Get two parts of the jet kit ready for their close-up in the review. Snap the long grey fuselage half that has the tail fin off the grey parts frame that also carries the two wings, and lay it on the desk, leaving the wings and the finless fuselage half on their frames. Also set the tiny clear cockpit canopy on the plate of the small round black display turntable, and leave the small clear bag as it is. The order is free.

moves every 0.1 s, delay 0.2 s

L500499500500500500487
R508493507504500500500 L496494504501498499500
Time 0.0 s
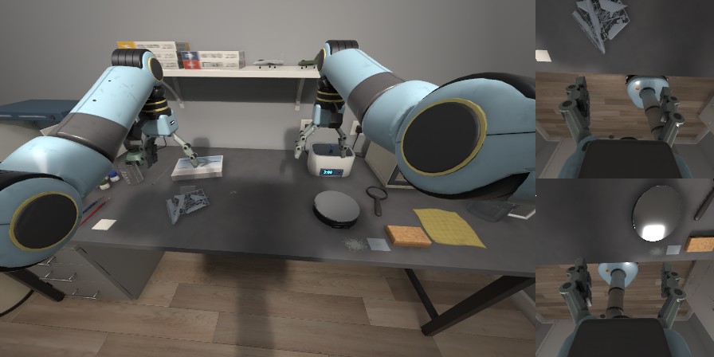C536 R540559362500600500600500493104e548514284 L437563354501600500600499493104e436532278

R521484517511500499500 L490487512503495498476
R530477525516500499500 L485480518505493498500
R532475527517500499500 L483478519506492498486
R533474529518500499500 L483478519506492498500
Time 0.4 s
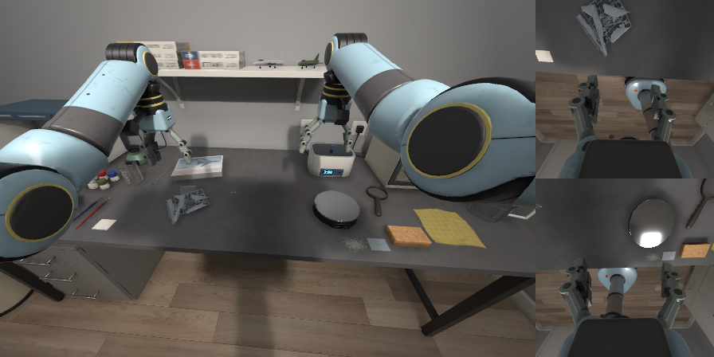C536 R547554368501599513600500493104e551515283 L434559358503600504600497499079e433529281

R533474529518500498500 L483479519505492497481
R532475528518500498500 L484479520505492497500
R533474528517500498500 L483478519505492498481
R532474528517500499500 L483479519506493498500
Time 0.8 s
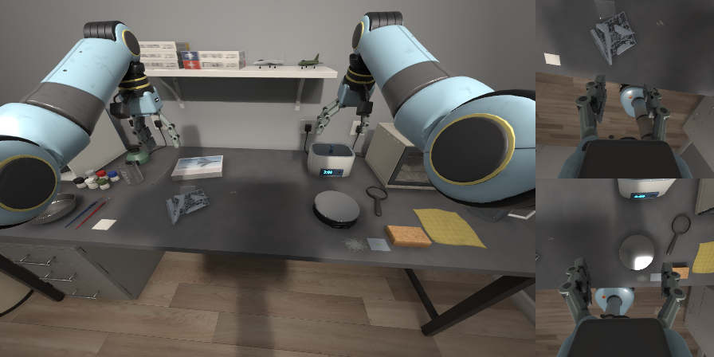C536 R560544380503593536600500493104e559516284 L427551366505599511599494510054e428523285

R533473528518500499500 L483478519506493498500
R524480520514500499500 L488484514504494498500
R512489510 L494491507
L498498501501499500500
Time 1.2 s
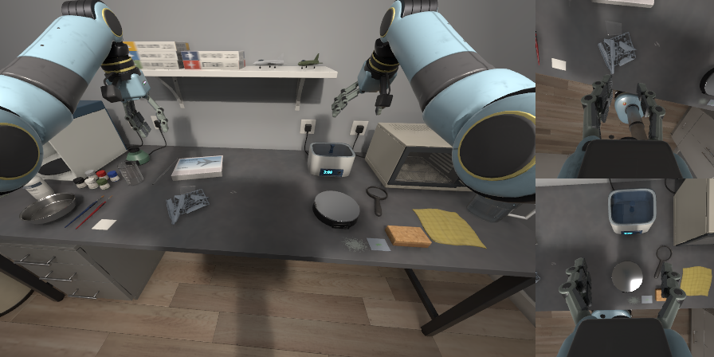C536 R572534391504583556600500493104e566515284 L421542374507598519598490519041e424516289

R500500500501500500500
hold
hold
R500499499
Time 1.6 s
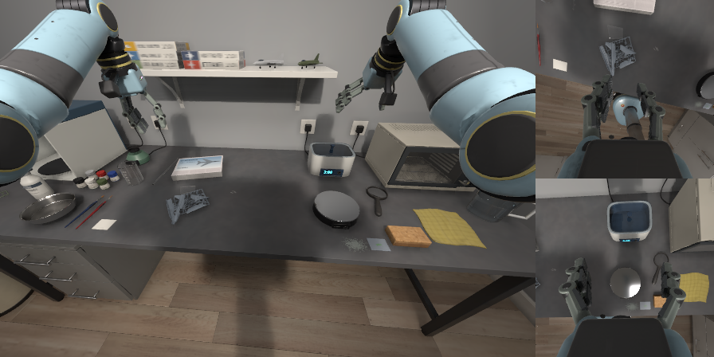C536 R573534391504582557600500493104e567515284 L420542374507598519597489520041e424516289

hold
R499500499 L500501500
R500504499e500504500 L500504500e500505500
R500509500e500509500 L501508499e500510500
R500514500e500515500 L500513499e500515500
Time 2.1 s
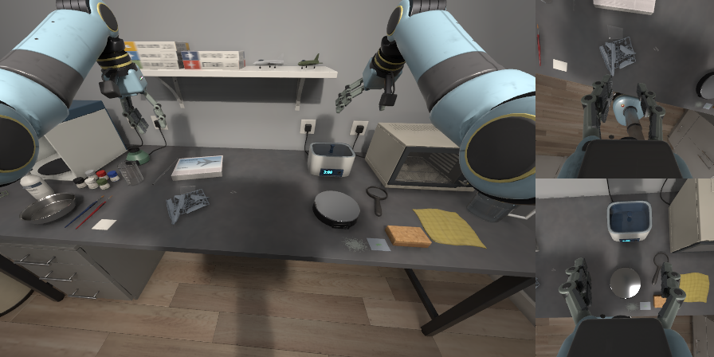C536 R573534391504582557600500493104e566516284 L420542374507598519597489520041e424516289

R500517500e500519501 L500518500e500519500
R500522499e500523500 L500522500e500523500
R500526499e500525500 L500526499e500525499
R500527500e500525499 L500527499e500525499
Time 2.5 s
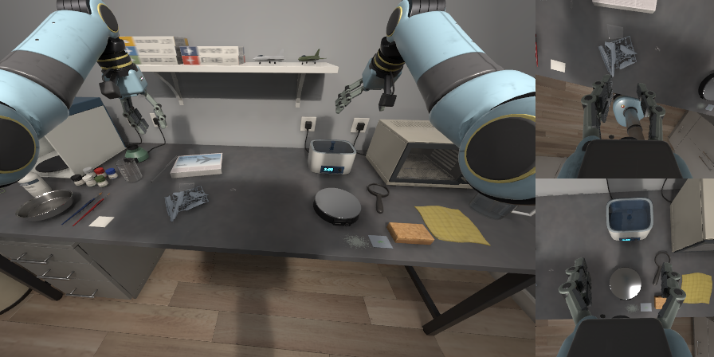C536 R573534391504582557600500493104e566517284 L420542374507598519597489520041e424517289

R500524500e500524500 L500525499e500524499
R500522499e500523500 L500522500e500523500
R500521499e500523500 L500521500e500522501
R500522499e500523500 L500522499e499523500
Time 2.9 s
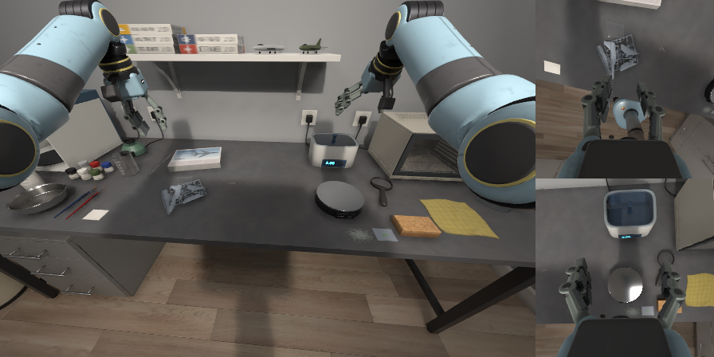C536 R573536391504582557600500493104e566518284 L420544374507598519597489520041e424518289

R500521500e500522501 L500521499e499523500
R500520499e500522501 L500520499e499522501
R500519499e500522501 L500519500e500522501
R500520499e500522501 L500520500e499522501
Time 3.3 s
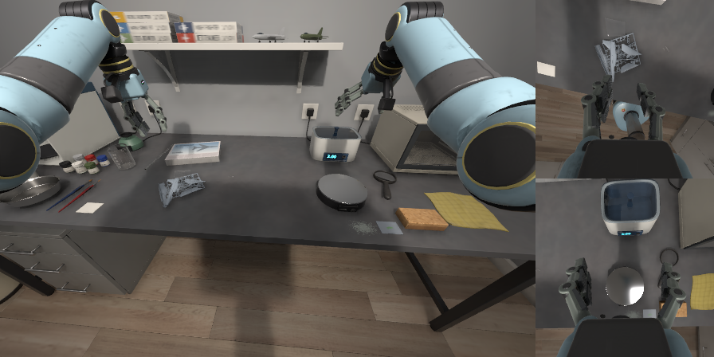C536 R573536391504582557600500493104e566518284 L420544374507598519597489520041e424519289

R500520500e500522501 L500520500e499522501
R500520500e500522501 L500520499e499523501
R500522500e500523501 L500522499e499524501
R500522499e500524501 L500522499e499524501
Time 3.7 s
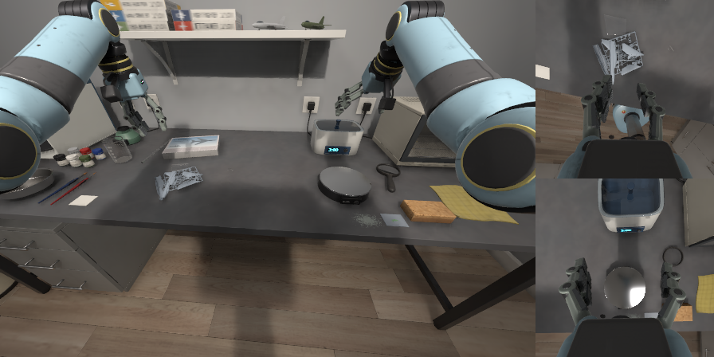C536 R573536391504582557600500493104e566519284 L420544374507598519597489520041e423519289

R500521499e500524501 L500521500e499523501
R500520499e500523502 L500519500e499522502
R500521500e500523502 L500521499e499523501
R500521500e500523502 L500521499e499524501
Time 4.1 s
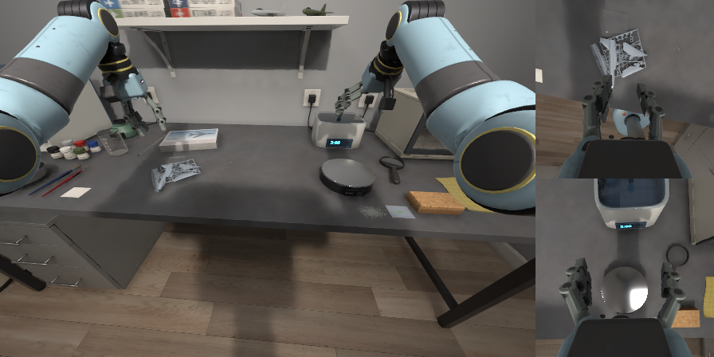C536 R573536390504582557600500493104e566520284 L420544373507598519597489520041e423519289

R500521500e500524502 L500522499e499524501
R500521499e500524502 L500521500e499523502
R500521499e500524502 L500521500e499523502
R500520499e500523502 L500519500e499523502
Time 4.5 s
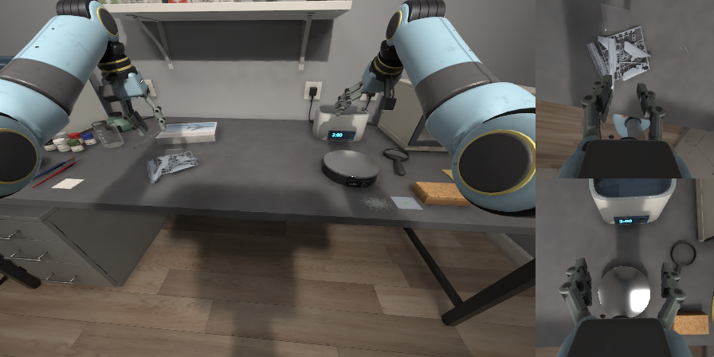C536 R572536390504582557600500493104e566520284 L420544373507598519597489520041e423520289

R500520500e500523502 L500520499e499523502
R500519500e500523502 L500519499e499523502
R500520500e500524502 L500520500e498524502
R500520499e500525502 L500520500e498524502
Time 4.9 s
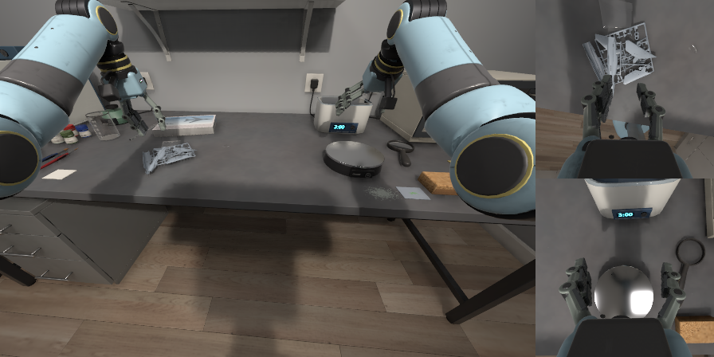C536 R572535390504582557600500493104e566521284 L420543372507598519597490520041e422521289

R500519499e500524503 L500519500e498524502
R500515499e500523504 L500515499e498523503
R500511500e500518504 L500511499e498518503
R500506500e500510502 L500507500e499511502
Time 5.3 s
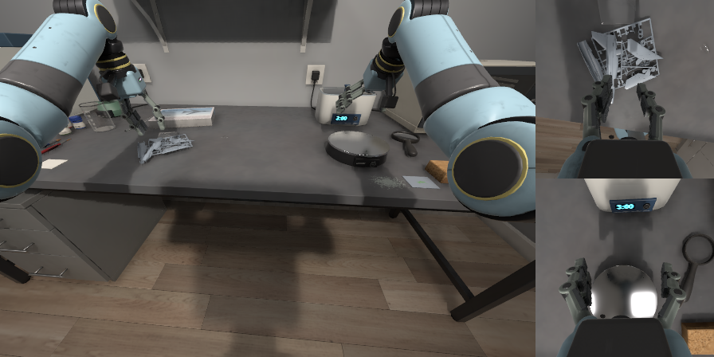C536 R572534389504582557600500493104e566522284 L420542372507598520597490520041e422521289

L500501500
R500499499
hold
hold
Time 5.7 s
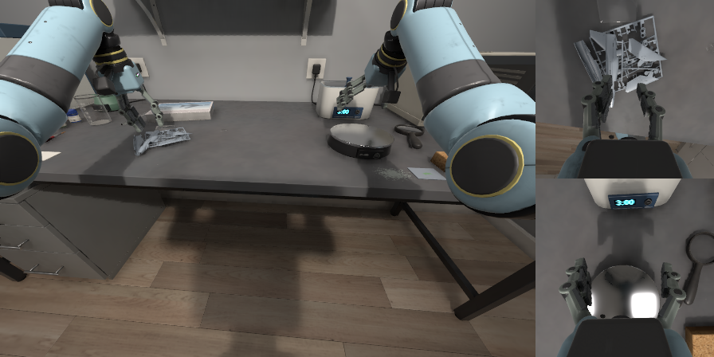C536 R572532389504582557600500493104e566521285 L420540372507598520597490520041e421520290

hold
L497506500495500502500
L493512501490500504500
L492515502487501506500
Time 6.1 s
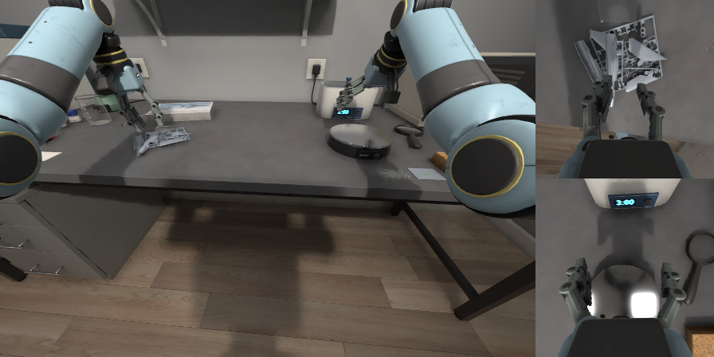C536 R572532389504582557600500493104e566521285 L420540372506598519597490520041e422519290

L492515501488501506500
L495517500492501504500
L497520499496500503500
L498517499
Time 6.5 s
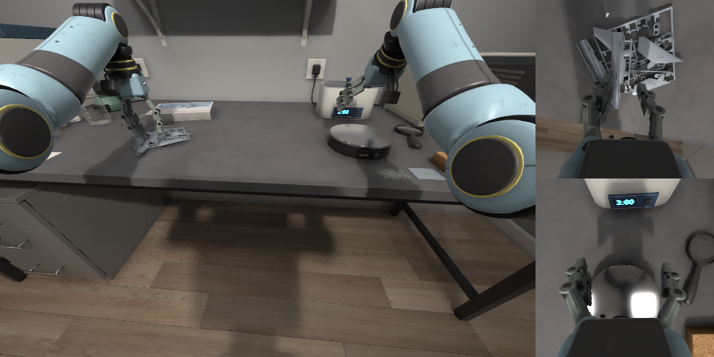C536 R572532389504582557600500493104e566521285 L417547372500600502598499520041e426513296

L499511500
L500504500500500500500
hold
hold
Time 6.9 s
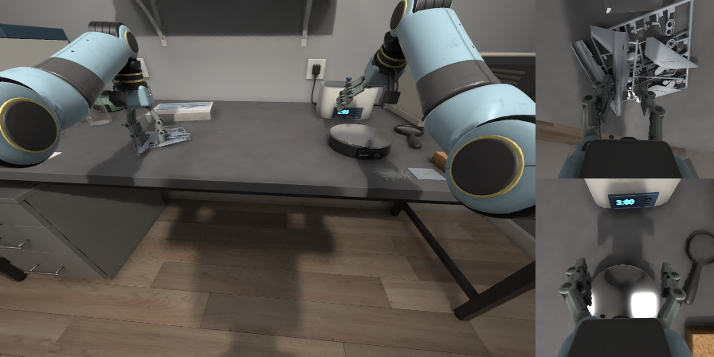C536 R572532389504582557600500493104e566521285 L416552373498600500598502520041e426513296

R500500500
hold
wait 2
L500503499500500500482
hold
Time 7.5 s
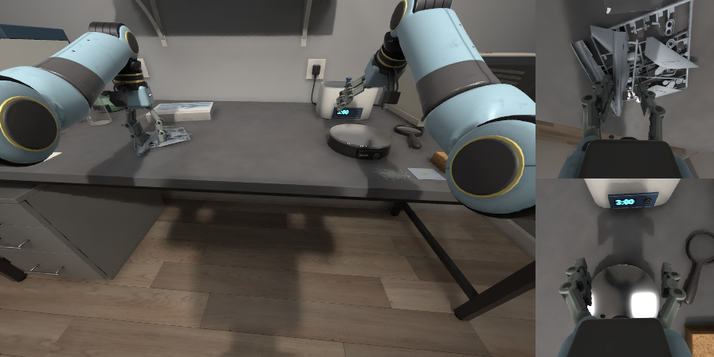C536 R572532389504582557600500493104e566521285 L416552373498600500598502520041e426513296

hold
hold
L501503500
hold
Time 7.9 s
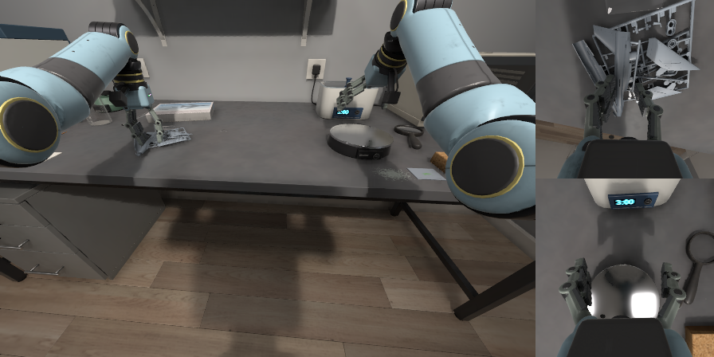C536 R572532389504582557600500493104e566521285 L416551373498600500598502520026e426513296

hold
hold
hold
hold
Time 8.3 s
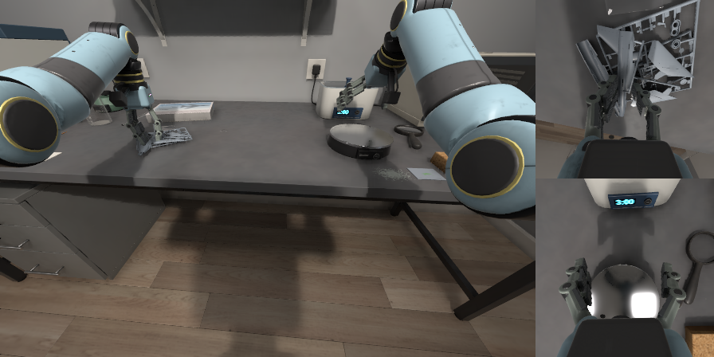C536 R572532389504582557600500493104e566521285 L416552373498600500598502520023e426513296

L501501500500500499504
L501500500500500499514
L503500501
L505500501500500500520
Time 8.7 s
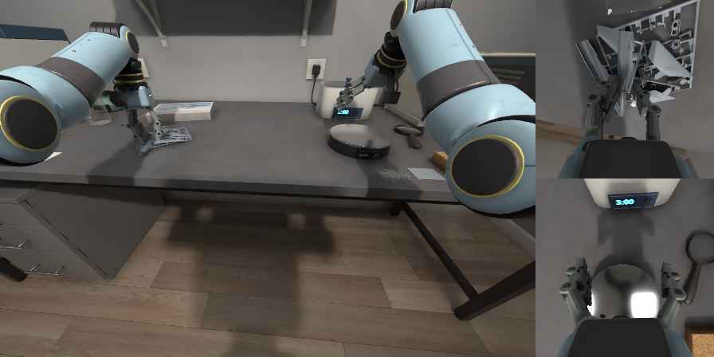C536 R572532389504582557600500493104e566521285 L416552373498600500598502520029e427513296

L507500501
L507499501
L505493501
L502488502501501499539
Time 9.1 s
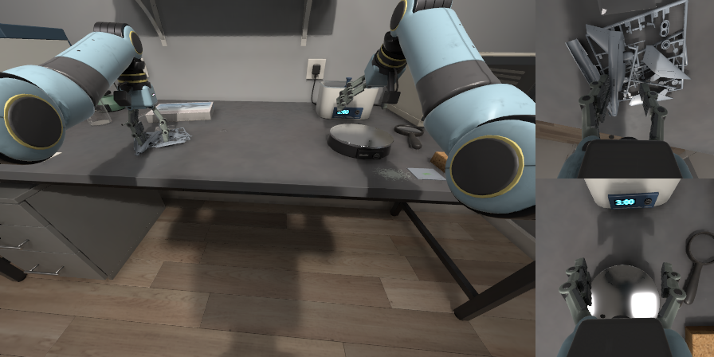C536 R572532389504582557600500493104e566521285 L419552373498600499598502520049e428513296

L500487510501507499500
L498491517500516498500
L499496515499529499500
L499498506500540499500
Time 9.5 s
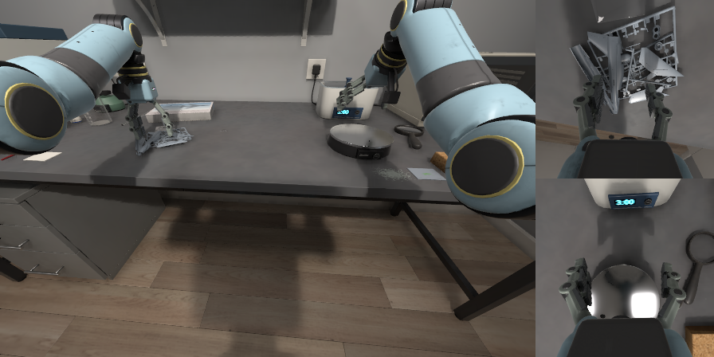C536 R572532389504582557600500493104e566521285 L419548377500600500599500510081e429507299

L500499500500546500500
L500499499500547500500
L501500500500547500500
L500500500500546500500
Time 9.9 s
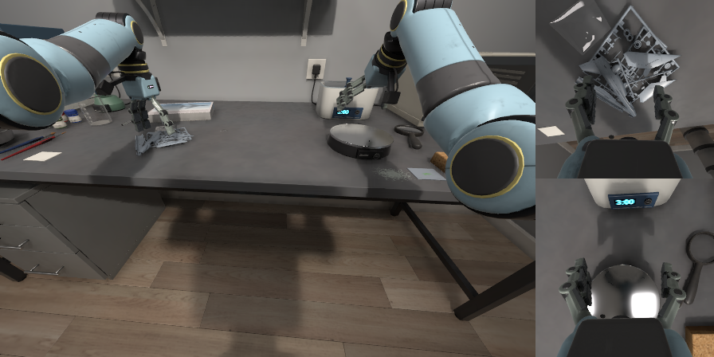C536 R572532389504582557600500493104e566521285 L419548379500600500588500452088e429505301

L500500499500546500500
L500499500500545500500
L500499505500535500500
L499499510500523500500
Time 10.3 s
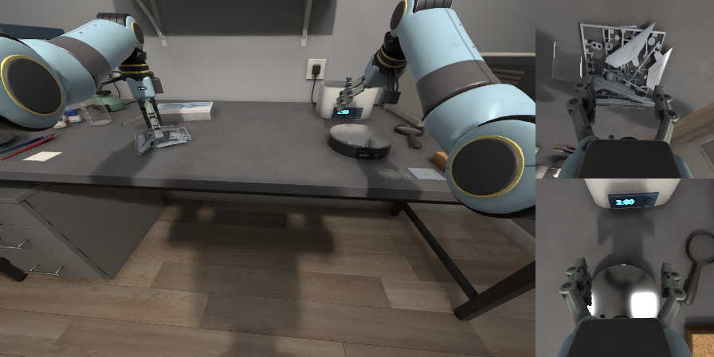C536 R572532389504582557600500493104e566521285 L419548379500600500542500409088e429505301

L499499509500512500500
L500499505500506500500
L500499502
hold
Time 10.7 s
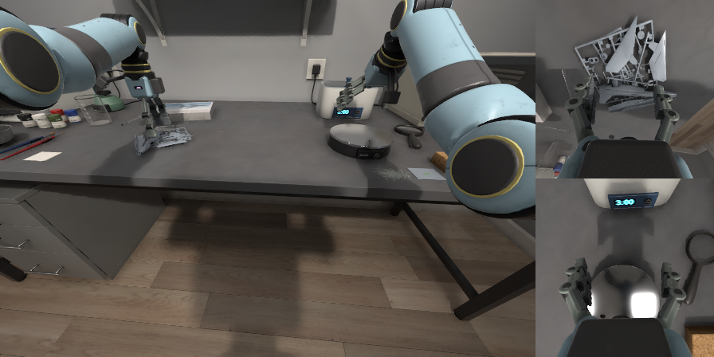C536 R572532389504582557600500493104e566521285 L419548382500600500520500402088e430499303

hold
hold
L499503500500500500505
L498507500500501500510
L497510500
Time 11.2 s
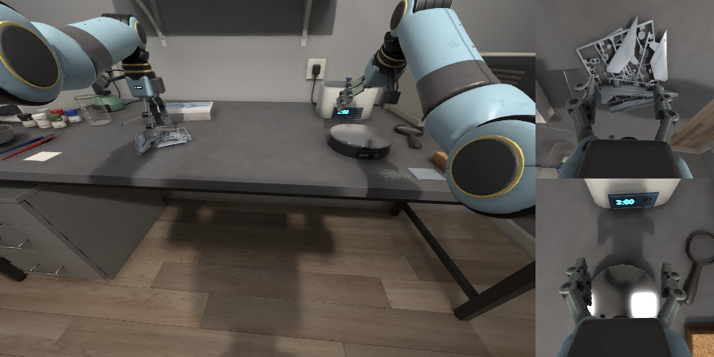C536 R572532389504582557600500493104e566521285 L419548382500600500520500402090e430498303

L497510499500501500500
L498508499500501500500
L499506500
hold
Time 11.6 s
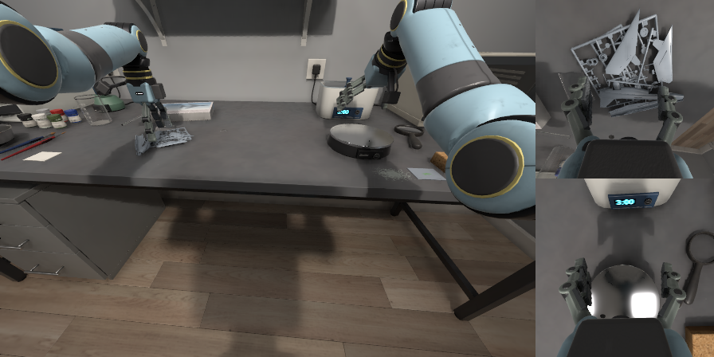C536 R572532389504582557600500493104e566521285 L417552382500600500518500402098e429499303

hold
hold
hold
L500500499500500500481
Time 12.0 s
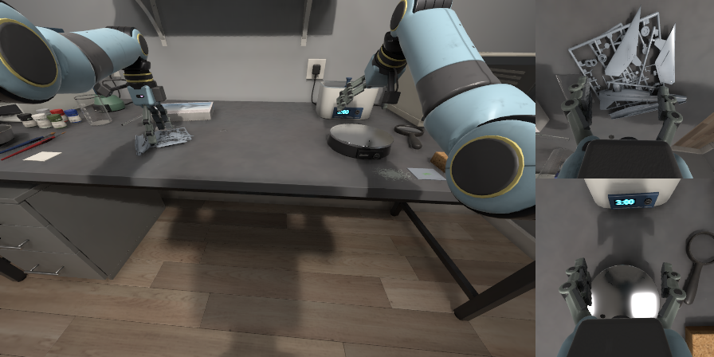C536 R572532389504582557600500493104e566521285 L417553382500600500518500402098e429498303

hold
hold
hold
hold
hold
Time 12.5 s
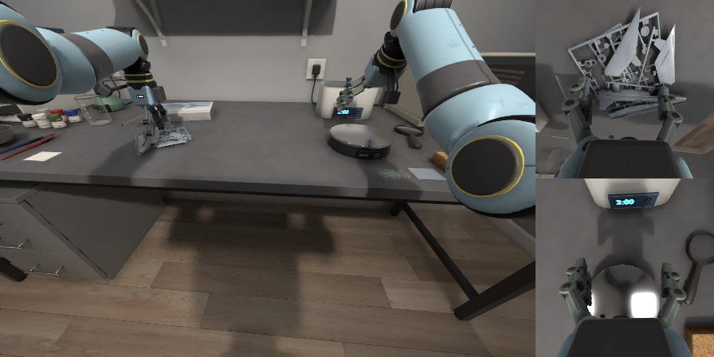C536 R572532389504582557600500493104e566521285 L417553382500600500518500402096e429498303

hold
hold
hold
hold
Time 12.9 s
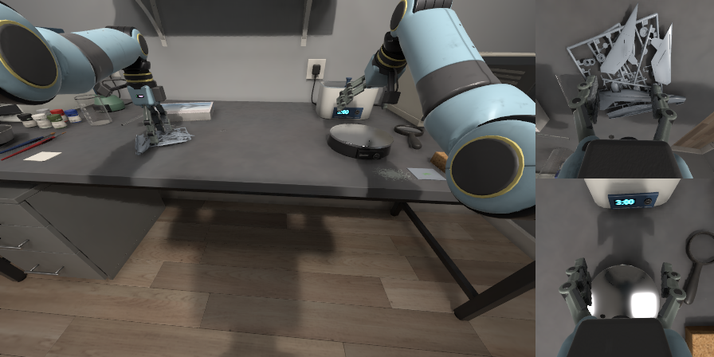C536 R572532389504582557600500493104e566521285 L417553382500600500518500402080e429498303

L500498500
L500494500
L500486500
L500481499
L500485499
L500494499
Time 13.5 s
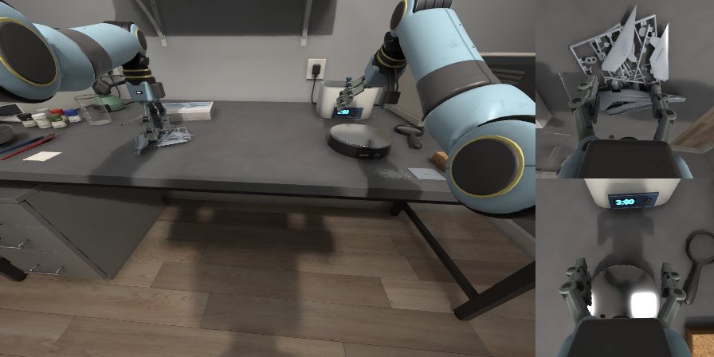C536 R572532389504582557600500493104e566521285 L417548382500600500518500402080e429498304

hold
hold
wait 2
L521499496
L541499493
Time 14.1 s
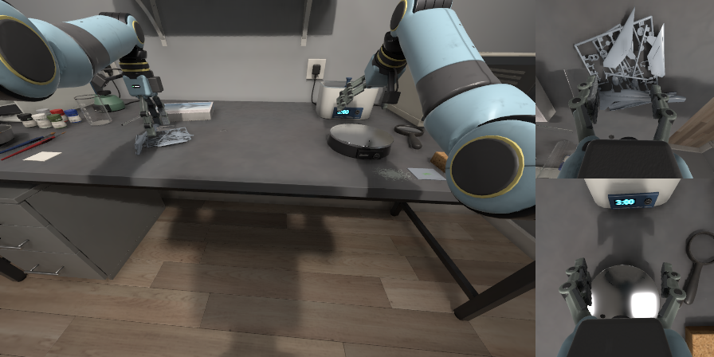C536 R572532389504582557600500493104e566521285 L417547382500600500518500402080e429498304

L555500490
L554500490
L555500489
L554500489
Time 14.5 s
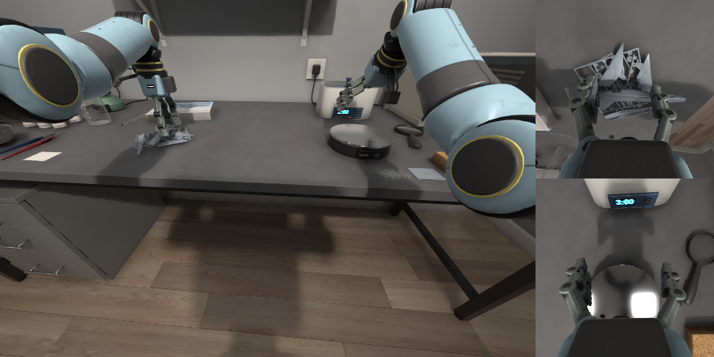C536 R572532389504582557600500493104e566521285 L433547380500600500518500402080e439506301

L554500490
L552500490
L547504491
L541509492
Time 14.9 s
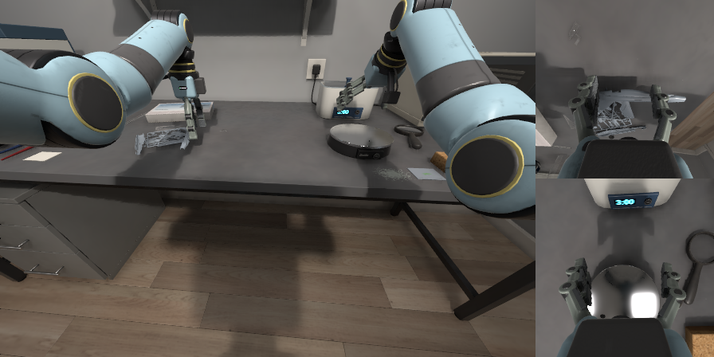C536 R572532389504582557600500493104e566521285 L455547376500600500518500402080e452510299

L531513494
L523515496
L512513497
L504508499501500499500
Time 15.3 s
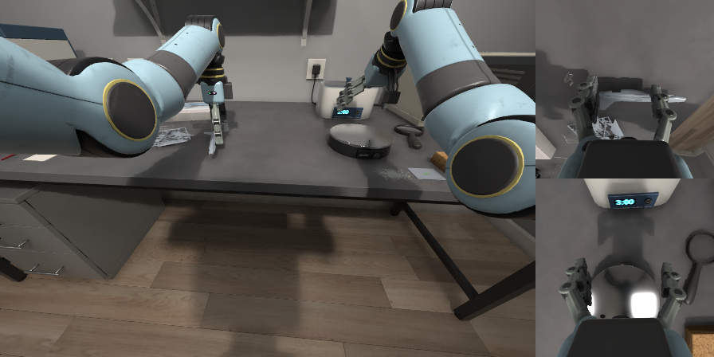C536 R572532389504582557600500493104e566521285 L470551374500600500518500402080e460512297

L500504500
L499502500
hold
hold
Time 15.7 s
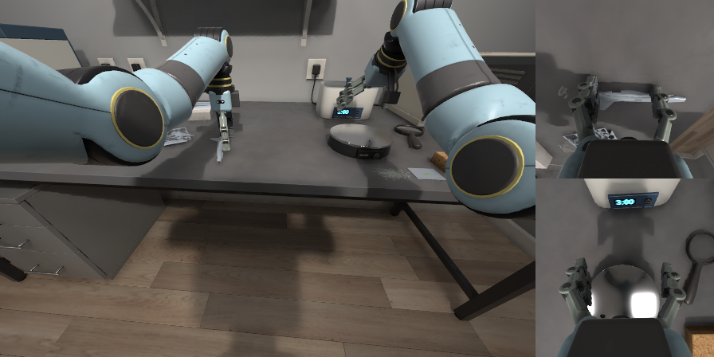C536 R572532389504582557600500493104e566521285 L472555373500600500518500402080e460513296

L500500499500500500507
hold
hold
hold
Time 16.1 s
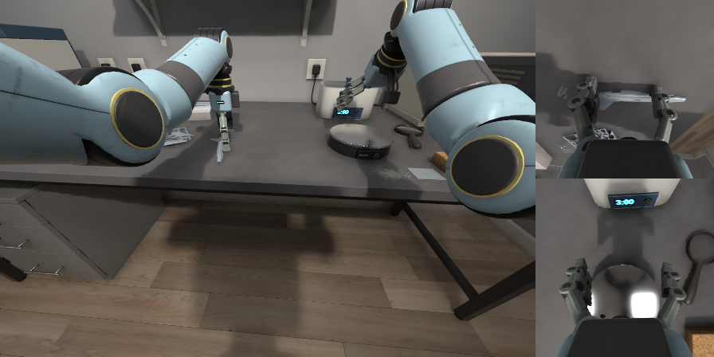C536 R572532389504582557600500493104e566521285 L472555373501600500518500402088e460513296

L500496500
L500489500
L499484503501503501493
L497482509504509502500
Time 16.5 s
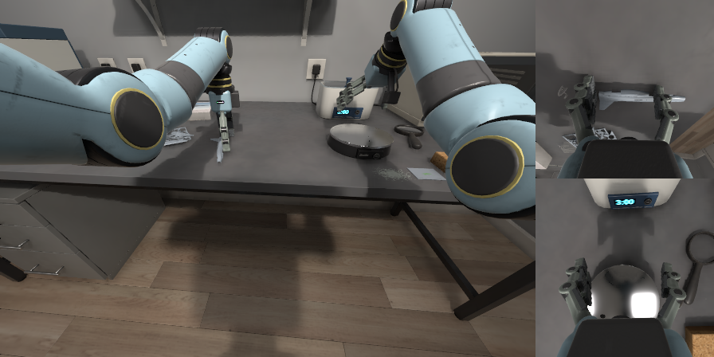C536 R572532389504582557600500493104e566521285 L472553373501600500518500402088e460513296

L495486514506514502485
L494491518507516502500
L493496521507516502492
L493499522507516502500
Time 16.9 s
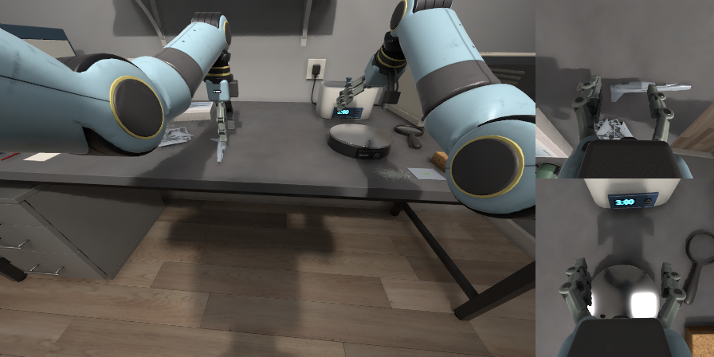C536 R572532389504582557600500493104e566521285 L470548378499600507502507400073e460510298

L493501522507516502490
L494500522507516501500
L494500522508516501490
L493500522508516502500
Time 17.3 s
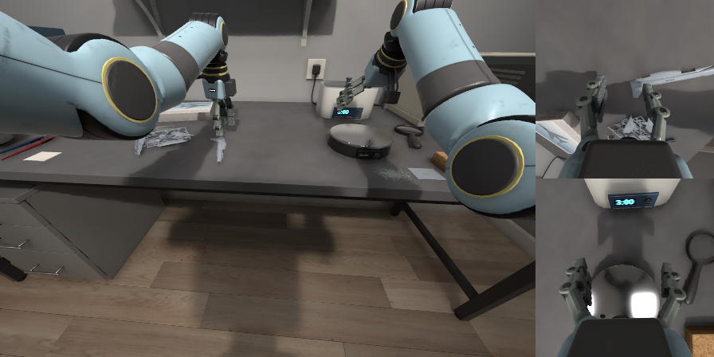C536 R572532389504582557600500493104e566521285 L467548387499599516479516403057e458506300

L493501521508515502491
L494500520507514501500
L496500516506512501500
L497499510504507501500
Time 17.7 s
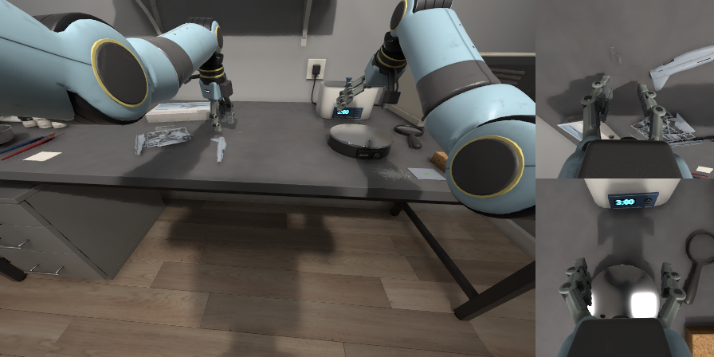C536 R572532389504582557600500493104e566521285 L465548396501597526459524412042e455503302

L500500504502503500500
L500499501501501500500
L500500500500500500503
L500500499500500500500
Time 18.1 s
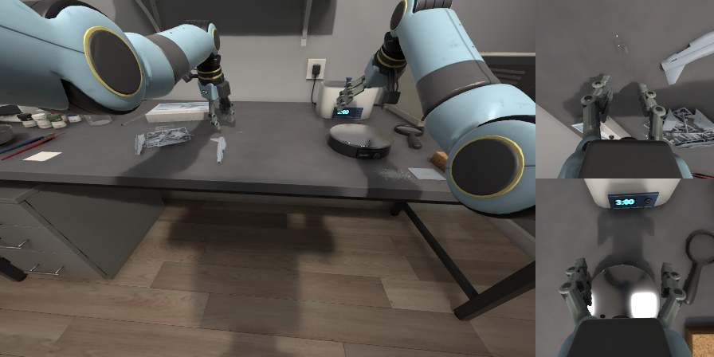C536 R572532389504582557600500493104e566521285 L464548399502596529453527416042e454501303

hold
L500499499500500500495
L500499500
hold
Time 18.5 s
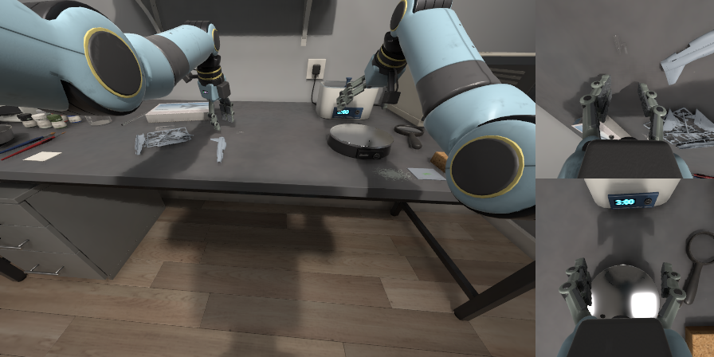C536 R572532389504582557600500493104e566521285 L464548398502596529453527416043e454501303

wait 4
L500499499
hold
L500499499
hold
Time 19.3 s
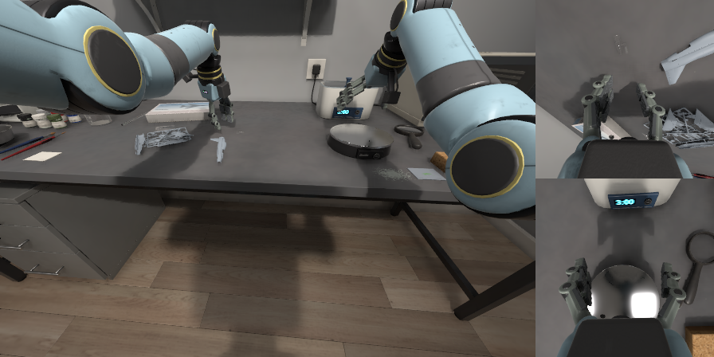C536 R572532389504582557600500493104e566521285 L464548398502596529453527416040e454501303

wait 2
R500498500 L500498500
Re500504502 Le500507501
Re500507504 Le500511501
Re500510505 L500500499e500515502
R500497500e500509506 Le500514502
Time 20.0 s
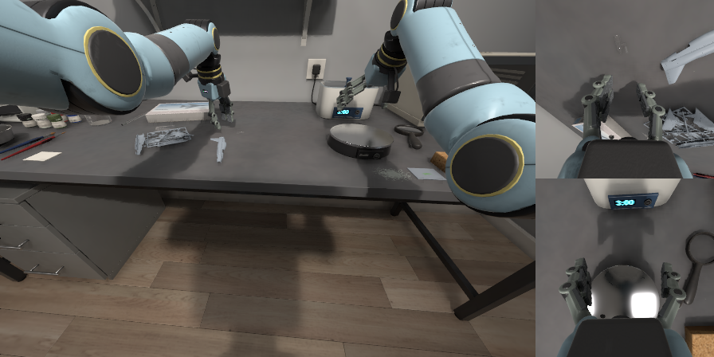C536 R572531389504582557600500493104e566521286 L464546398502596530453527416040e454503303

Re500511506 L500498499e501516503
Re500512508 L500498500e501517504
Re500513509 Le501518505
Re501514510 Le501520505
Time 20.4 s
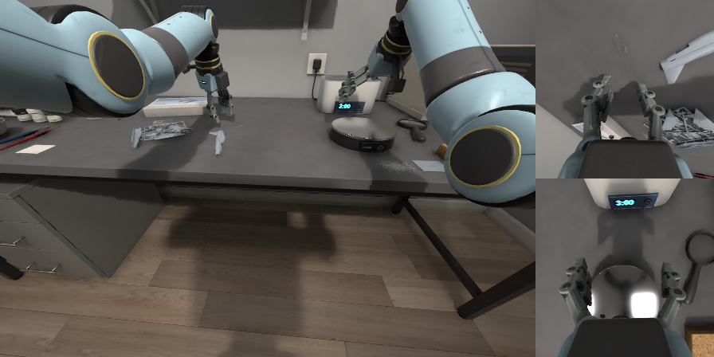C536 R572525389504582557600500493104e566519288 L464541398502596529453527416040e455503304

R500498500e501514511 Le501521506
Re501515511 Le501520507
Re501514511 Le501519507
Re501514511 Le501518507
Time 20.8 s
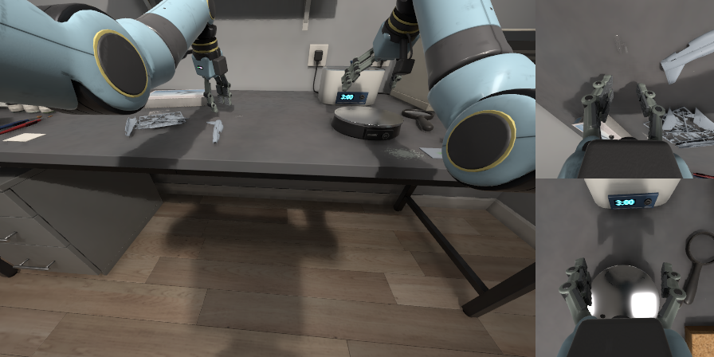C536 R572516388504582557600500493104e567516291 L464531397502595530453527416040e455502305

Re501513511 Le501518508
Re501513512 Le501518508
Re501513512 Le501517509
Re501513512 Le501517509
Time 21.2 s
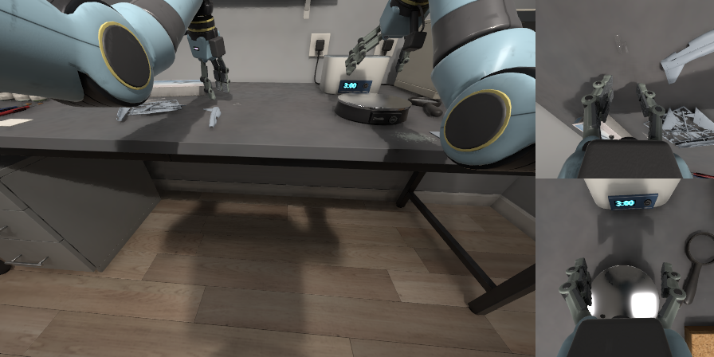C536 R572506387504582557600500493104e567512295 L464522397502596530453527416040e455501308

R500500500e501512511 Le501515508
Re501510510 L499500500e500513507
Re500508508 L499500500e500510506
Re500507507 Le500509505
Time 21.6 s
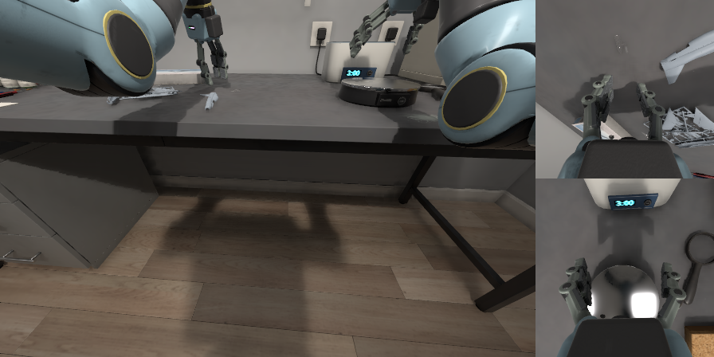C536 R572497387504582557600500493104e567508299 L464513396502596530453527416040e456498310

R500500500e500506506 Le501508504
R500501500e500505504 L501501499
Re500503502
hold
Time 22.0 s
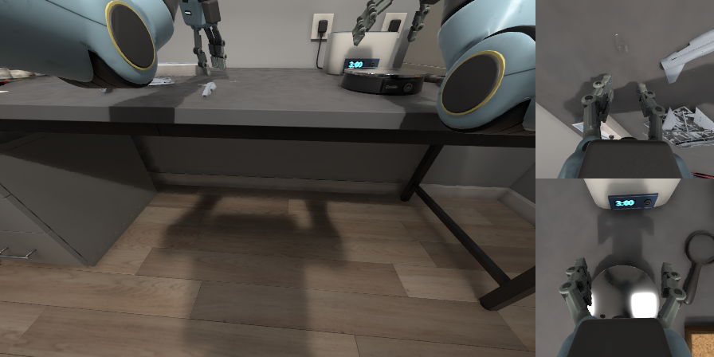C536 R572492386504582557600500493104e567505301 L464508396502596530453527416040e456496312

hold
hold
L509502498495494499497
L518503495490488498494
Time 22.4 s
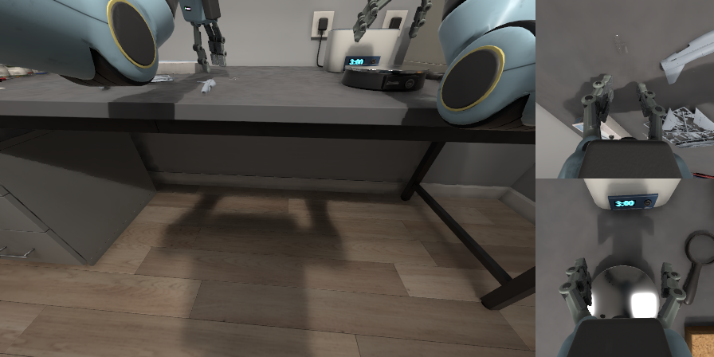C536 R572491386504582557600500493104e567505301 L464507396502596529453527416040e456495312

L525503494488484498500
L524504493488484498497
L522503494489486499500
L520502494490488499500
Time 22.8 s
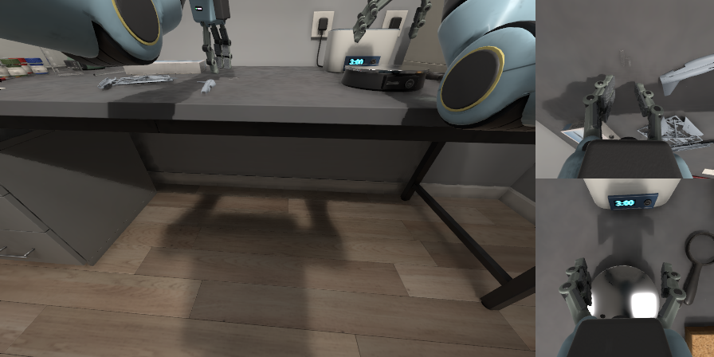C536 R572491386504582557600500493104e567505301 L471509394501599517468516407032e460485314

L514501496493491499500
L508500497496495499500
hold
hold
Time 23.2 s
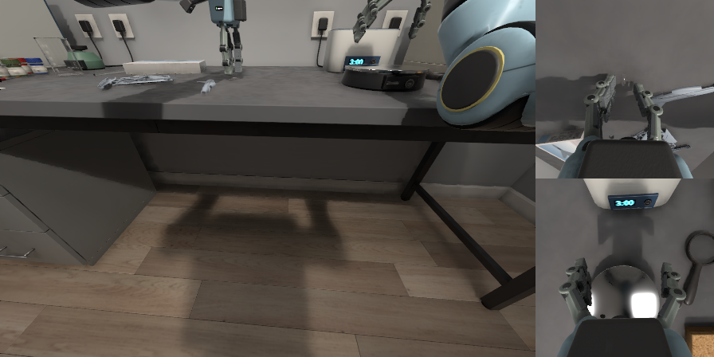C536 R572492386504582557600500493104e567505301 L478510392500600504483504402031e463474315

hold
L501504499500499500497
L503507499500498500500
L503509499
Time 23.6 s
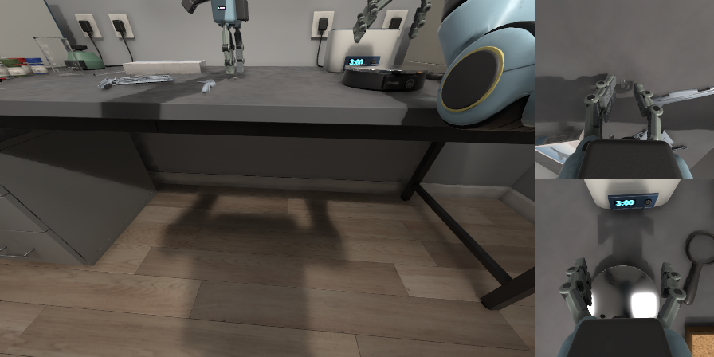C536 R572492386504582557600500493104e567505301 L478510392501600503483503401031e463474315

L501507499
L500505499
hold
L500502500499500500500
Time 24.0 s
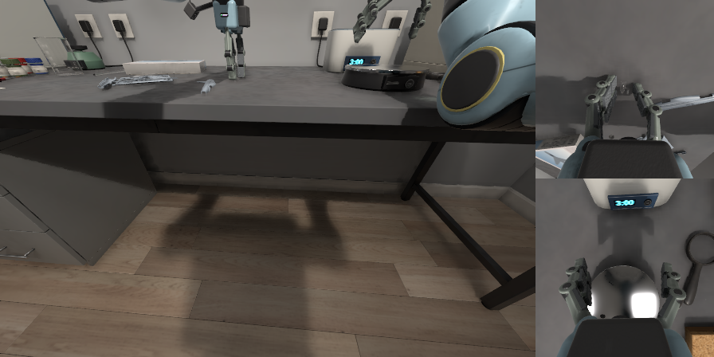C536 R572492386504582557600500493104e567505301 L479513392501600503485503401028e463476314

hold
hold
hold
L500502500501500500487
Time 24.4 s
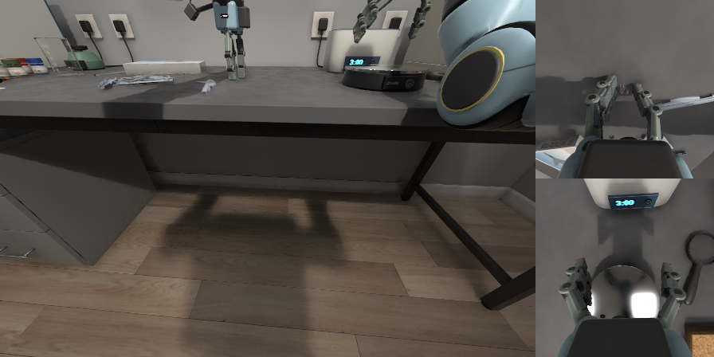C536 R572492386504582557600500493104e567505301 L479513392501600502485502401028e463474315

hold
hold
L500502501500500500500
hold
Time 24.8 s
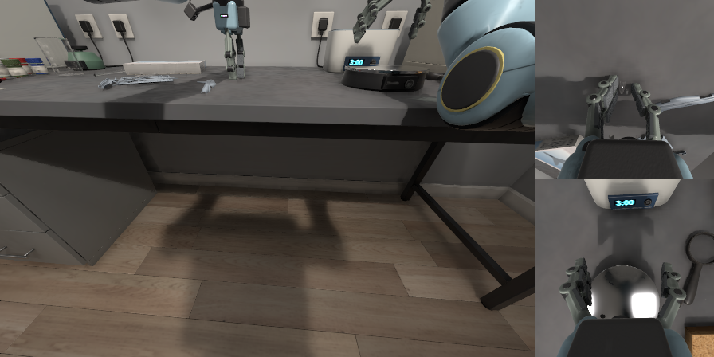C536 R572492386504582557600500493104e567505301 L479513392501600503485503401015e463476315

hold
hold
hold
hold
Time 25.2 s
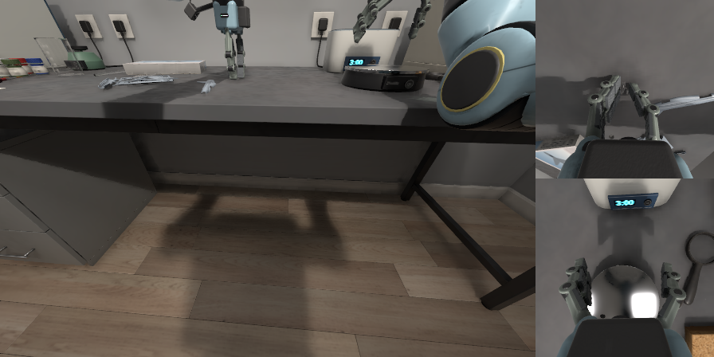C536 R572492386504582557600500493104e567505301 L479513392501600503485503401015e463475315

L499497500
L499491500
L500491500
hold
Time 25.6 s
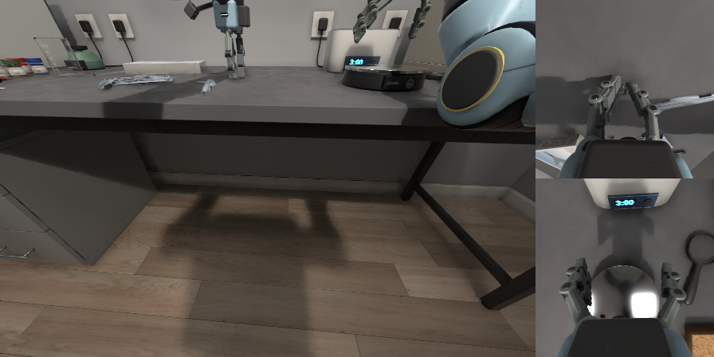C536 R572492386504582557600500493104e567505301 L479512392501600503485503401015e463474315

hold
hold
hold
L498500498499500500521
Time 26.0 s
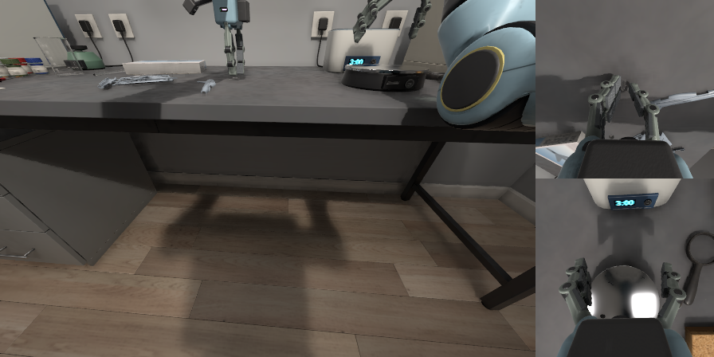C536 R572492386504582557600500493104e567505301 L479510392501600503485503401015e463473315

L497501496498500500522
L498502496498500500500
L500503496498500501514
L500507497
L500508498
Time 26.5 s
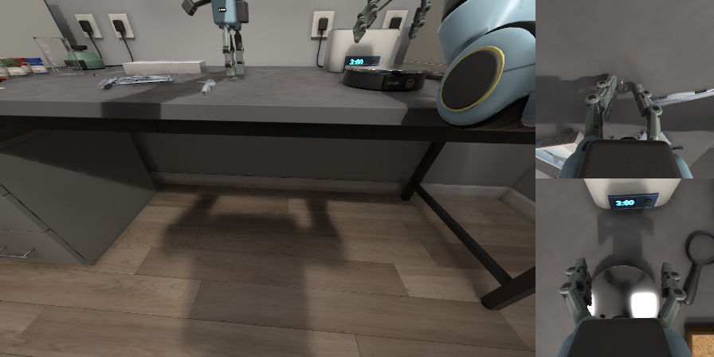C536 R572492386504582557600500493104e567505301 L479511391501600501485501401037e463473315

L499507499
hold
hold
hold
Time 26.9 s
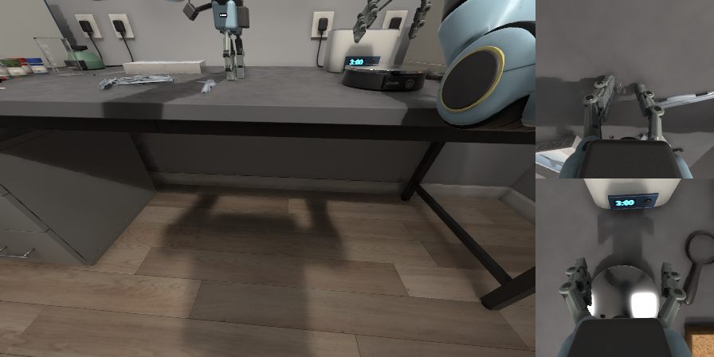C536 R572491386504582557600500493104e567505301 L479513391500600500485500401036e463475315

hold
L500503500499500500490
L500503500499500500490
L500503499500500500490
L499503498500500501488
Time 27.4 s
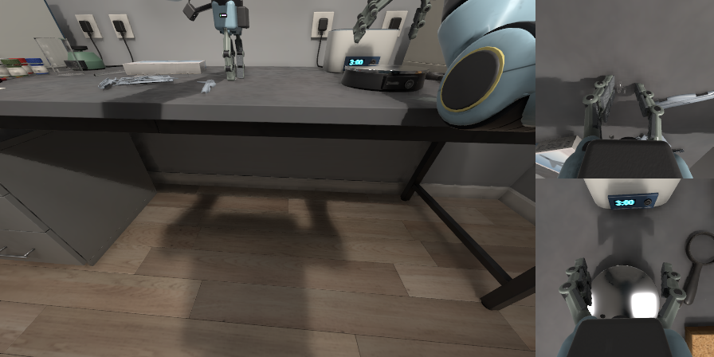C536 R572492386504582557600500493104e567505301 L479513391501600500485500401027e463474315

hold
hold
L500503499499500500500
hold
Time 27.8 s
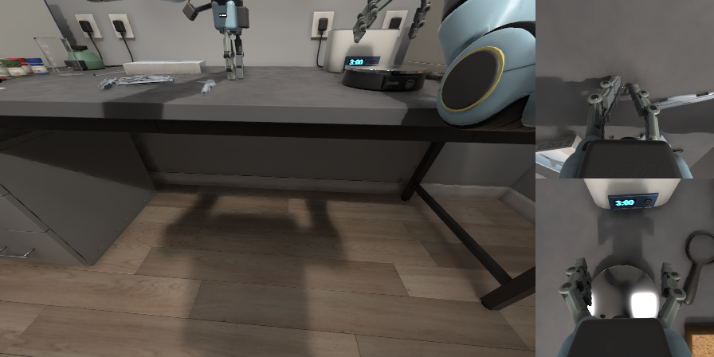C536 R572492386504582557600500493104e567505301 L479513391500600500485501401016e463475315

hold
hold
R500500500501512508481 L500497499
R500500500501525517463 L502492499
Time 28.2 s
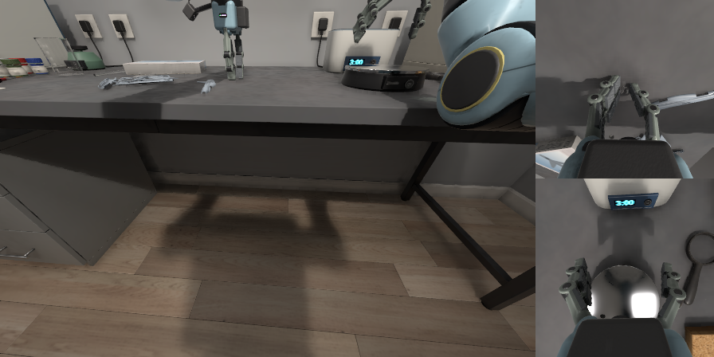C536 R572492386504582557600500493104e567505301 L479513391501600500485500401016e463475315

R500499499501532522500 L512487498500500499500
R500498499502532523460 L524486495500500496500
R500499499502532523469 L537489493500500494500
R500500499502532522470 L546493491500500493500
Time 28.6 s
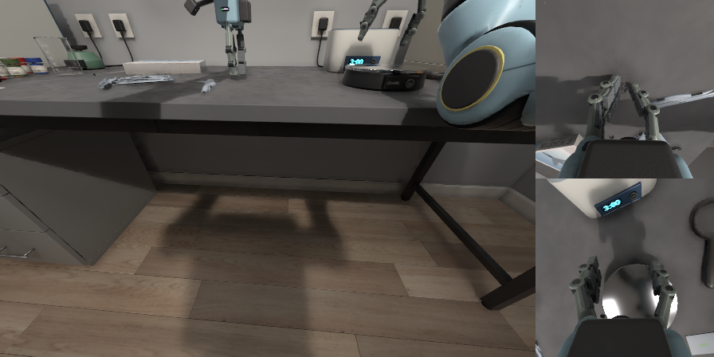C536 R572491386504582557586526457064e567505301 L483509390503600500485500401016e465471314

R500500499501532522500 L552496489500500492500
R500500499501532523500 L553497487500500491500
R500499500502533523500 L551500485500500492500
R500499500502533522500 L548503485500500492500
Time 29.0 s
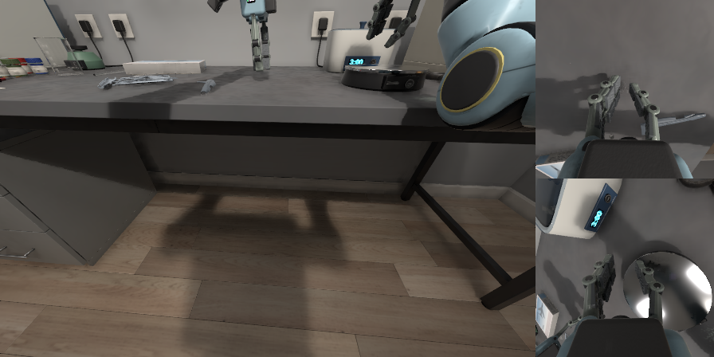C536 R572492386503582557547549427034e567505301 L503507386513599500485501401016e472469312

R500499499502532522500 L539506487500500493500
R500500499501530521500 L528509490500500495500
R500500499501520514500 L516509494500500497500
L507507497
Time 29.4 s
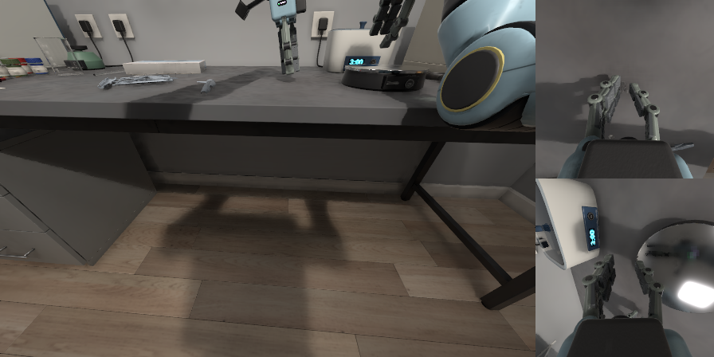C536 R572492386504582557495557418034e567505301 L519509381522598500486503401016e478474310

R499499500 L501505499
L500503499
L500502499
hold
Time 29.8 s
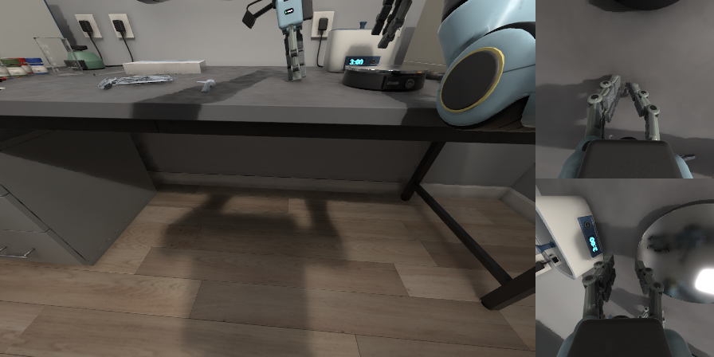C536 R572492386504582557486557419034e567505301 L521512380523597500486503401016e479476309

hold
L500501500500500500511
hold
hold
hold
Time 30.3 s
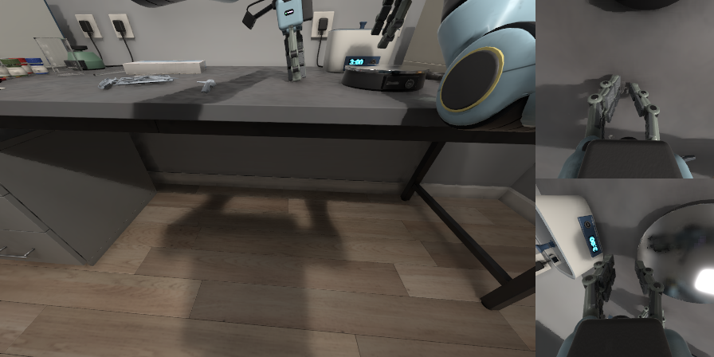C536 R572492386504582557486557419034e567505301 L521512380523597500486503401019e479477309

L499496499500500499504
L497489499
R493501502497500500500 L486484504503500501500
R480504506493500501500 L470485512507499502500
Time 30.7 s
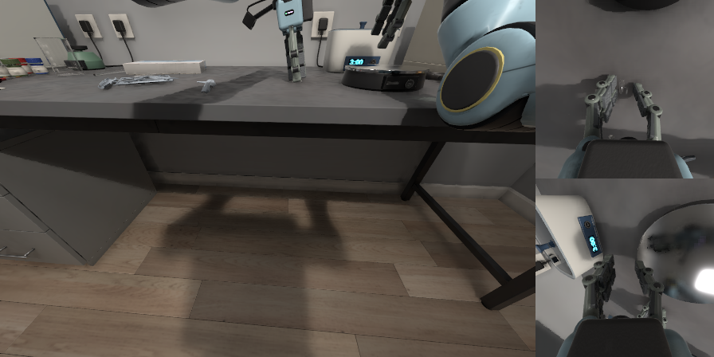C536 R572492386504582557486557419034e567505301 L521511380523597500486503401031e479477309

R466507509489500501503 L456489518511499503503
R458510510486500501500 L450492521513498503500
R454512507484500501500 L448491520514498504500
R452514503484500501495 L447490518514498504500
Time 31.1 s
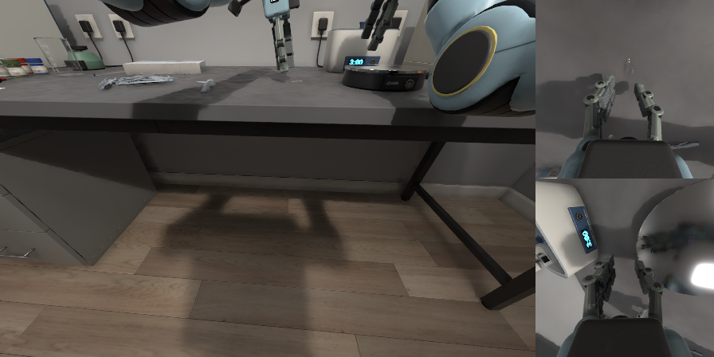C536 R563494389503588548486547413037e559497304 L508506385520597511486514402034e474485310

R450515496484500501500 L447490515513499505503
R449517489484500501500 L447490512513498505500
R451518484484500502504 L448490510513498504500
R454518480484500502500 L451490508513498504500
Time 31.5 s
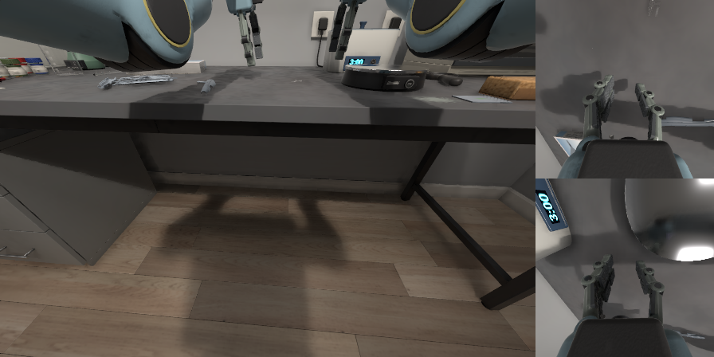C536 R544500390502597526485526405037e549484306 L487502392514594530487532406038e466494310

R461515480487500502500 L457491506511499504503
R469512483490499501500 L465493503509499503500
R479509488493499501500 L476495502506499502500
R489504493 L489497501
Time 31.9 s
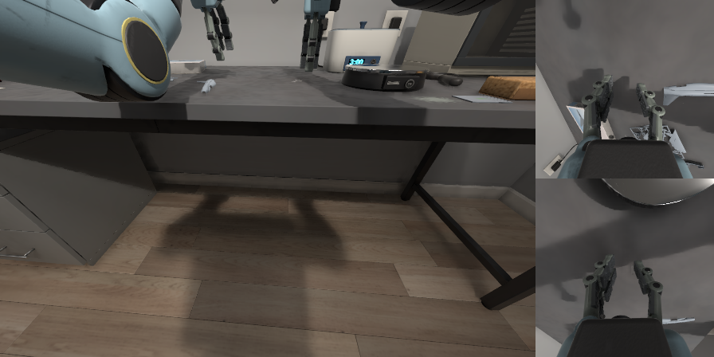C536 R526508382501600506485506401031e542477306 L468498395509589546487546412040e457501310

R496501497 L497499500501500501500
hold
hold
hold
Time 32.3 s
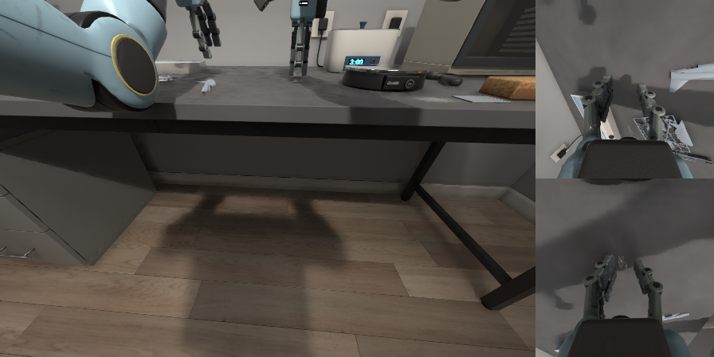C536 R522510380500600501486501401031e541476305 L464498395507587549487550414041e455503309

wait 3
R500499499
hold
R500499499
hold
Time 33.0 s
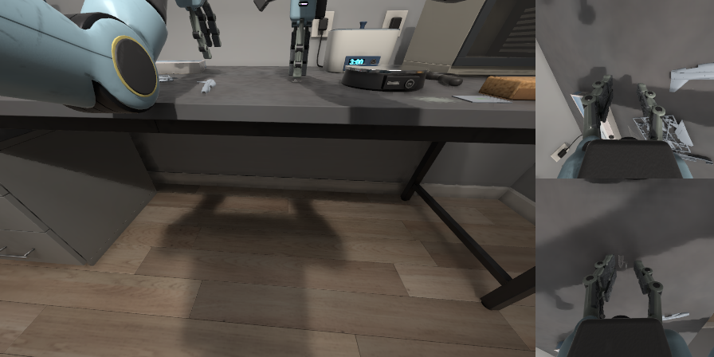C536 R522509380500600501486501401031e541477305 L464498395507587549487550414040e455503309

hold
R501504500499500500503
R502508501498500500497
R502510501
R501509500
R501506499
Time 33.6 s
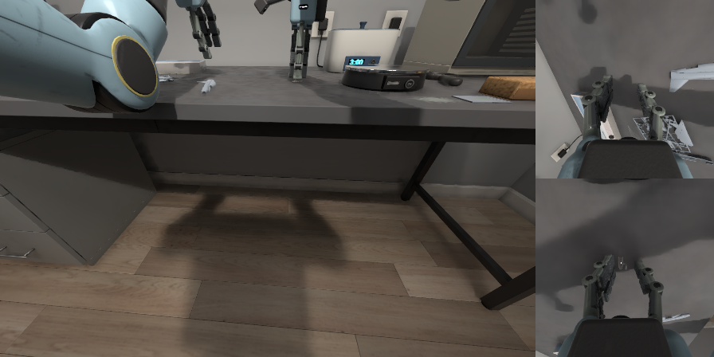C536 R522512380500600500486500401030e541475306 L464498395507587549487550414040e455503309

hold
hold
hold
hold
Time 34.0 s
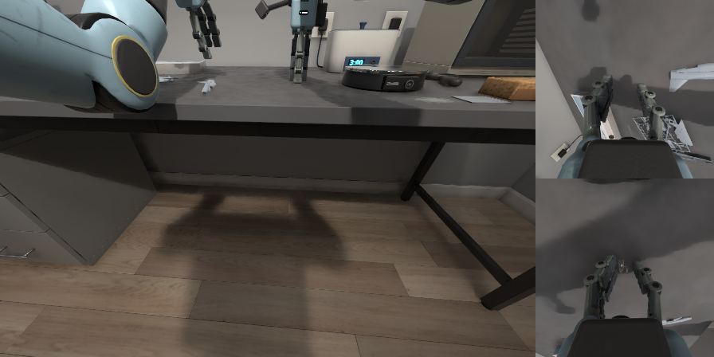C536 R523513380500600500486500401028e541477306 L464498395507587549487550414041e455503309

hold
R500504499499500500497
R500504499499500500490
R500503499499499500490
R500503498499500500496
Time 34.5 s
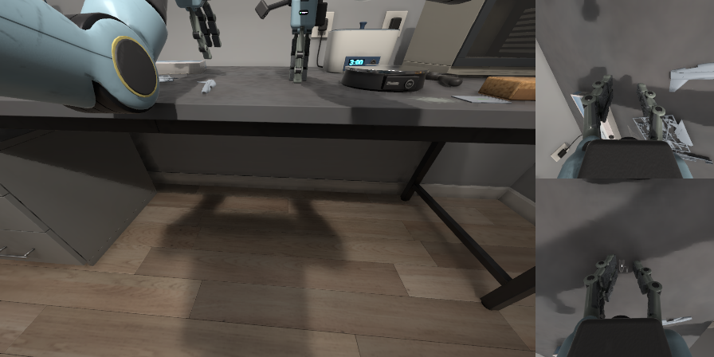C536 R523513380500600500486500401019e541476306 L464498395507587549487550414041e455503309

L500499500
hold
hold
hold
R500497499
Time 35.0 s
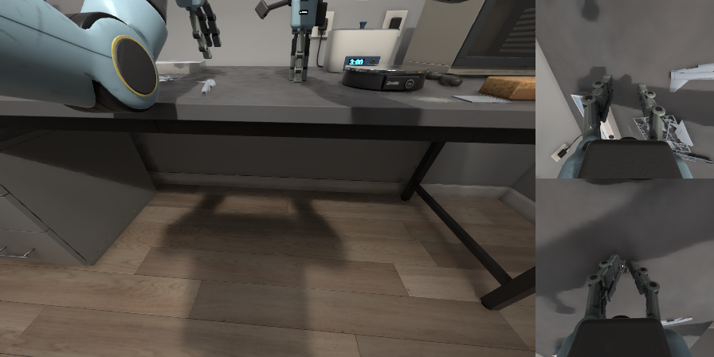C536 R523513380500600500486500401016e541476306 L464498395507587549487550414040e455503309

R501492499500499500500
R508489502505499501500
R515490504510500502500
R520493507513501503500
R520493507513500502500
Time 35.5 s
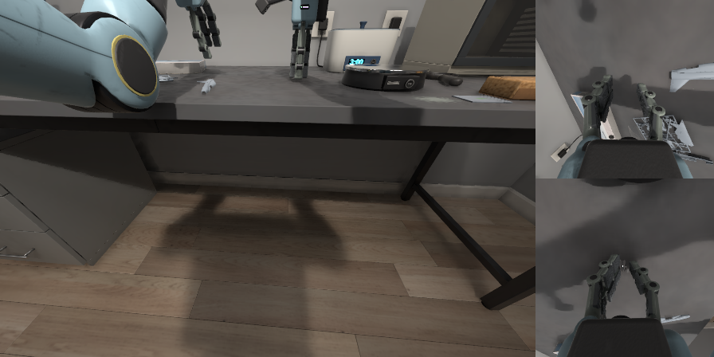C536 R524510381499600504487504401016e542482305 L464497395507587549487550414041e455502309

R520492507513500502500
R519492506512500502500
R513495504508500501500
hold
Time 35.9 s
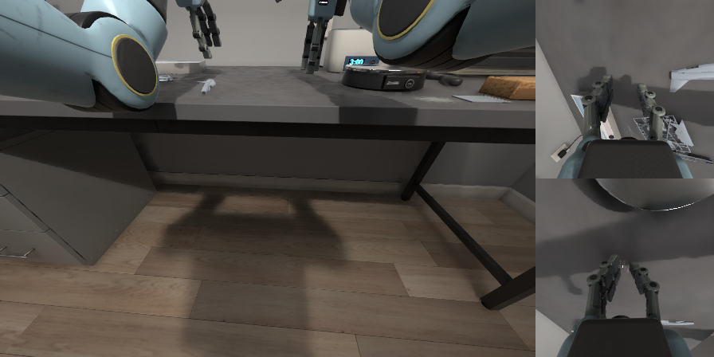C536 R532507384495597523486522403016e545493303 L464498395507587549487550414041e455502309

hold
hold
R500499499
R500500499 L500498499
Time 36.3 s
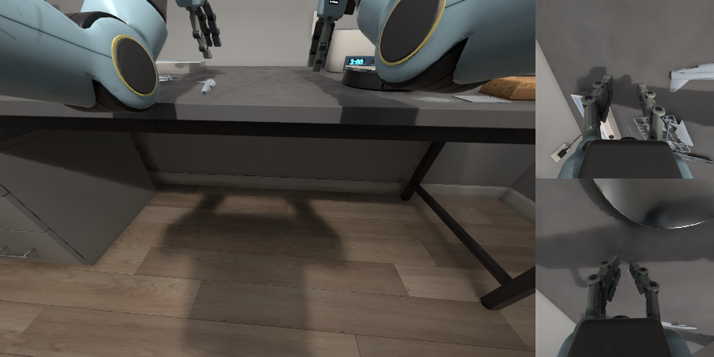C536 R534506385495596527486526405016e545495303 L464498395507587549487550414040e455502309

L500496499
Re501497498 L500493499e500494499
Re501494497 L500490499e499489498
R500500499e501492495 L500487499e499485497
Re501492494 L500486499e499484497
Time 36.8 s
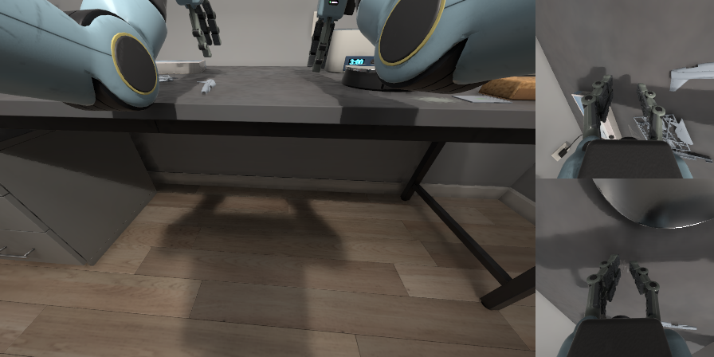C536 R534507384495596527486526404016e545495302 L464497395507587549487550414041e455501309

Re501490494 L500484500e499481496
Re501488493 L500481499e499478496
Re501486492 L500479499e499476496
Re502485492 L500477499e499475495
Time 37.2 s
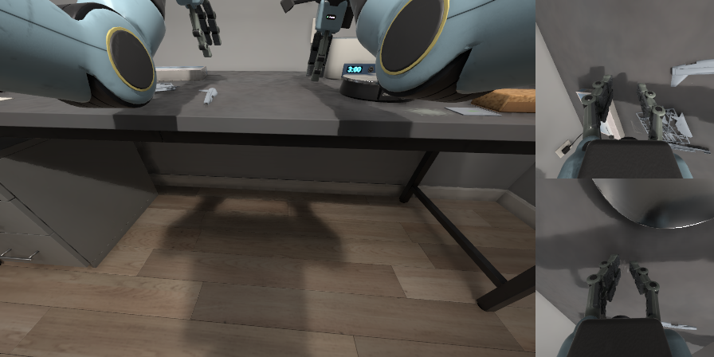C536 R534513385495596527486526404016e546497300 L464497396507587549487550414041e455499308

Re502484492 L500477500e499474496
Re502484492 L500476500e499474496
Re502484493 L500476500e499474496
Re502483493 L500476499e499474496
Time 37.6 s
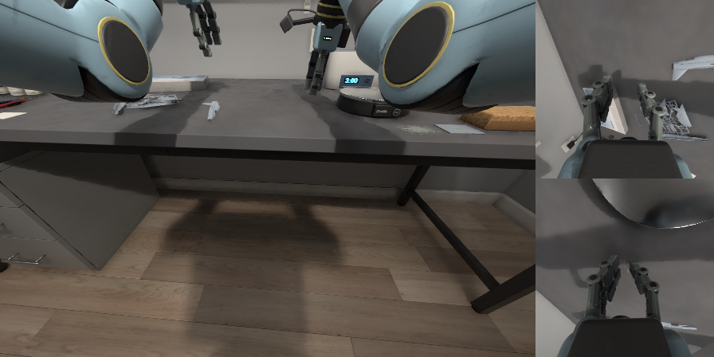C536 R534522386495596527486526404016e546499298 L464496396507587549487550414040e455497308

Re502482493 L500477499e499474496
R500499499e502482493 L500478499e499474496
Re502482493 L500479500e499475496
R500499499e502481494 L500480500e499476496
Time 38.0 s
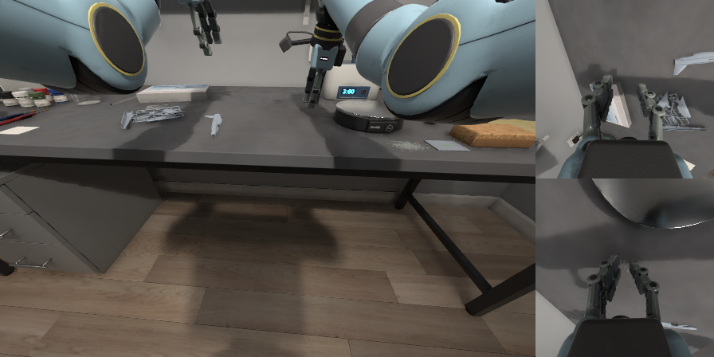C536 R535531386495596527486526404016e547501296 L464496397507587549487550414041e454495307

Re502480495 L500481499e499477495
R500498499e502481495 L500484499e499480495
Re502484496 L500486500e500483497
Re501489497 L500489500e500487498
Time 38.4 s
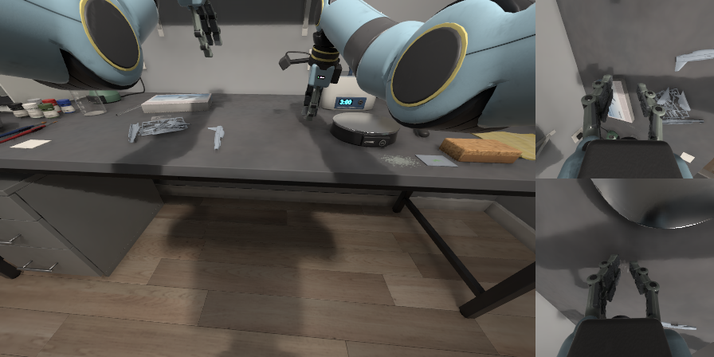C536 R535540387495596527486526404016e548502294 L464498398507587549487550414040e454495306

L500492499e500490499
L500494499e500493499
hold
hold
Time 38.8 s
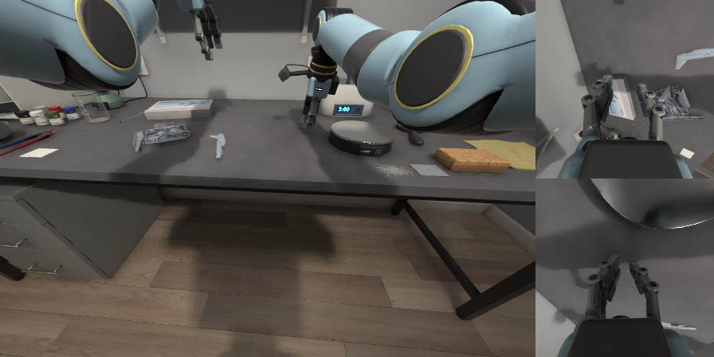C536 R535545387495596527486526404016e548503293 L464499398507587549487550414041e454495305

L500499500
hold
hold
hold
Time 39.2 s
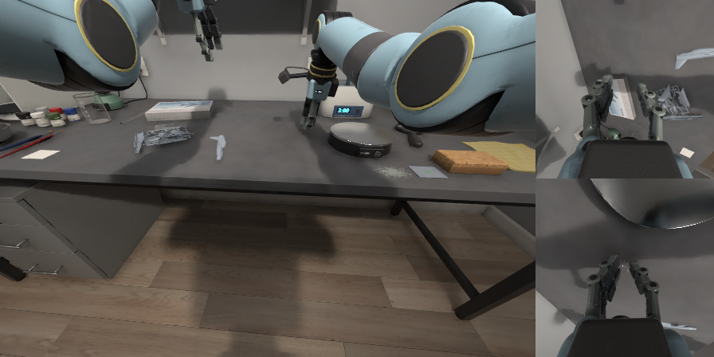C536 R535546387495596527486526404016e548503293 L464499398507587549487550414041e454495305

R508487496497503500500
R519476492493505500500
R534473486491508500500
R544482480489509500500
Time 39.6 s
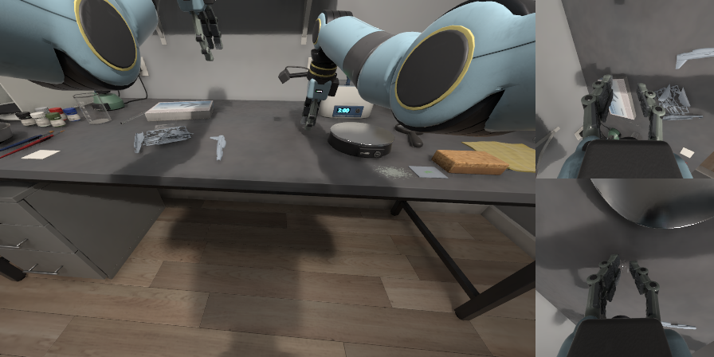C536 R537543386496597525484524404016e549501295 L464499398507587549487550414040e454495305

R550491475488509499500
R552497475487509499500
R547504476488508499500
R541508479490507499500
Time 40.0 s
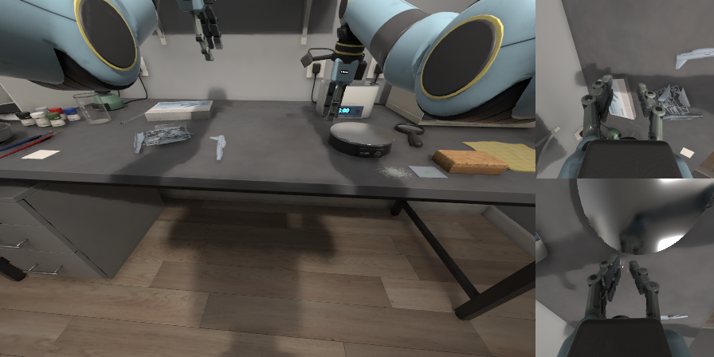C536 R554536378498599511473510404016e559502295 L464499398507587549487550414041e454495305

R528511484
R518510491498502500500
R508508496
R503506499
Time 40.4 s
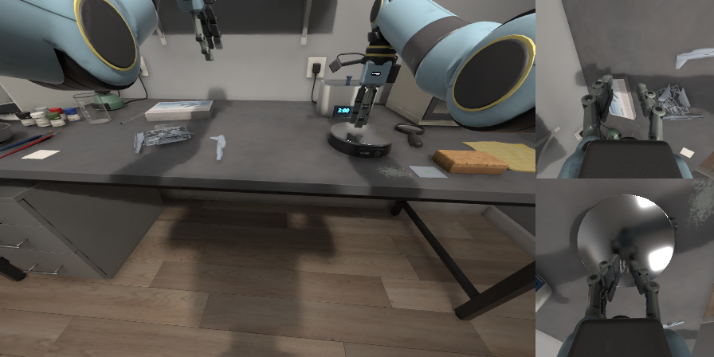C536 R568540372499600501465500406016e566505294 L464499398507587549487550414041e454495305

R500504499
R499503499
hold
hold
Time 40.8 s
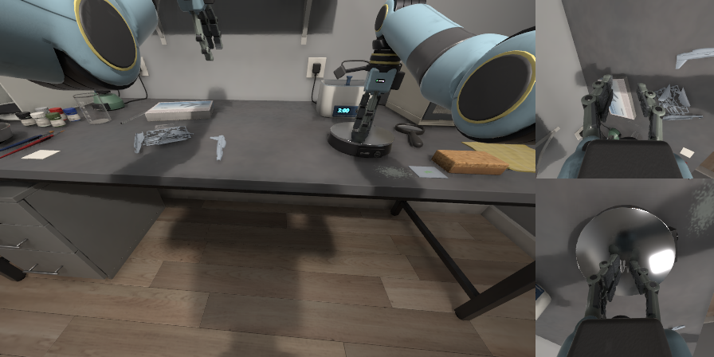C536 R569542371499600500465500406016e566506294 L464499398507587549487550414041e454495305

hold
hold
R500500499500500500511
hold
hold
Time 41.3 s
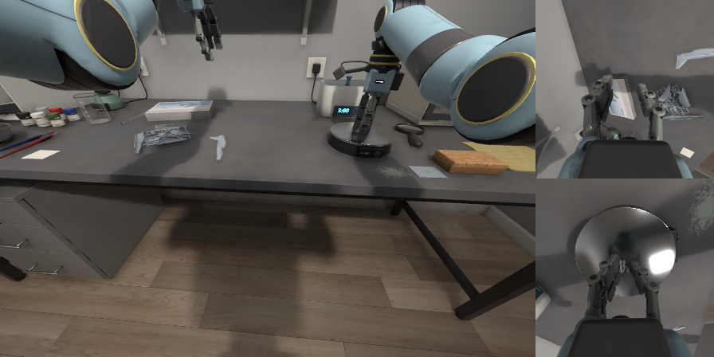C536 R569542371499600500465500406019e566506294 L464499398507587549487550414041e454495305

hold
R501499500500500500505
R501493500
R500484501501500500512
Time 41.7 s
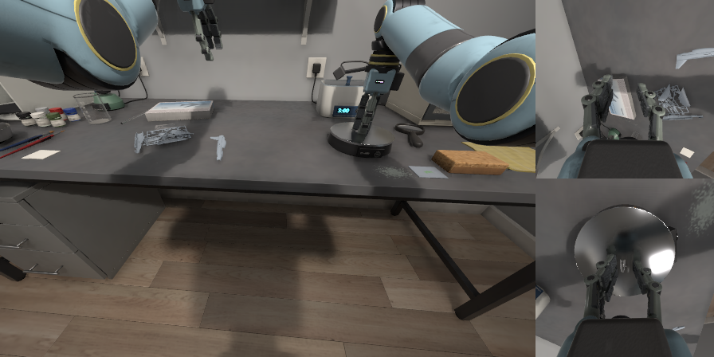C536 R569542371500600500465500406032e566506294 L464499398507587549487550414040e454495305

R498470503507500499500
R496459506513500499520 L500499499
R494453509517500499500
R493454511518500499500
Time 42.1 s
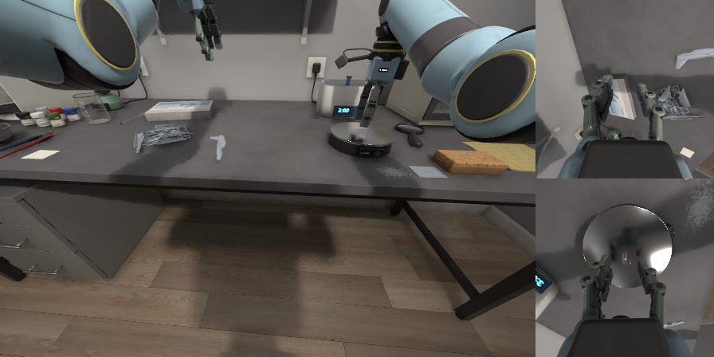C536 R569532372500600509465509407050e565506293 L464499398507587549487550414040e454495305

R495469508512500499500
R498487503
R500498501
hold
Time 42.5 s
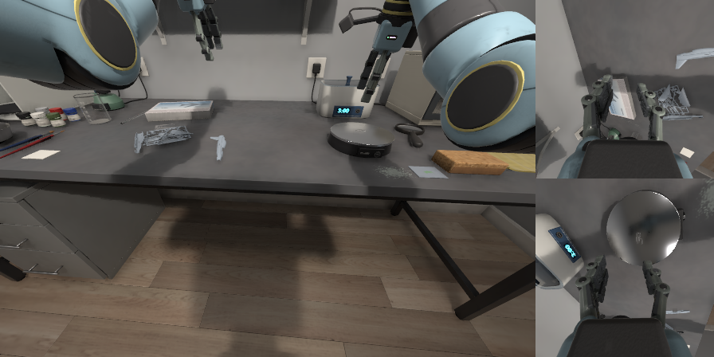C536 R567520375501597526465525410058e564507293 L464499398507587549487550414040e454495305

hold
R500499499
hold
hold
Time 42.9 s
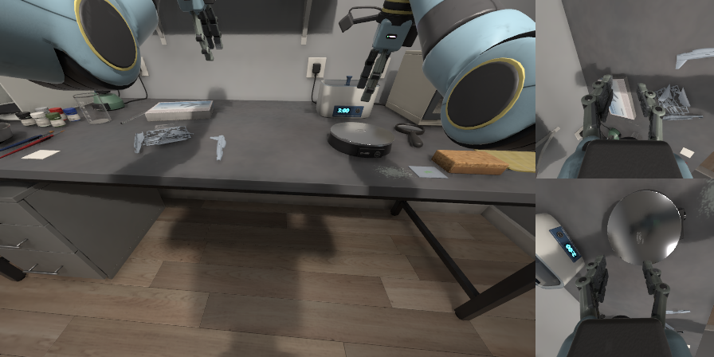C536 R567520375501597525465524409058e564507293 L464499398507587549487550414041e454495305

hold
hold
hold
hold
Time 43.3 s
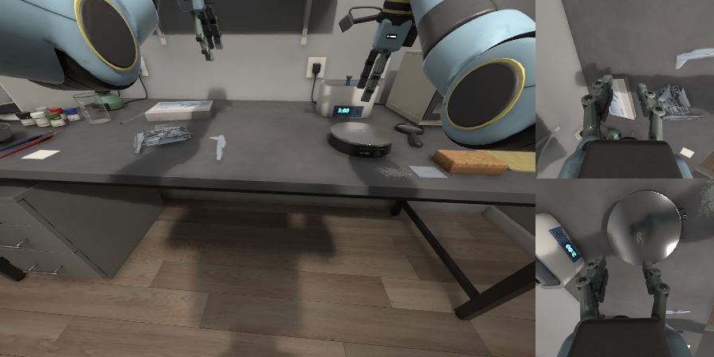C536 R567520375501597525465524409058e564507293 L464499398507587549487550414040e454495305

hold
hold
hold
hold
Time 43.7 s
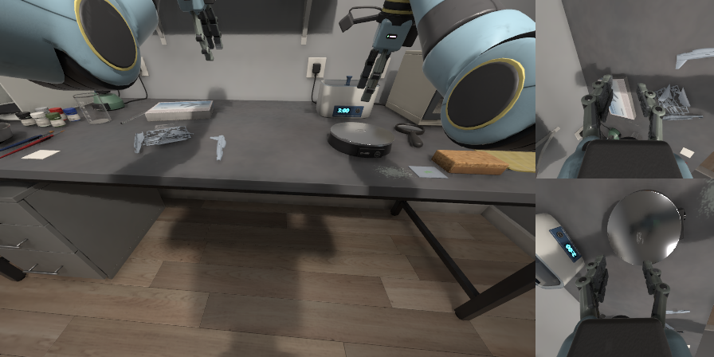C536 R567520375501597525465524409058e564507293 L464499398507587549487550414040e454495305

done
